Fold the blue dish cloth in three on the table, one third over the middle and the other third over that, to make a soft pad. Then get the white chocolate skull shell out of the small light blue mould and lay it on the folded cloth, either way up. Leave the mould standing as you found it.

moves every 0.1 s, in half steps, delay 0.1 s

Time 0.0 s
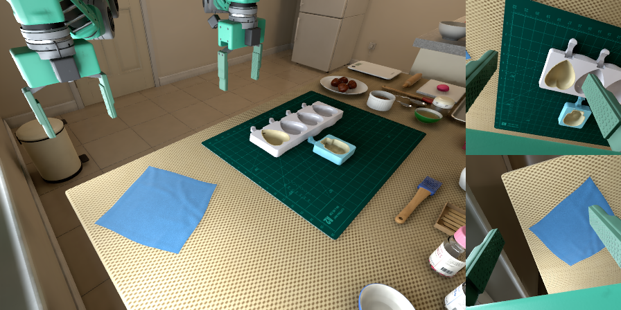C539 R425567357500600500573500568104e401535443 L504565408500600500573500568104e489522499

hold
R502500500
R504500499 L502500501 B500500499
R506500501500498500500 L505500503500498500500 B500500497
R508500500 L507500504 B500500496
R512500499500498500500 L508500506500498500500 B500500495
R516500498500498500500 L510500508500498500500 B500500494
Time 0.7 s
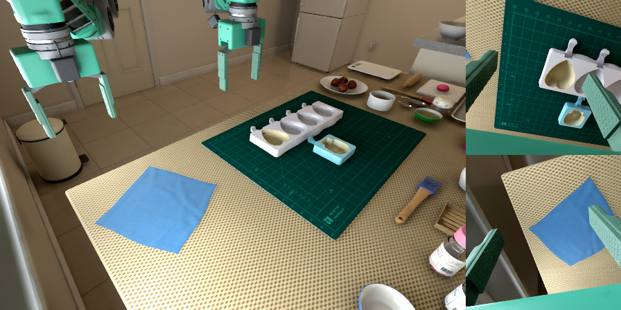C539 R425567357500600500573500568104e401535443 L504565408500600500573500568104e489522499

R518500500500496500500 L513500509500496500500 B500499492
R518500500500496500500 L513500509500496500500 B500499491
R522500499500496500500 L515500511500496500500 B501500490
R527500500500496500500 L517500512500496500500 B501500489
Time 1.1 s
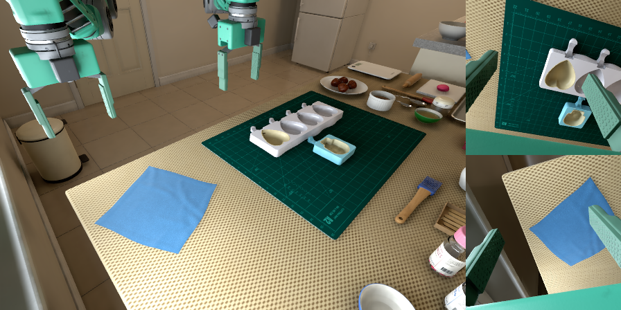C539 R425567357500600500573500568104e401535442 L504565408500600500573500568104e490523499

R531500501500494500500 L520500514500494500500 B500499488
R529500499500494500500 L518500514500494500500 B500499487
R531500499500494500500 L519502518500494500500 B500500485
R537500499500494500500 L525498519500494500500 B500500484
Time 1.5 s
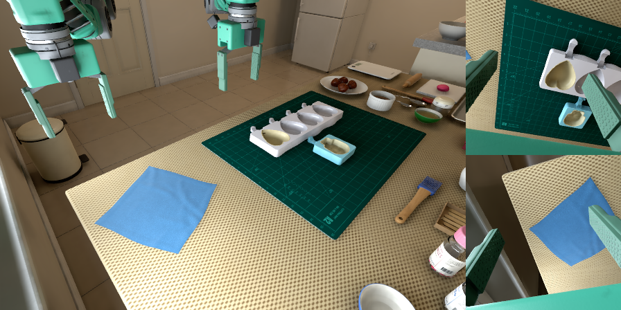C539 R425567357500600500573500568104e400535442 L504565408500600500573500568104e490523499

R541500500500492500500 L527500518500492500500 B501499484
R539500499500492500500 L527500518500492500500 B501499483
R542500496500492498500 L527500518500492500500 B500499482
R545500499500492498500 L528500522502492500500 B500499481
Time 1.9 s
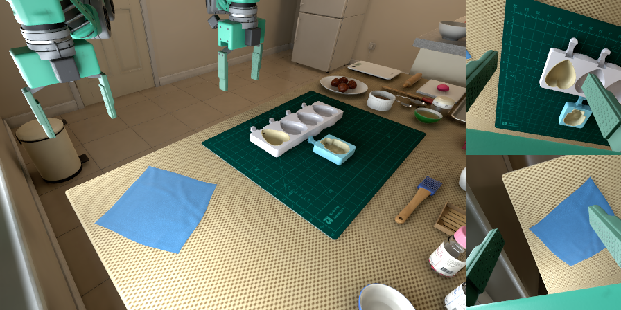C539 R425567357500600500573500568104e399535442 L504564408500600499573500568104e491524499

R546500501500492500500 L530502523502490500500 B500499480
R547498499500490500500 L532500523500490500500 B501499479
R549500498500490500500 L533498525500492500500 B501499479
R551500498500490500500 L533500527500492500500 B500499478
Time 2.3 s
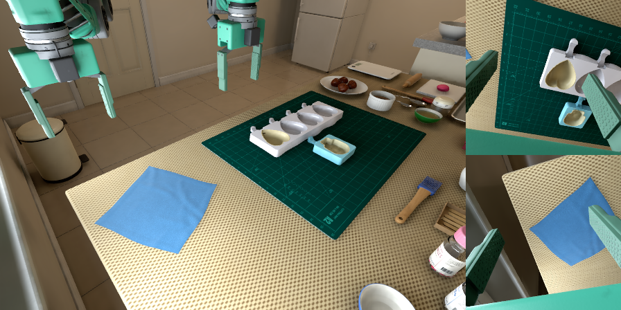C539 R425567357500600500573500568104e398534442 L504564408500600500573500568104e493524499

R553500499500490500500 L533500527500490500500 B500499477
R553500499500490500500 L535500526500490500500 B501499477
R553500499500490500500 L535500524500490500500 B501500477
R555498497500490500500 L537500526500490500500 B500500477
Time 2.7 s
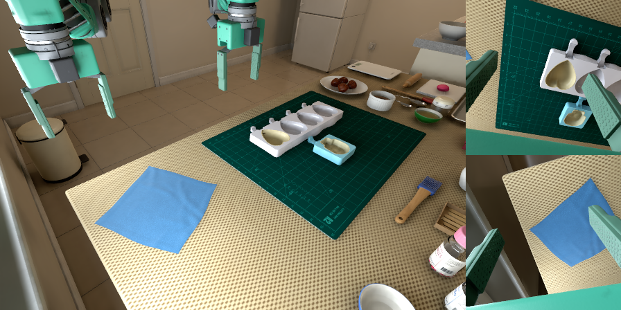C539 R425567357500600500573500568104e397534442 L504564408500600500574500568104e493525499

R555500499500490500500 L536500528500488500500 B500499476
R555502499500490500500e520494489 L536502528502488500500 B501498476
R557500498498490499500e521490493 L535500526502490500500e508518515 B501499476
R559498498500488498500e520492491 L540500527500490500500e509520518 B501499475
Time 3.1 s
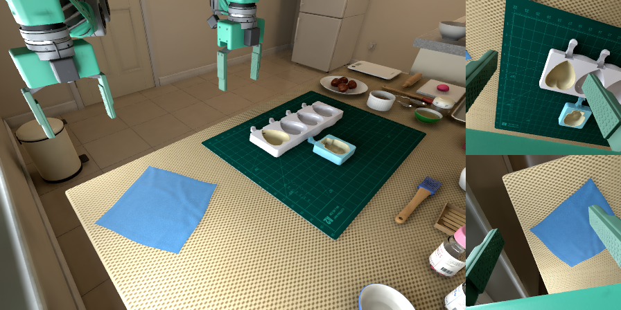C539 R424567357499600501574500568104e396533442 L504564408500600500573500568104e494526499

R558500500500488500500e522496488 L538502530500490500500e509520520 B500499475
R557500498500490500500e524494488 L538498528500490500500e507512521 B500499475
R557498498500490500500 L535498526500488500500e507512519 B501499476
R555500499500490500500 L538500528500488500500e507512519 B501499476
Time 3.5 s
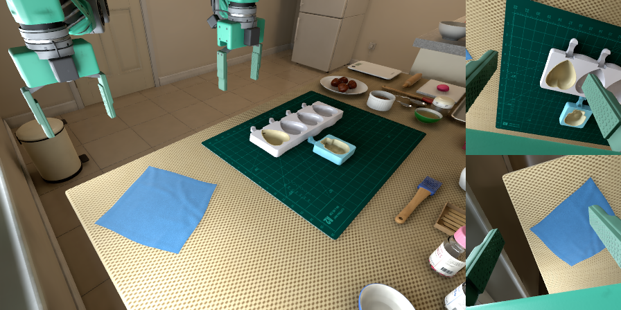C539 R424567357500600500574500568104e396531442 L504564408500600500574500568104e495530498

R555500499500490500500 L538502528502490500500e507512519 B500499476
R553500499500490500500 L536500528502490500500e507510519 B500499476
R555500499500488498500 L535500526500490500500e507510519 B501499477
R555500497500490498500 L535500524500490500500e507510519 B501499477
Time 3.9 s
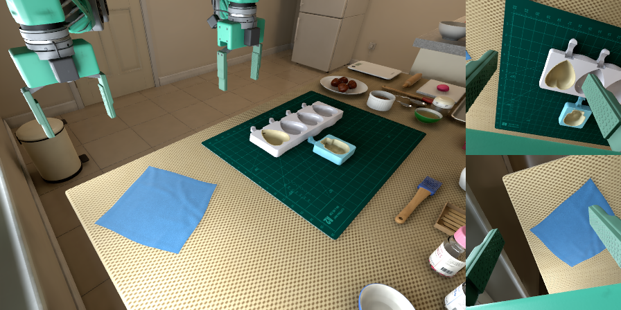C539 R424567357500600501574500568104e395530443 L504564408500600500573500568104e495532497

R553500497500490500500 L535500524500490500500 B500499477
R551500500500490500500 L533500525500490500500 B500499478
R549500500500490500500 L533500525500490500500 B501499479
R549500498498492500500 L530500523502492500500 B501499480
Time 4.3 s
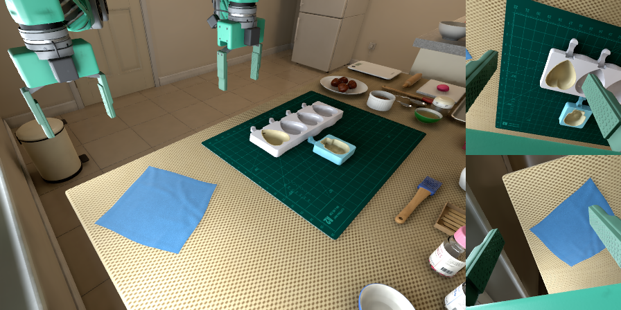C539 R424567357500600501573499568104e395528443 L504564408500600499573500568104e496535496

R547498497498492500500 L530500523502492500500 B500499480
R543500500500492500500 L528502522500492500500 B500499481
R541500500500492500500 L528502522500492500500 B500500482
R541500498500492498500 L527500518500492500500 B501500483
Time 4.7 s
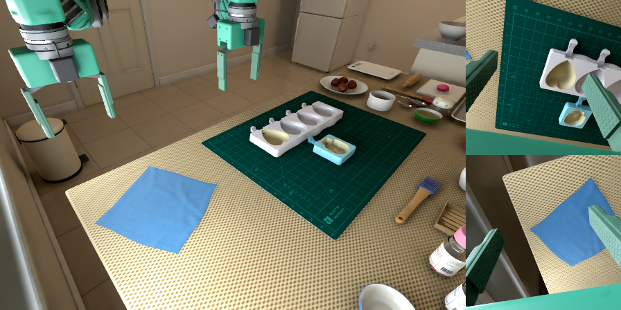C539 R424567357500600500574500568104e395527443 L504565408500600500574500568104e496536496

R539500499500492498500 L527498518500492500500 B501499483
R535500500500492500500 L523500517500494500500 B500499484
R533500500500494500500 L521502518500494500500 B500499485
R533500500500494500500 L523500517500494500500 B500500487
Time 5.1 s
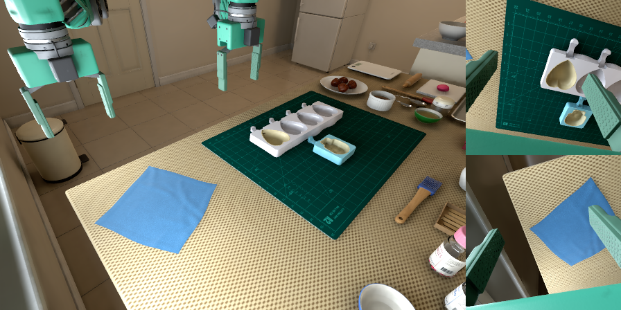C539 R424567357500600500573500568104e395526444 L504565408500600500574500568104e496537495

R530500497 L520500514500494500500 B500500488
R526498498500496500500 L517500512500494500500 B500499489
R523502501500496500500 L515502511 B501499490
R520500499500496500500 L513502509500496500500 B501500491
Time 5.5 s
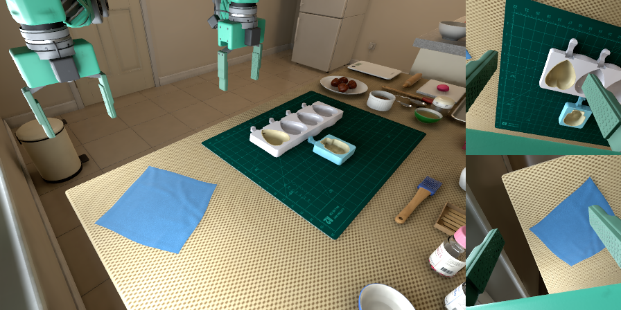C539 R424567357500600500574500568104e395525444 L504565408500600499573500568104e495537495

R520500499500496500500 L514500507 B500500492
R518498500500496500500 L512500507 B500500493
R511500502 L506500507500498500500 B500500494
R508500498 L505500505 B500500496
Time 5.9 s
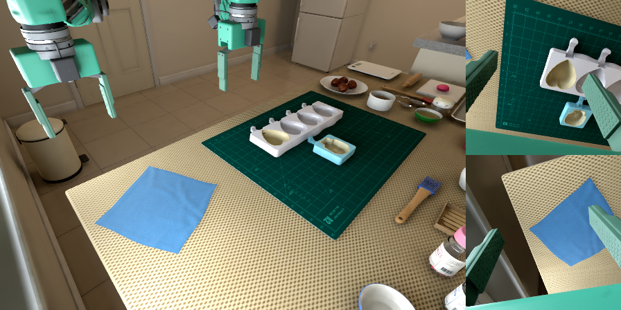C539 R425567357500600500573500568104e396525444 L504565408500600499574500567104e495538495

R506500499 L505500503500498500500 B500500497
R504500501500498500500
R502500500
hold
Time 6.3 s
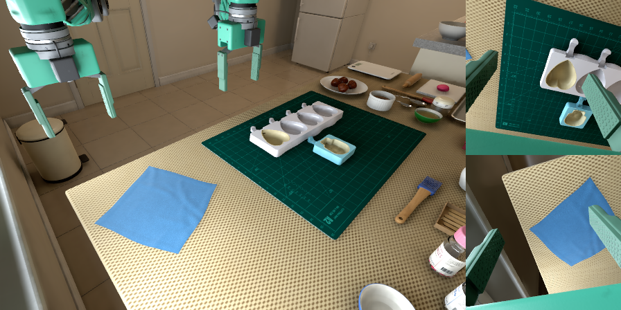C539 R425567357500600500573500568104e396524444 L504565408500600499574501568104e495538495

hold
hold
R502500501500498500460 L496500493500510500460
R507498502500496500460 L492500485500522500460
R509496504500496500460 L488498474500538500460
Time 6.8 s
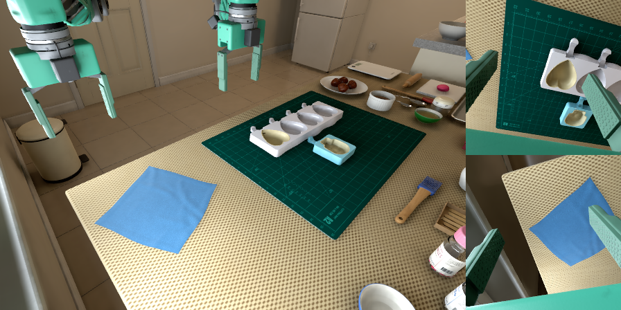C539 R425567357500600500573500568104e396524444 L504565407500600499575500566104e495538495

R512496505500494500500 L484496467500552500500
R514496507500492500460 L480494460500564500460
R519496510500490500460 L478494454500570500460
R521494511500490500460 L478496452500572500460
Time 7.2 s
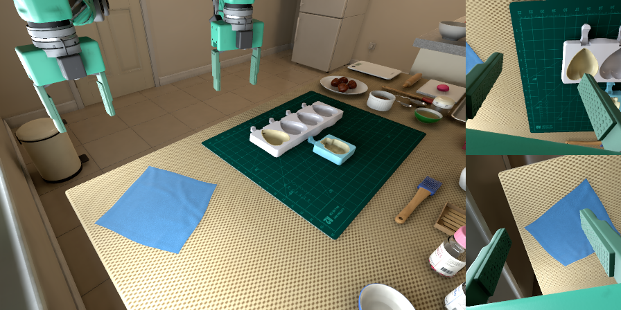C539 R427566358500600500570500572079e397524445 L501564401500600500593500537087e495537488

R523494511500488500460 L476496452498574500460
R528492512500486500463 L476494452498574500460
R530492515500484500500 L476494452498574500464
R532490515500482500500 L476494452500572500500
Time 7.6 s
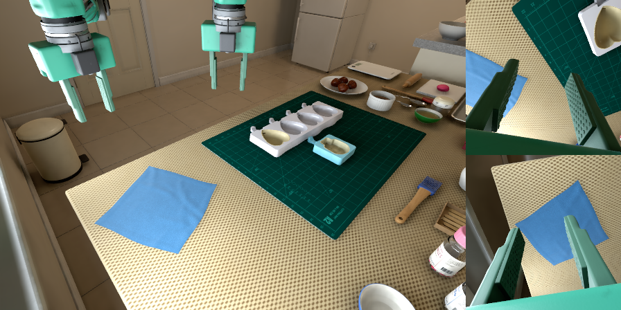C539 R432565360500600500564500577043e398524446 L496563391499600500599501486051e495536479

R535490516500480500500 L476496452500574500500
R537490516500480500500 L476494452498574500500e493488456
R537490516500482500500e509496504 L476494452498574500500e492482461
R535490516500484500500e514490505 L478494452498574499500
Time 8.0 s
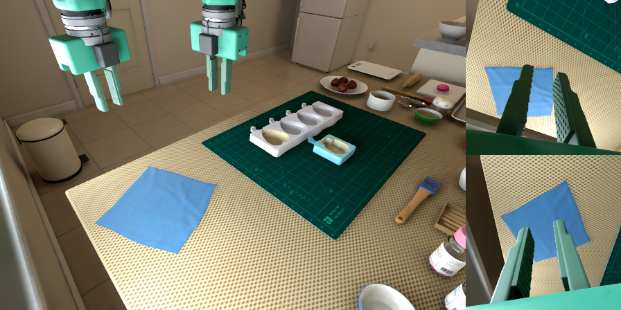C539 R439563363500600500553500585024e401522447 L491562382499600501579501439024e493534469

R530492515500484500500 L478496452498574499500
R528492514500484500500 L476494452498574500500
R523492511502486500500 L476494454500574500500
R521492509502490500500 L478496454500574500500
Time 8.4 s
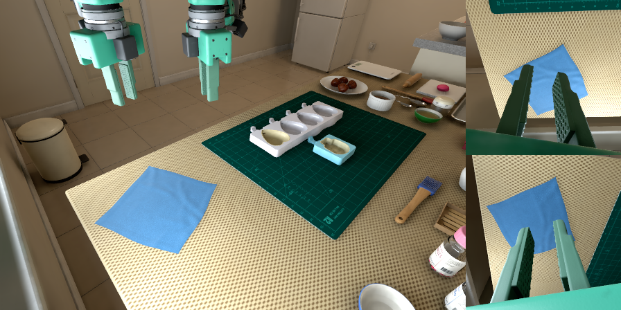C539 R445562366500600500543501590024e404521448 L486561372500600500539500408024e492533460

R518496508500490500500 L476496452498572500500
R516496508500492500500 L479494456498566500500
R512496507500494498500 L481496464498558500500
R509496504500496498500 L487496470498544500500
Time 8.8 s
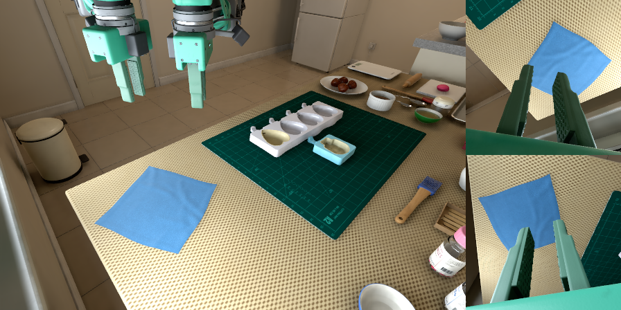C539 R449560368500600500536500593024e405520449 L482560363500600501490501401024e490532450

R507498502500496500500 L491498482500530500500
R505500503 L496500491500516500500
hold
hold
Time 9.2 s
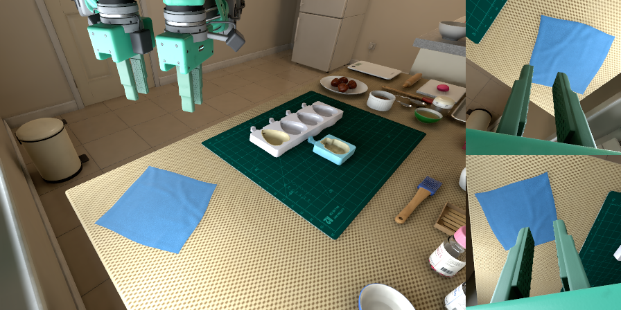C539 R451560369500600500534500594024e406520449 L480560358500600501467500406024e489531446

hold
hold
R500502500 L500502500
R500512500e500512500 L500512500e500512500
R500526500e500526500 L500526500e500526500
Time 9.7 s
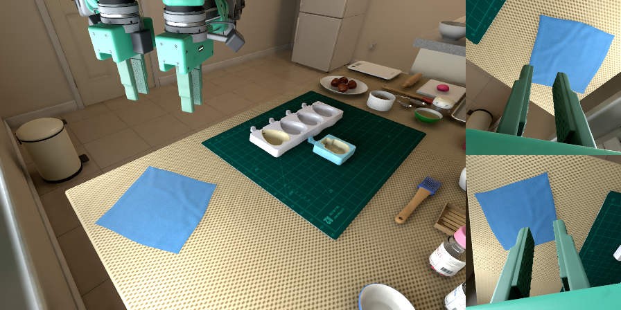C539 R451560369500600500534500594024e406520449 L480560358500600500466500406024e489531446

R500540500e500538500 L500538500e500540500
R500548500e500546500 L500548500e500548500
R500558500e498556500 L500558500e500556502
R500558500e498556500 L500558500e500554502
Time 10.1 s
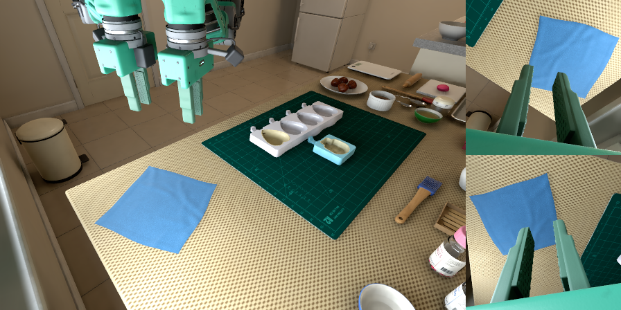C539 R451567369500600500534500594024e406527449 L480567358500600500467500406024e489539446

R500552500e500550500 L500552500e500550502
R500544500e500546500 L500546500e500546500
R500544500e500544500 L500544500e500546500
R500546500e500544500 L500544500e500546500
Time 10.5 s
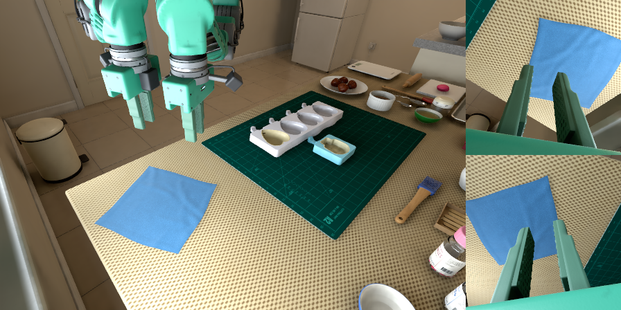C539 R451579369500600500534500594024e406539449 L480579358500600500467500406024e489551446

R500544500e500544500 L500544500e500544500
R500546500e500546500 L500546500e500544500
R500542500e500544500 L500542500e500542500
R498544500e500544500 L500544500e500544500
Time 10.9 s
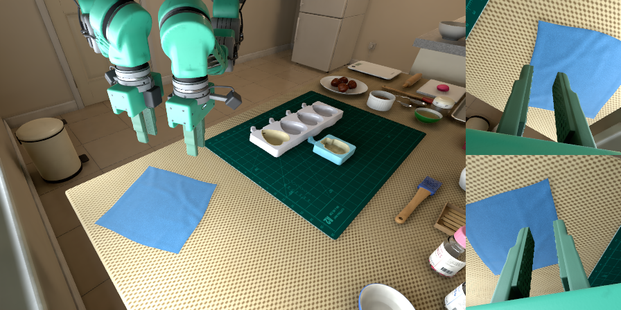C539 R451587369500600500534500594024e406546449 L480587358500600500467500406024e489558446

R500542500e500542500 L500542500e500544500
R500542500e500542500 L500540500e500542500
R500534500e500538500 L500534500e500536500
R500522500e501528498 L500522500e500526498
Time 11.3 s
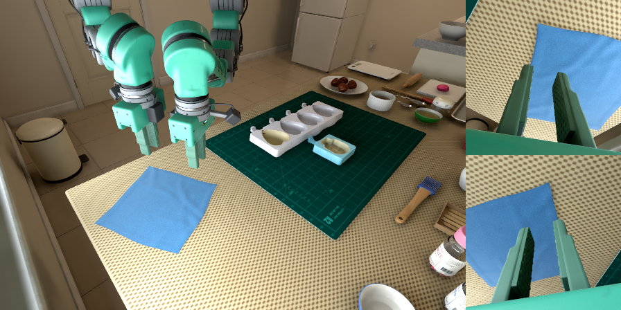C539 R451596369500600500534500594024e406555449 L480596358500600500467500406024e489567446

hold
hold
hold
hold
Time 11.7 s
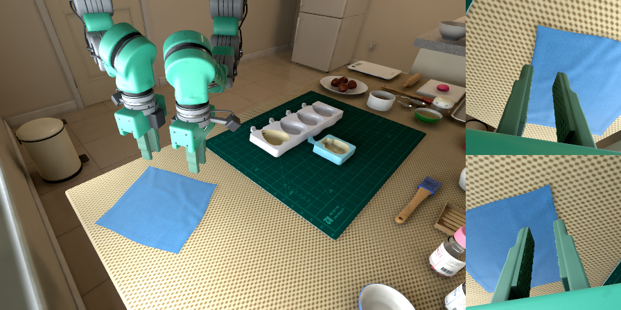C539 R451598369500600500534500594024e406558449 L480598358500600500467500406024e489570446

hold
R502516500 L500516500
R504532499 L502534500
R504550501502500500500 L504550499501500498500
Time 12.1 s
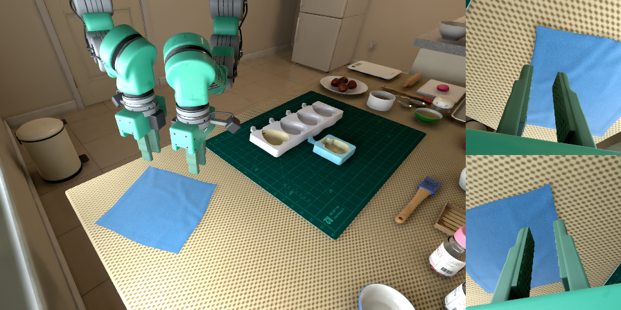C539 R451600369500600500534500594024e406559449 L480600358500600500466500406024e489571446

R505554503 L504554499
R502552501 L501550498
R502542500 L501540498
R500530500 L502528500
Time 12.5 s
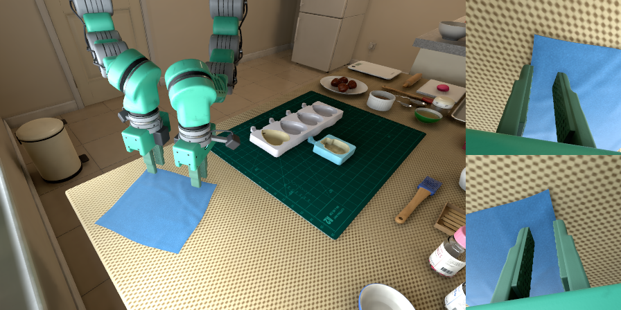C539 R452610369500600501534499594024e406564449 L480611358501600501466501406024e489576447

R500518500 L502518500
R500508500 L500510500
R500504500
hold
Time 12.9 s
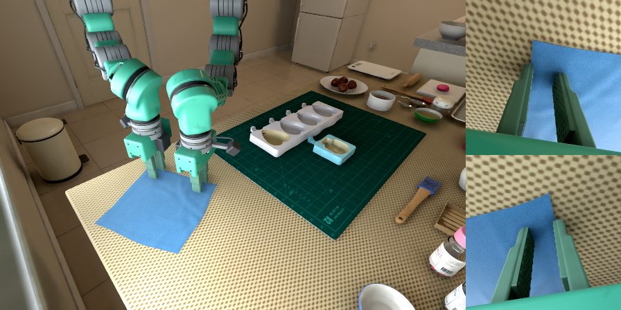C539 R452614369500600501534499594024e406566450 L481614358501600501467501406024e489578447

hold
L500502500
R500502500 L500504500
R500504500
R500504500 L500506500
R500506500
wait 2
R498508500500500500490 L500508502500500500490
R498510500500500500490 L500510502500500500490
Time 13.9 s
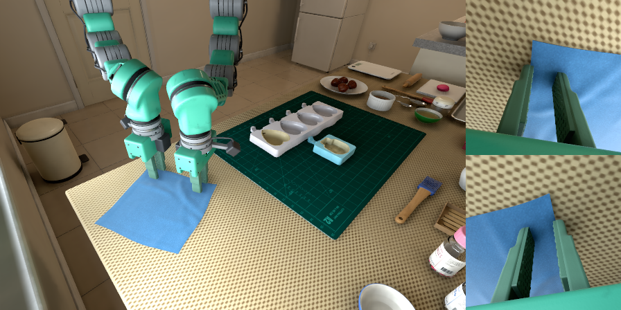C539 R452614369500600500534499594024e406566450 L481614358501600501466501406024e489578447

R498510500500500500490 L500510502500500500490
L500512502
R499512502 L500512502502500500490
R499514502 L500512502502500500493
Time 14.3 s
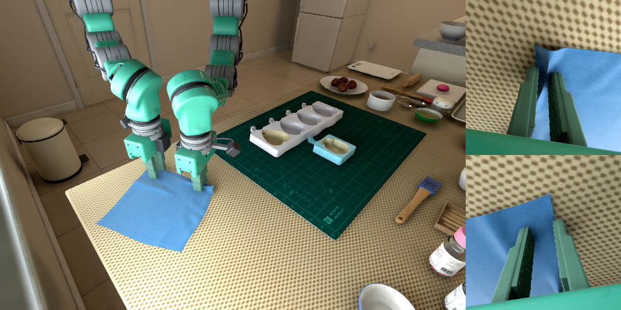C539 R452614369501600500534500594023e406567450 L481614358501600500466501406011e489579448

R499516502 L499512502500500500495
R499514502502500500491
R499514504502500500493
R499512502500500502495
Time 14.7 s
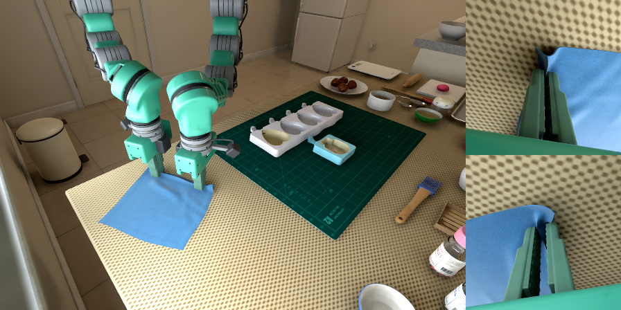C539 R452615369501600501534499594006e406567450 L481615357501600500466500406003e489579448

hold
hold
R498498511 L503500512
R500488518 L505490521
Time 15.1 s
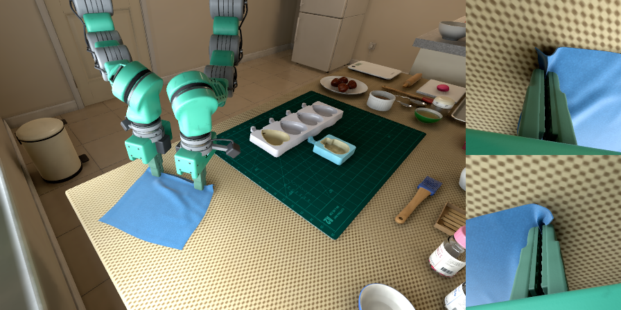C539 R452615368500600500534500594002e406567450 L481615357501600500466500406003e489579448

R505480530 L510482531
R511478536 L513478536
R515482546 L517484545
R517490553 L519490553
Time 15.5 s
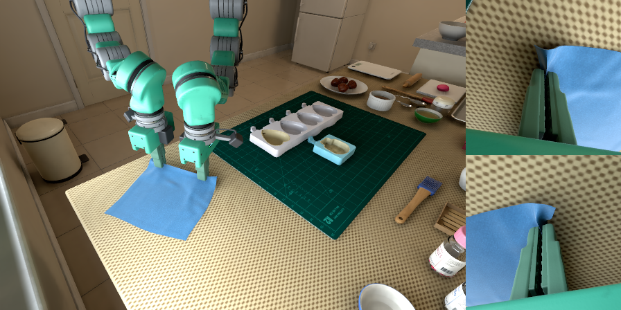C539 R453611375500600500534500594002e406568453 L483611364500600500466500406003e490580452

R516494550 L518496549502500501500
R511498536 L513496538
R506496517 L509498518
hold
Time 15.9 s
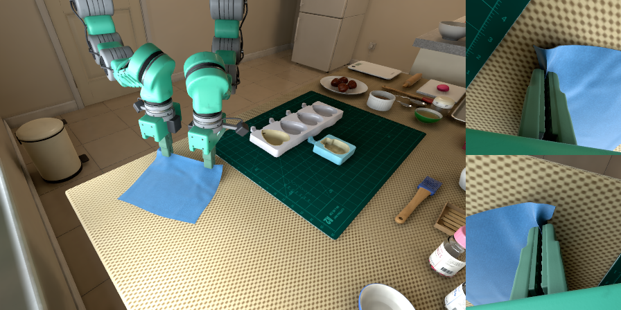C539 R456610383500600500534500594002e405570459 L486610373500600501466500406003e491582459

hold
hold
hold
R496492491500498500500 L496490491
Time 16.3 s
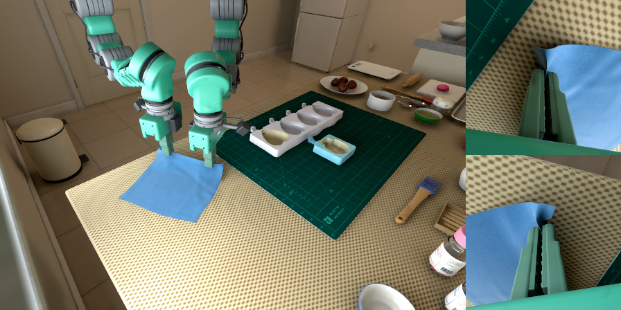C539 R456610384500600500534500594002e405570459 L486610373500600501466501406003e491582460

R492484477e501496494 L493480479500498498500e496476484
R489478464e503480477 L490474466498498499500e494466475
R487482456e504474472 L486478458
R485492454 L485492456
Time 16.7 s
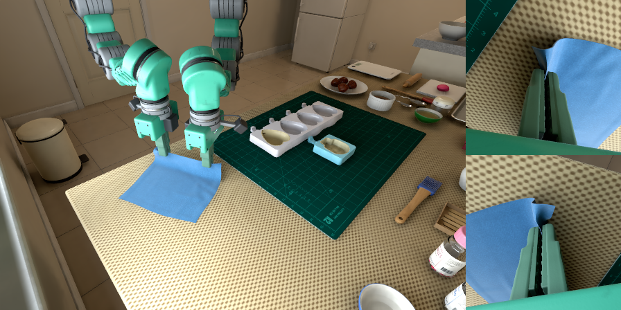C539 R454606377500600500533500594002e406566455 L484606367500600500467500406003e490576455

R485506456 L485504456
R488516466 L488516466
R492524475 L492524475
R494528485 L494528485
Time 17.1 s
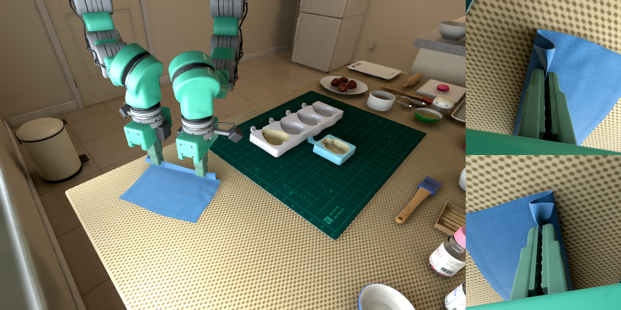C539 R452608371500600501533499594002e406565451 L482608360500600500467501406003e489575450

R498524490 L496526491
R499514494 L499516494
R499506496
hold
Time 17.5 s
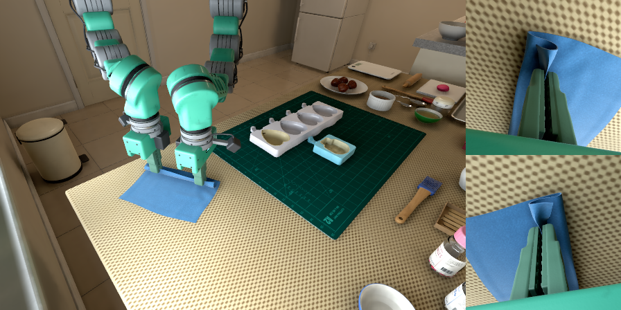C539 R451612369500600501533499594002e406566449 L481612359500600500467500406003e489576449

hold
hold
R500500502498500500522 L500500500500498500521
hold
L500500500500500500500
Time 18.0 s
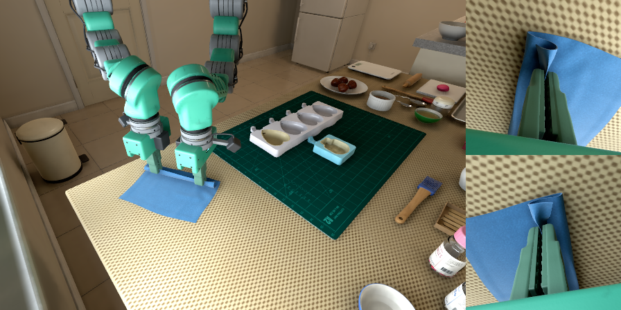C539 R451612369500600500533500594002e406566450 L481612358500600500467500405003e489576449

R500500500
hold
hold
hold
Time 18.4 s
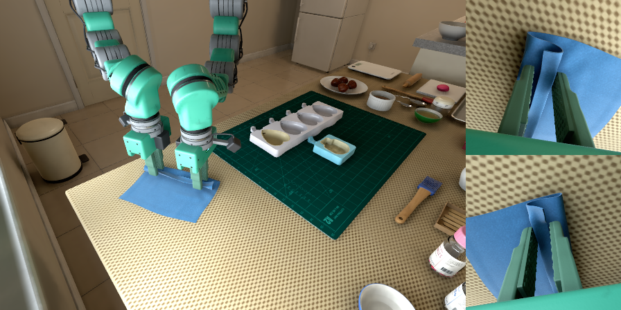C539 R451612369500600500533500594021e406566450 L481612358500600500467500405024e489576449

hold
R498500492 L497500495
R493498481 L491500482
R489498470 L489502470
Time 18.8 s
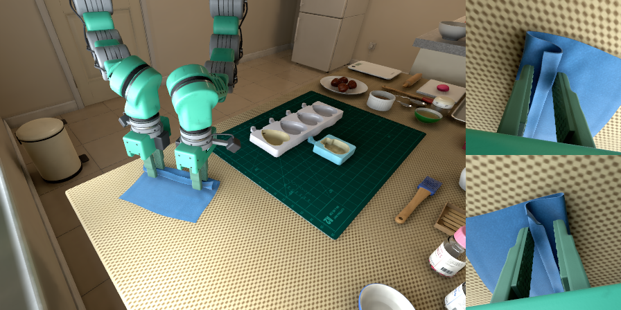C539 R451613368500600500533500594024e406566450 L481612358500600500467500405024e489576448

R487498464 L487502464
R488504466 L488504468
R491506473 L491506473498500500500
R493508481 L493508481
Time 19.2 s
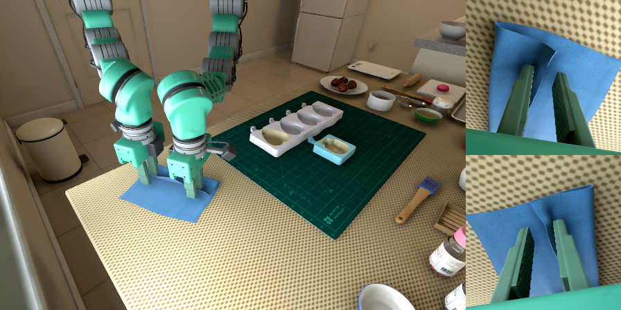C539 R449613361500600500533500594024e406563445 L478613351500600500467500405024e488572443

R497506488 L495508489
R499506494
L500504498
R498498500 L500502500
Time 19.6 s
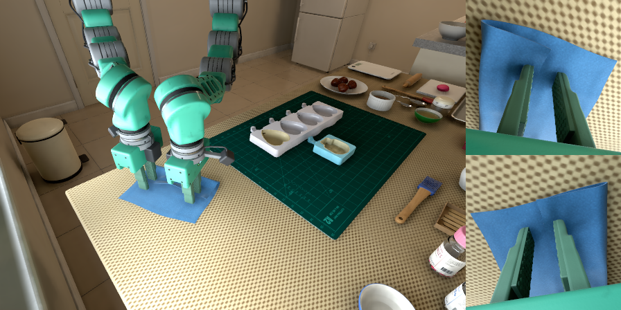C539 R448614359500600500533500594024e406562443 L477614349500600500467500405024e487571441

R498492500 L500494500
R499480494 L499482494
R496466484 L494466485
R490460467 L490460467
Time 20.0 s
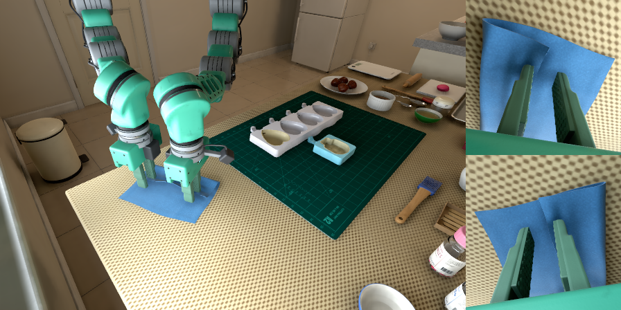C539 R448611359500600500533500594024e406561443 L477612349500600500467500405024e487570441

R481466449e502476481 L484464450e492430459
R480474445e499448461 L482474445e493448473
R485484454e500444465 L485480454e492438459
R491486471e498458476 L491490471
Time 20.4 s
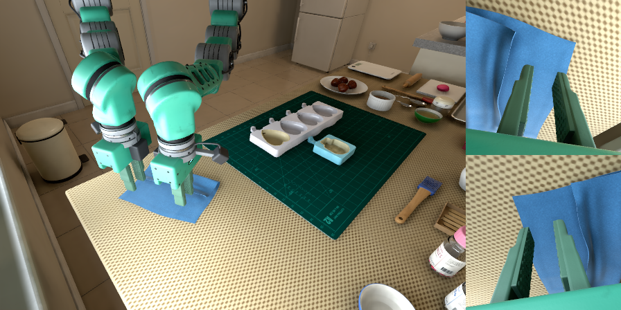C539 R444605348500600500533500594024e406550435 L474605338500600500468500405024e485556431

R497496488e498488492 L495494487
Re498500499
hold
hold
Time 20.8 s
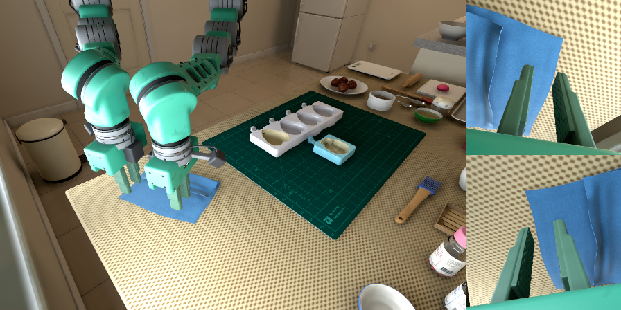C539 R444604347500600500533500594024e406548434 L473604337500600500467500405024e485553430

R500500498
hold
R500510500 L500510498
R500526502 L499524494500502502500
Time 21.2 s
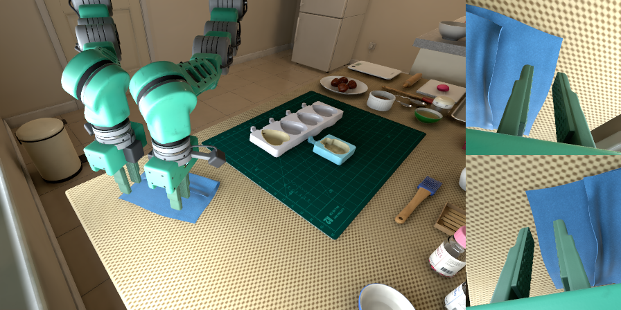C539 R444604347500600500533500594024e406549434 L473604337500600499467500405024e485553430

R500540502500502500500 L499536494
R500544502 L499542496498502500500
R500536500 L500536498
R500526500 L500528500
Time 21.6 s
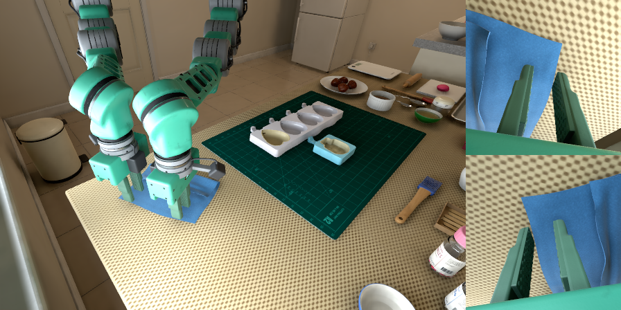C539 R444612347500600500534500594024e406552434 L473612336500600499466499406024e485555430

R500516500 L500514498500500500500
hold
R500504500
L500504502
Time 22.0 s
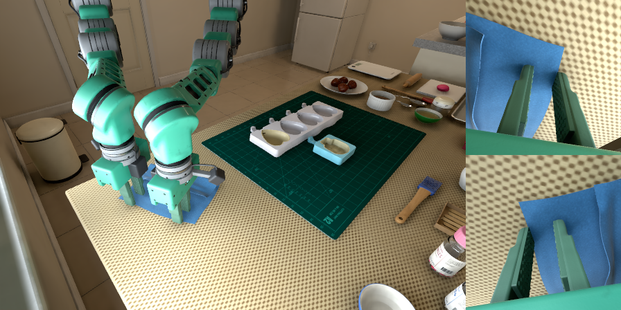C539 R444614347500600500534500594024e406553434 L473614335500600499466499406023e485556430

hold
R500504500500500500490 L500504502500500500490
R500506500500500500490 L500506502500500500490
R500508502500500500490 L500510502500500500490
R499510502
L500510502500500500491
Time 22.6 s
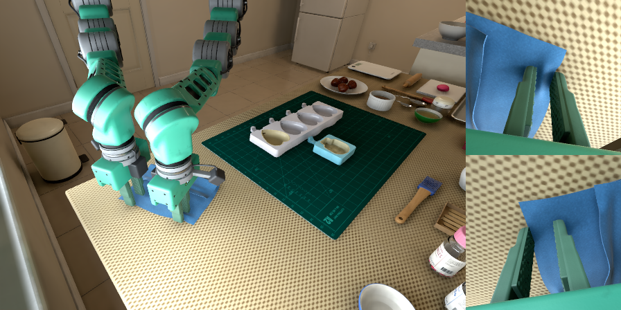C539 R444614347500600499534501594023e406553434 L473614335500600499466499406014e485556430

R499510502500500500490 L500510502502500500493
R499510502500500500493 L499510502502500500495
R499510502500500500495
R499510502 L499510502
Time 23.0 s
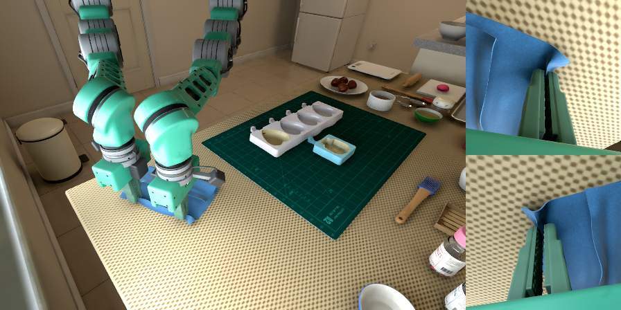C539 R444615347500600499534501594002e406554434 L473615335500600499466499406002e485555430

hold
hold
R499494506 L500494508
R498476511 L501478514
R502460516502502501500 L505460521
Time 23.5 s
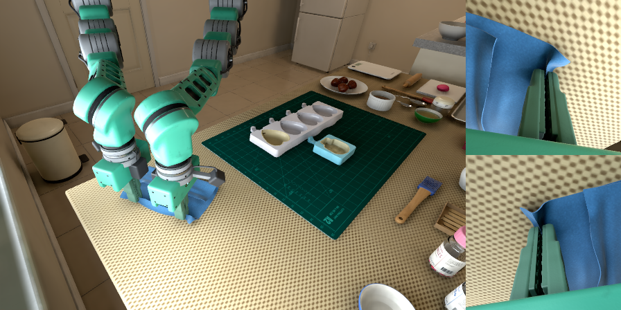C539 R444615347500600499534501594002e406554434 L473615336500600500466499406002e485556430

R508452523 L509454529
R513454538 L516454539
R519462551 L519462551
R521486559 L521484559
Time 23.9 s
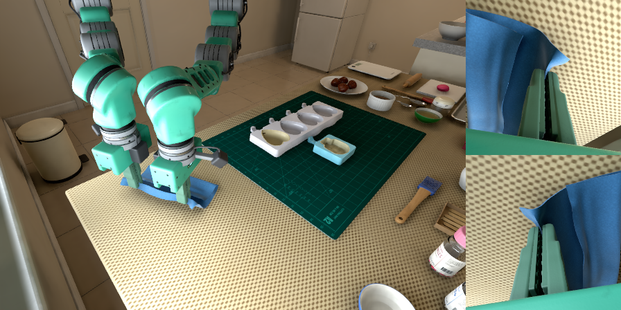C539 R445606352500600500535500594002e406555437 L475606341500600499466499406002e486560434

R520506555 L520504557
R515522544 L517522545
R510528531 L512528534
R507532521e496516519 L508532523
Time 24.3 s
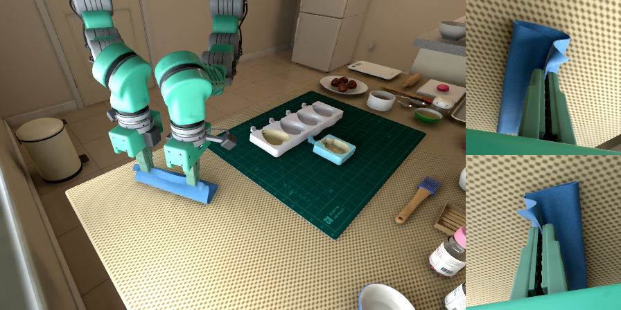C539 R449606363500600500535500594002e406562446 L479606353500600499466499406002e488570444

R506528515 L506528515
R504518509 L504518507
L503508503502502500500
L500500500
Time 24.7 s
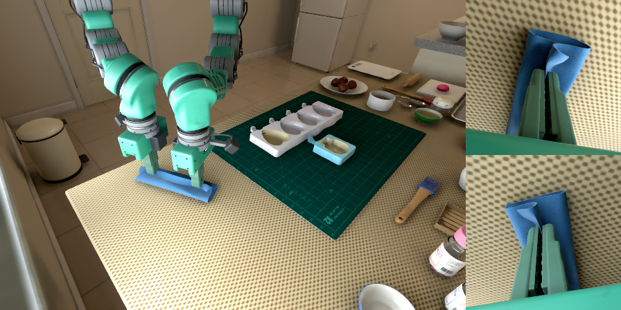C539 R450611366499600500535500594002e406564448 L480611356500600500466499406002e489572447

hold
hold
hold
R500500500500500500522 L500500500500500500522
hold
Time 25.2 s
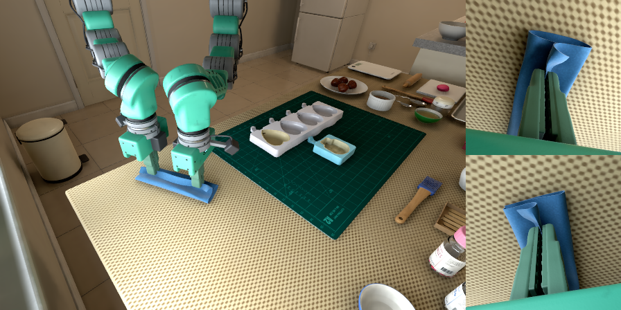C539 R450611366500600500535500594002e406564448 L480611356500600500465500406002e489572447

hold
hold
hold
hold
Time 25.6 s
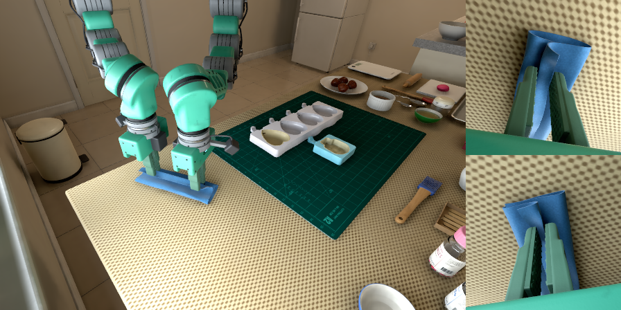C539 R450611366500600500535500594012e406564448 L480611355500600500465500406021e489572447

hold
hold
R501500504 L501502504
R506500515500500498500 L506502515
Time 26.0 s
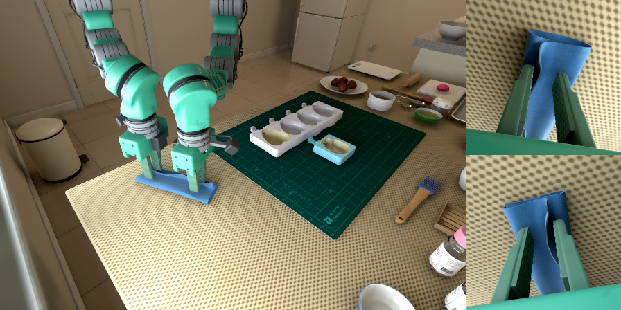C539 R450611366500600500535500594024e406564448 L480611356500600500465500406024e489572447

R511502526 L511504526500498500500
R512506534 L512506534
R512508534 L512510534
R511510528 L511510526
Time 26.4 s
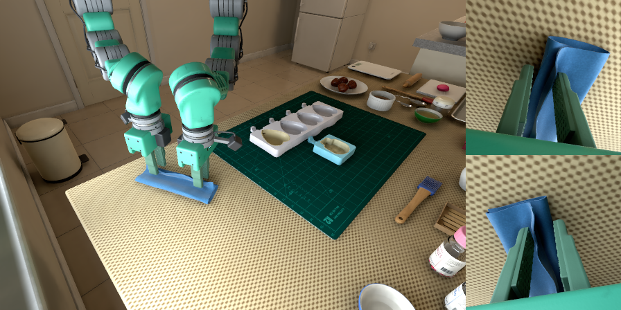C539 R452612371500600500535500594024e406567451 L482612361500600500466500406024e489574451

R507510519 L507510519
R504508509 L505508511
R503506503 L501506504
hold
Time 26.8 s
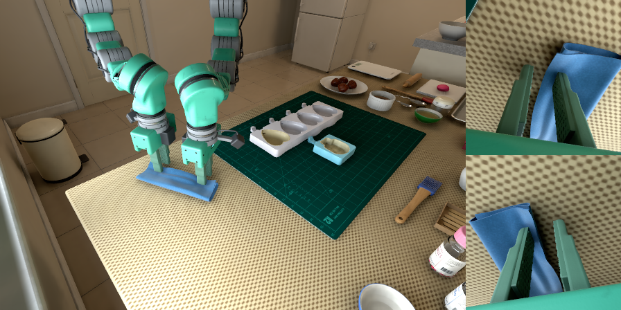C539 R454613374500600500535500594024e406569454 L483613364500600500466500406024e490577455

R500500502 L500500502
R501490504 L500490502502500500500
R501476504502498500500 L503476503504500499500
R501458504506498499500 L503456503506500499500
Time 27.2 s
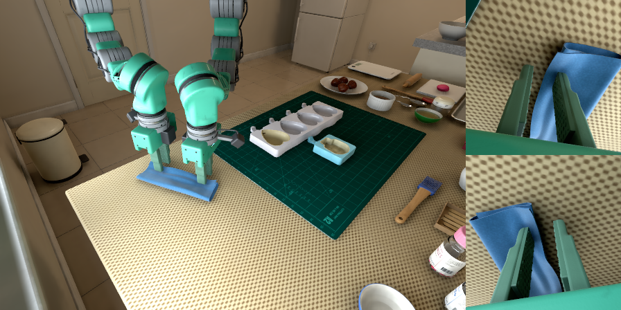C539 R454612375500600500534500594024e406569454 L483612365500600501466501406024e490577455

R496446507505500497500 L512446507507502496500
R480442517501500494500 L536448512505506497500
R460448528494500491500 L562458520502510500500
R445452538489500490500 L585466529500512502500
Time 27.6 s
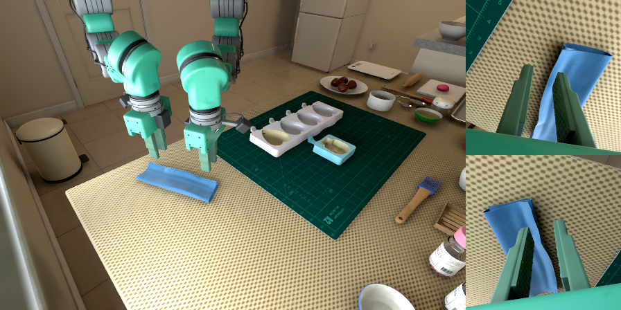C539 R451602377504600501534498594024e405565454 L488602366502600504464504407024e491570453

R438454540485500491500 L596466530500514500500
R435454538485500491500 L604466528500516500500
R433454539484500492500 L604470528498516500500
R434454541483500490500 L606474530498516500500
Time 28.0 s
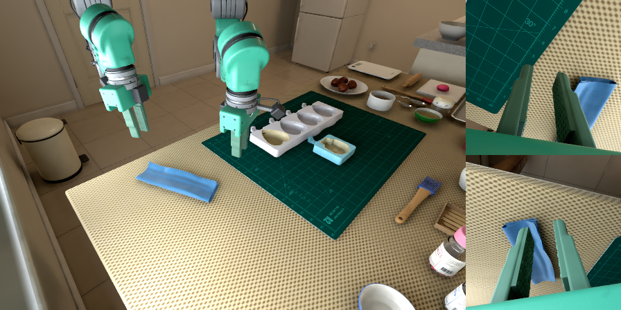C539 R438591386512599489534506594024e393572468 L510595372501600503453503412024e499565458

R438458540485500491500 L605480532500516500500
R446462532488500493500 L607486532500516500500
R462472522493500496500 L608492529498514500500
R478484512495500497500 L610498529498514500500
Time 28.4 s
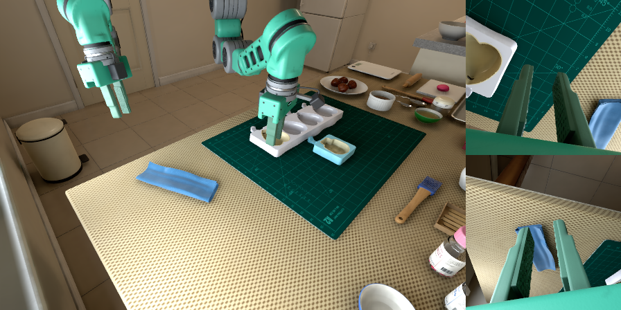C539 R428584392517597480535513593024e387575476 L528592378500600502445502417024e505563461

R491494506 L608504529500514500500
L606514530500516500500
L606520530498514499500
L606524530498514499500
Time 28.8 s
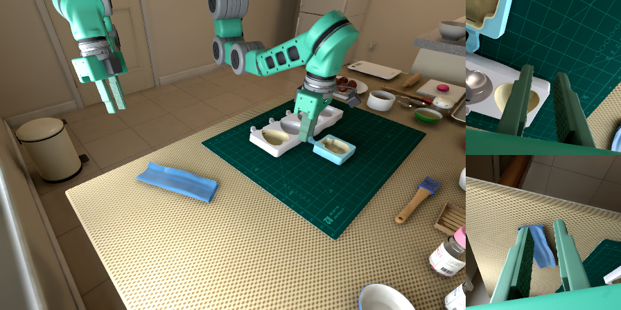C539 R426583393518596479535514593024e386575479 L550593384500600502436501423024e512564463

L604526530498514500500
L599526527498514500500
L588524524498512500500
L564516517500508498500
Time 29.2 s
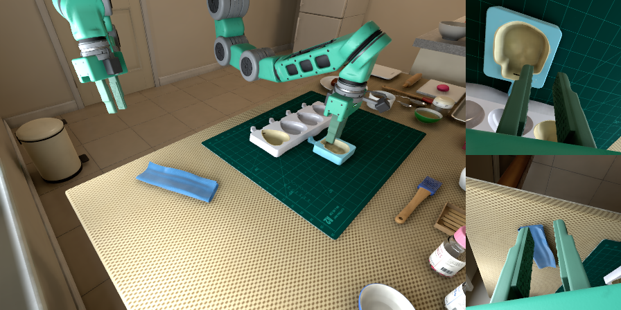C539 R426583393518596479535514593024e386575479 L571599390499600500429500429024e521569463

L542512512500506498500
L520506505
hold
hold
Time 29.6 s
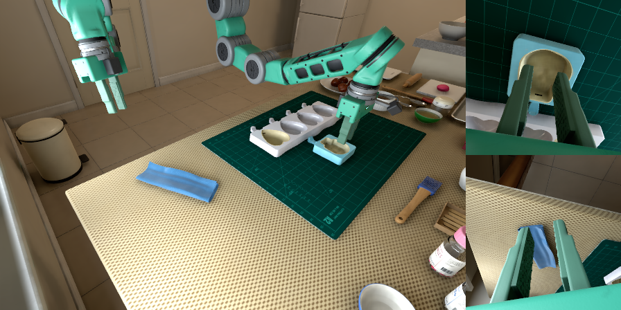C539 R426583393518596479535514593024e386575479 L578601392500600500427500432024e525571462

hold
L489506505
L482514509e487508515
Re500500500 L482524509e483508516
L489528505e491510513
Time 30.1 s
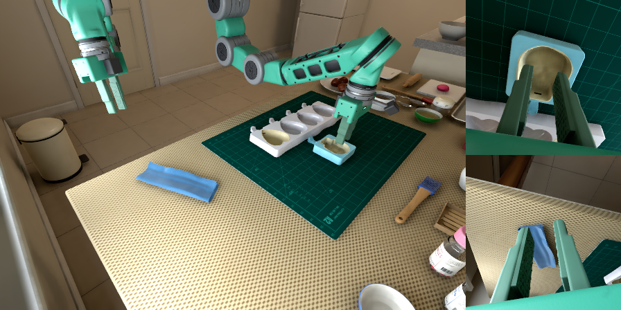C539 R426583393518596479535514593024e386575479 L576602393500600500427500432024e524573464

L496528501e496512507
L500524500e497510505
L500516500e499506504
Le500502502
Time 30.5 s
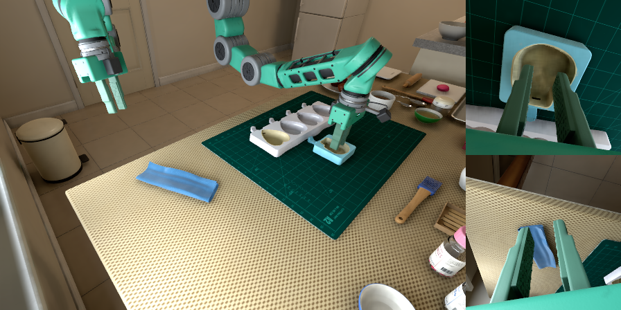C539 R426583393518596479535514593024e386575479 L575608393500600500427500432024e522575466

hold
hold
L500500500500498500520
hold
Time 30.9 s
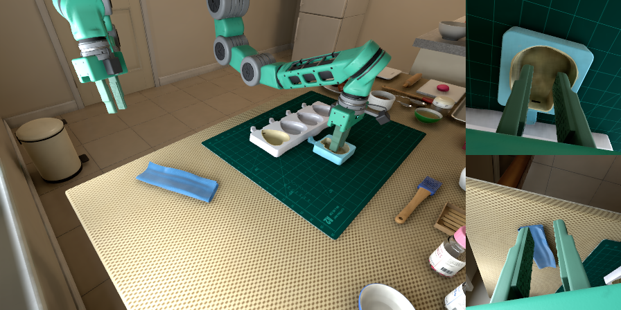C539 R426583393518596479535514593024e386575479 L575608393500600500427500432024e522575466

hold
hold
hold
hold
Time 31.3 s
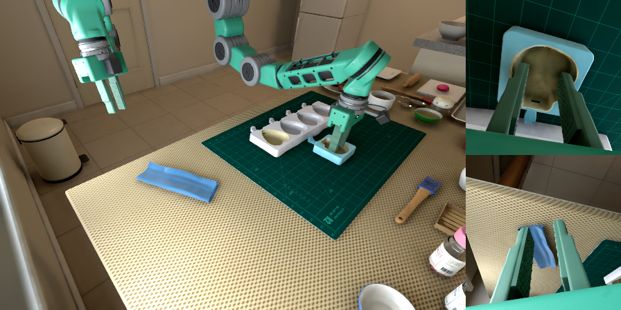C539 R426583393518596479535514593024e386575479 L575608393500600500427500431037e522575466

hold
hold
hold
hold
hold
hold
hold
L500500500
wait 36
L500494500
L500482500
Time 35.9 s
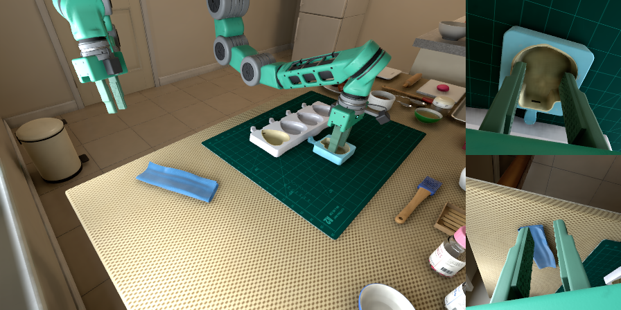C539 R426583393518596479535514593024e386575479 L575608393500600500427500431040e522575466

L501470498
L501464498
L502460500
L500458500
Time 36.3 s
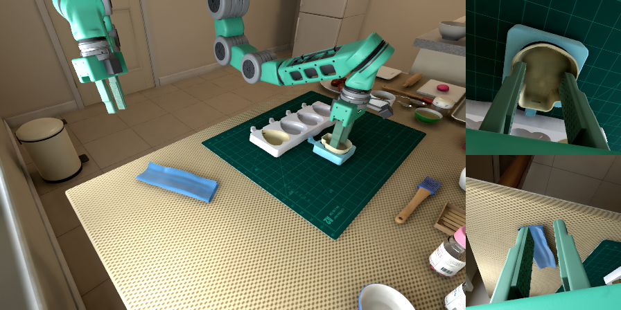C539 R426583393518596479535514593024e386575479 L575603393500600500427500431040e523572465

L500466500
L500482500
hold
Le492474510
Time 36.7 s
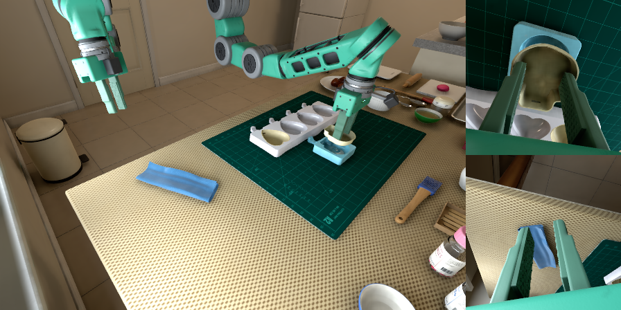C539 R426583393518596479535514593024e386575479 L575597393500600500427500431040e523567464

Le492476510
Le494480510
Le494480510
hold
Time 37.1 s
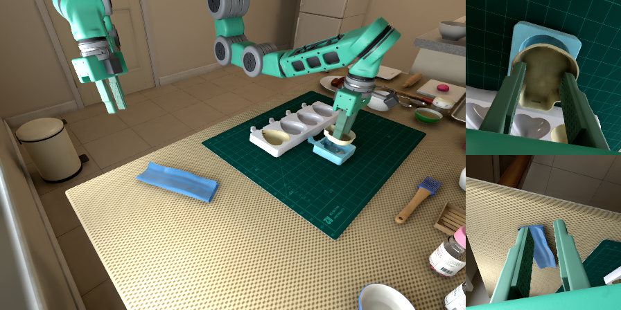C539 R426583393518596479535514593024e386575479 L575597393500600500427500431040e523565465

hold
hold
L482498494498498500500
L460496487498494500500
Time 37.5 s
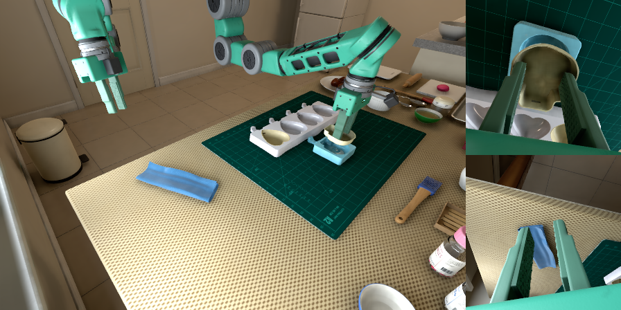C539 R426583393518596479535514593024e386575479 L575597393500600500428500431040e523564465

L431494478500490500500
L409492473500488500500
L395490468500488500500
L391490467500486502500
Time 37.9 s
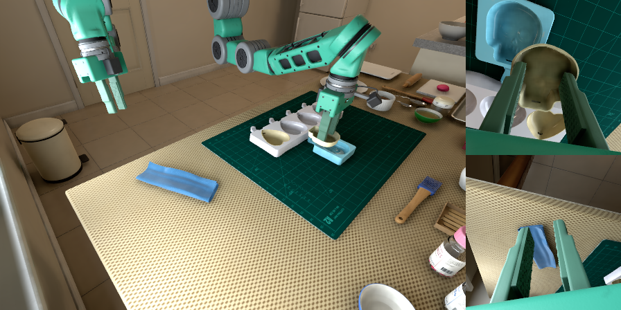C539 R426583393518596479535514593024e386575479 L560595388500600499432500426040e517564466

L391490465500486502500
L389490465500486502500
L386494464500486500500
L389498465500486500500
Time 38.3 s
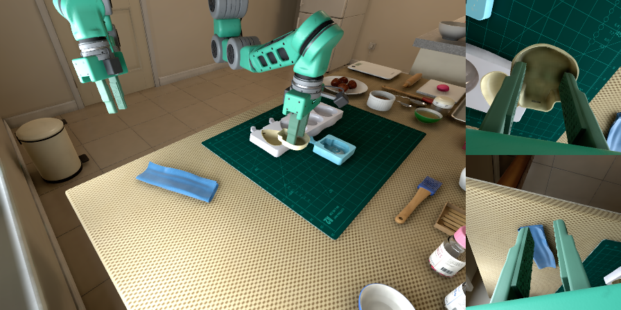C539 R426583393518596479535514593024e386575479 L538593382500600499440499420040e509561466

L389500465500486502500
L389502465500488502500
L389506465500488500500
L387512466500488500500
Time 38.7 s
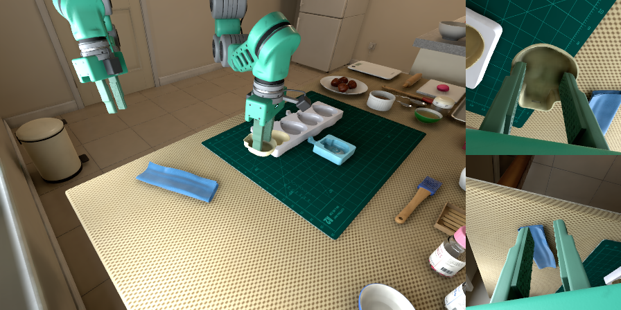C539 R426583393518596479535514593024e386575479 L515594375500600500448500415040e502559464

L389514465500488500500
L391516467500488502500
L391516465499488502500
L391518465498488500500
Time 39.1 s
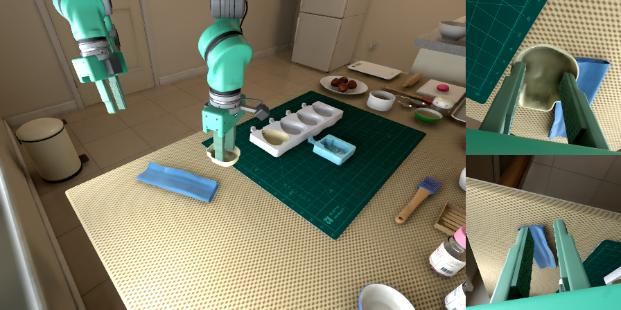C539 R426583393518596479535514593024e386575479 L490597367500600500456500410040e493557458

L393520466498488500500
L402518470500488500500
L424514477500492500500
L449508484498494500500
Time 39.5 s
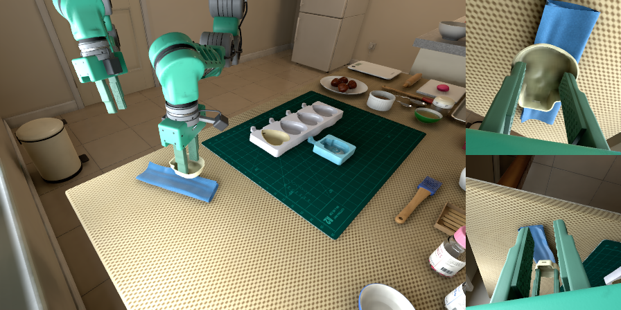C539 R426583393518596479535514593024e386575479 L472600361500600500463500407040e487556454

L475504492
L491502498
hold
hold
L500510500
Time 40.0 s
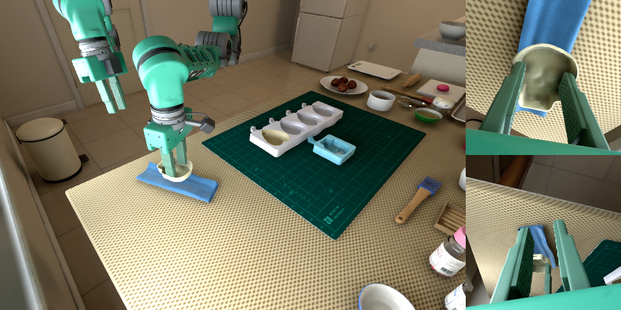C539 R426583393518596479535514593024e386575479 L467601360500600499465499406040e484555452

L500522500
L500530502502502501500
L500528502
L500522502
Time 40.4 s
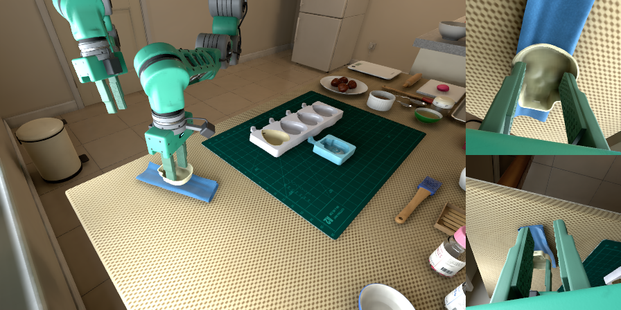C539 R426583393518596479535514593024e386575479 L467606360500600500464500407040e485557452

L500518500
L500514500
L500512500
hold
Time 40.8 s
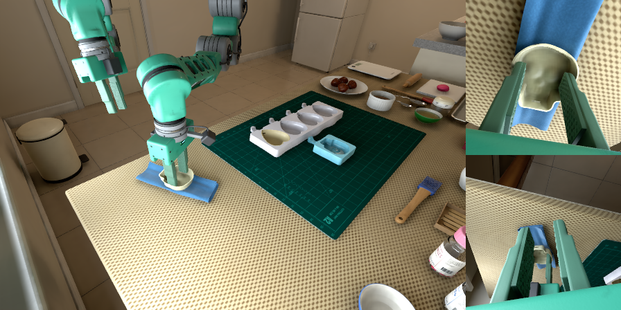C539 R426583393518596479535514593024e386575479 L467609360499600500464500407040e485559452

L500504500
hold
hold
hold
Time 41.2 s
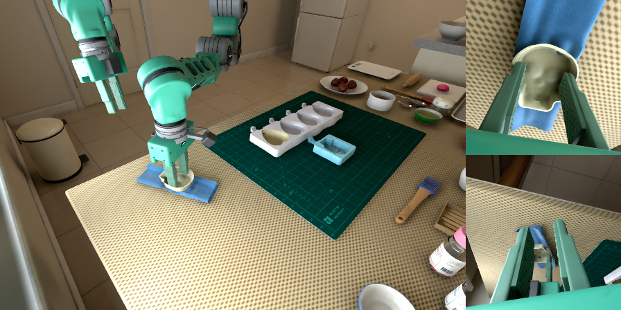C539 R426583393518596479535514593024e386575479 L467609360499600500464500407040e485559452

L500502500500500500490
L500502500500500500490
L500502500500500500490
hold
L500500500500500500489
L500498500
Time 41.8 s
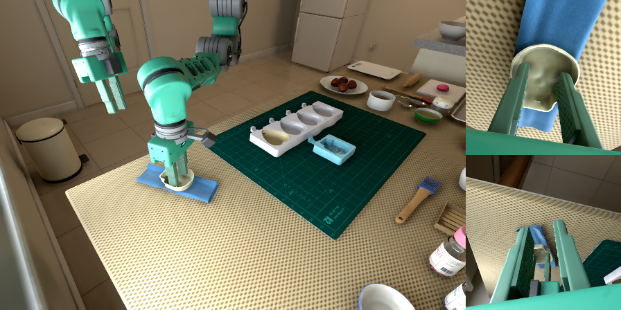C539 R426583393518596479535514593024e386575479 L467610360500600500464500407030e485559452

hold
hold
hold
hold
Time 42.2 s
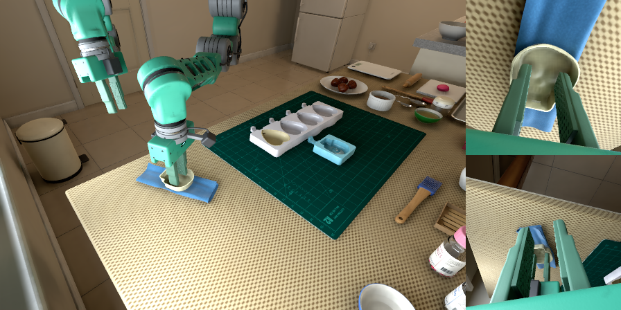C539 R426583393518596479535514593024e386575479 L467610360500600500464500407024e485559452

L500496500
L500480500
L500462502
L501450504
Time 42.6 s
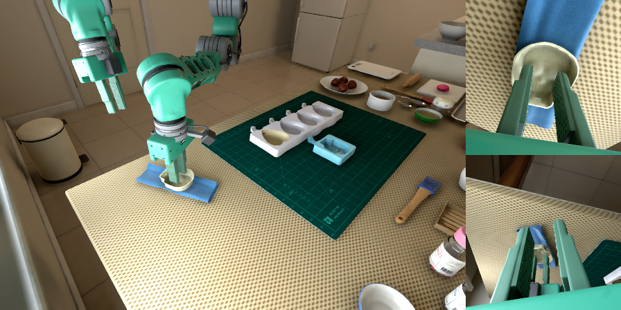C539 R426583393518596479535514593024e386575479 L467606360500600500464500407024e485558452

L503446512
L506444532
L509442553e505494538
L512442573e509506553
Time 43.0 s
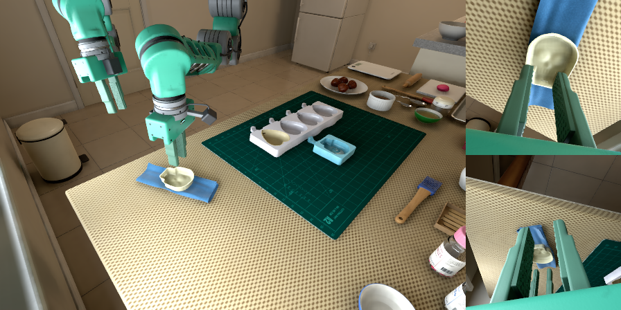C539 R426583393518596479535514593024e386575479 L468596364499600499464499407024e485554454

L514444583e510508559
Re500498500 L515448579e508512551
Re500496502 L510466551e505512530
L505486519
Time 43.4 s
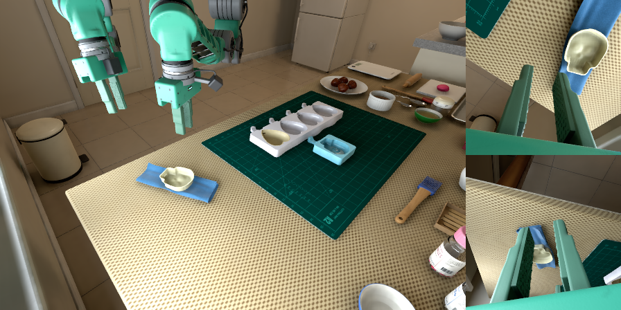C539 R426583393518596479535514593024e386575479 L471585380499600499464499407024e487556466

hold
hold
hold
hold
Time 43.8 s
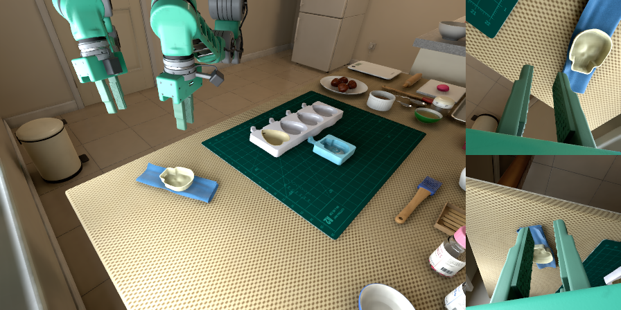C539 R426583393518596479535514593024e386575479 L471584380500600500464500407024e487557467

hold
hold
hold
hold
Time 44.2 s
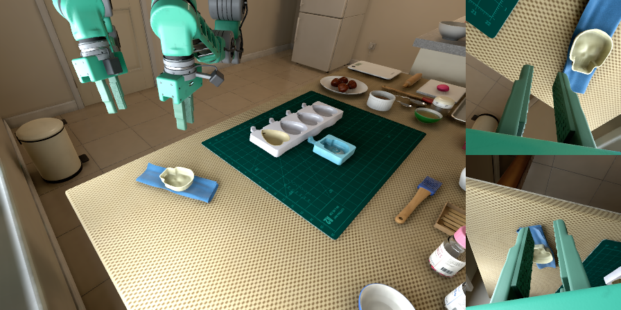C539 R426583393518596479535514593024e386575479 L471584381500600500464500407024e487557467

hold
hold
hold
hold
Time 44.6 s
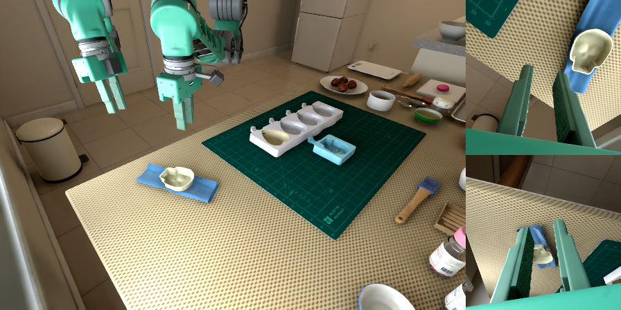C539 R426583393518596479535514593024e386575479 L471584381500600500464500407024e487557467

done
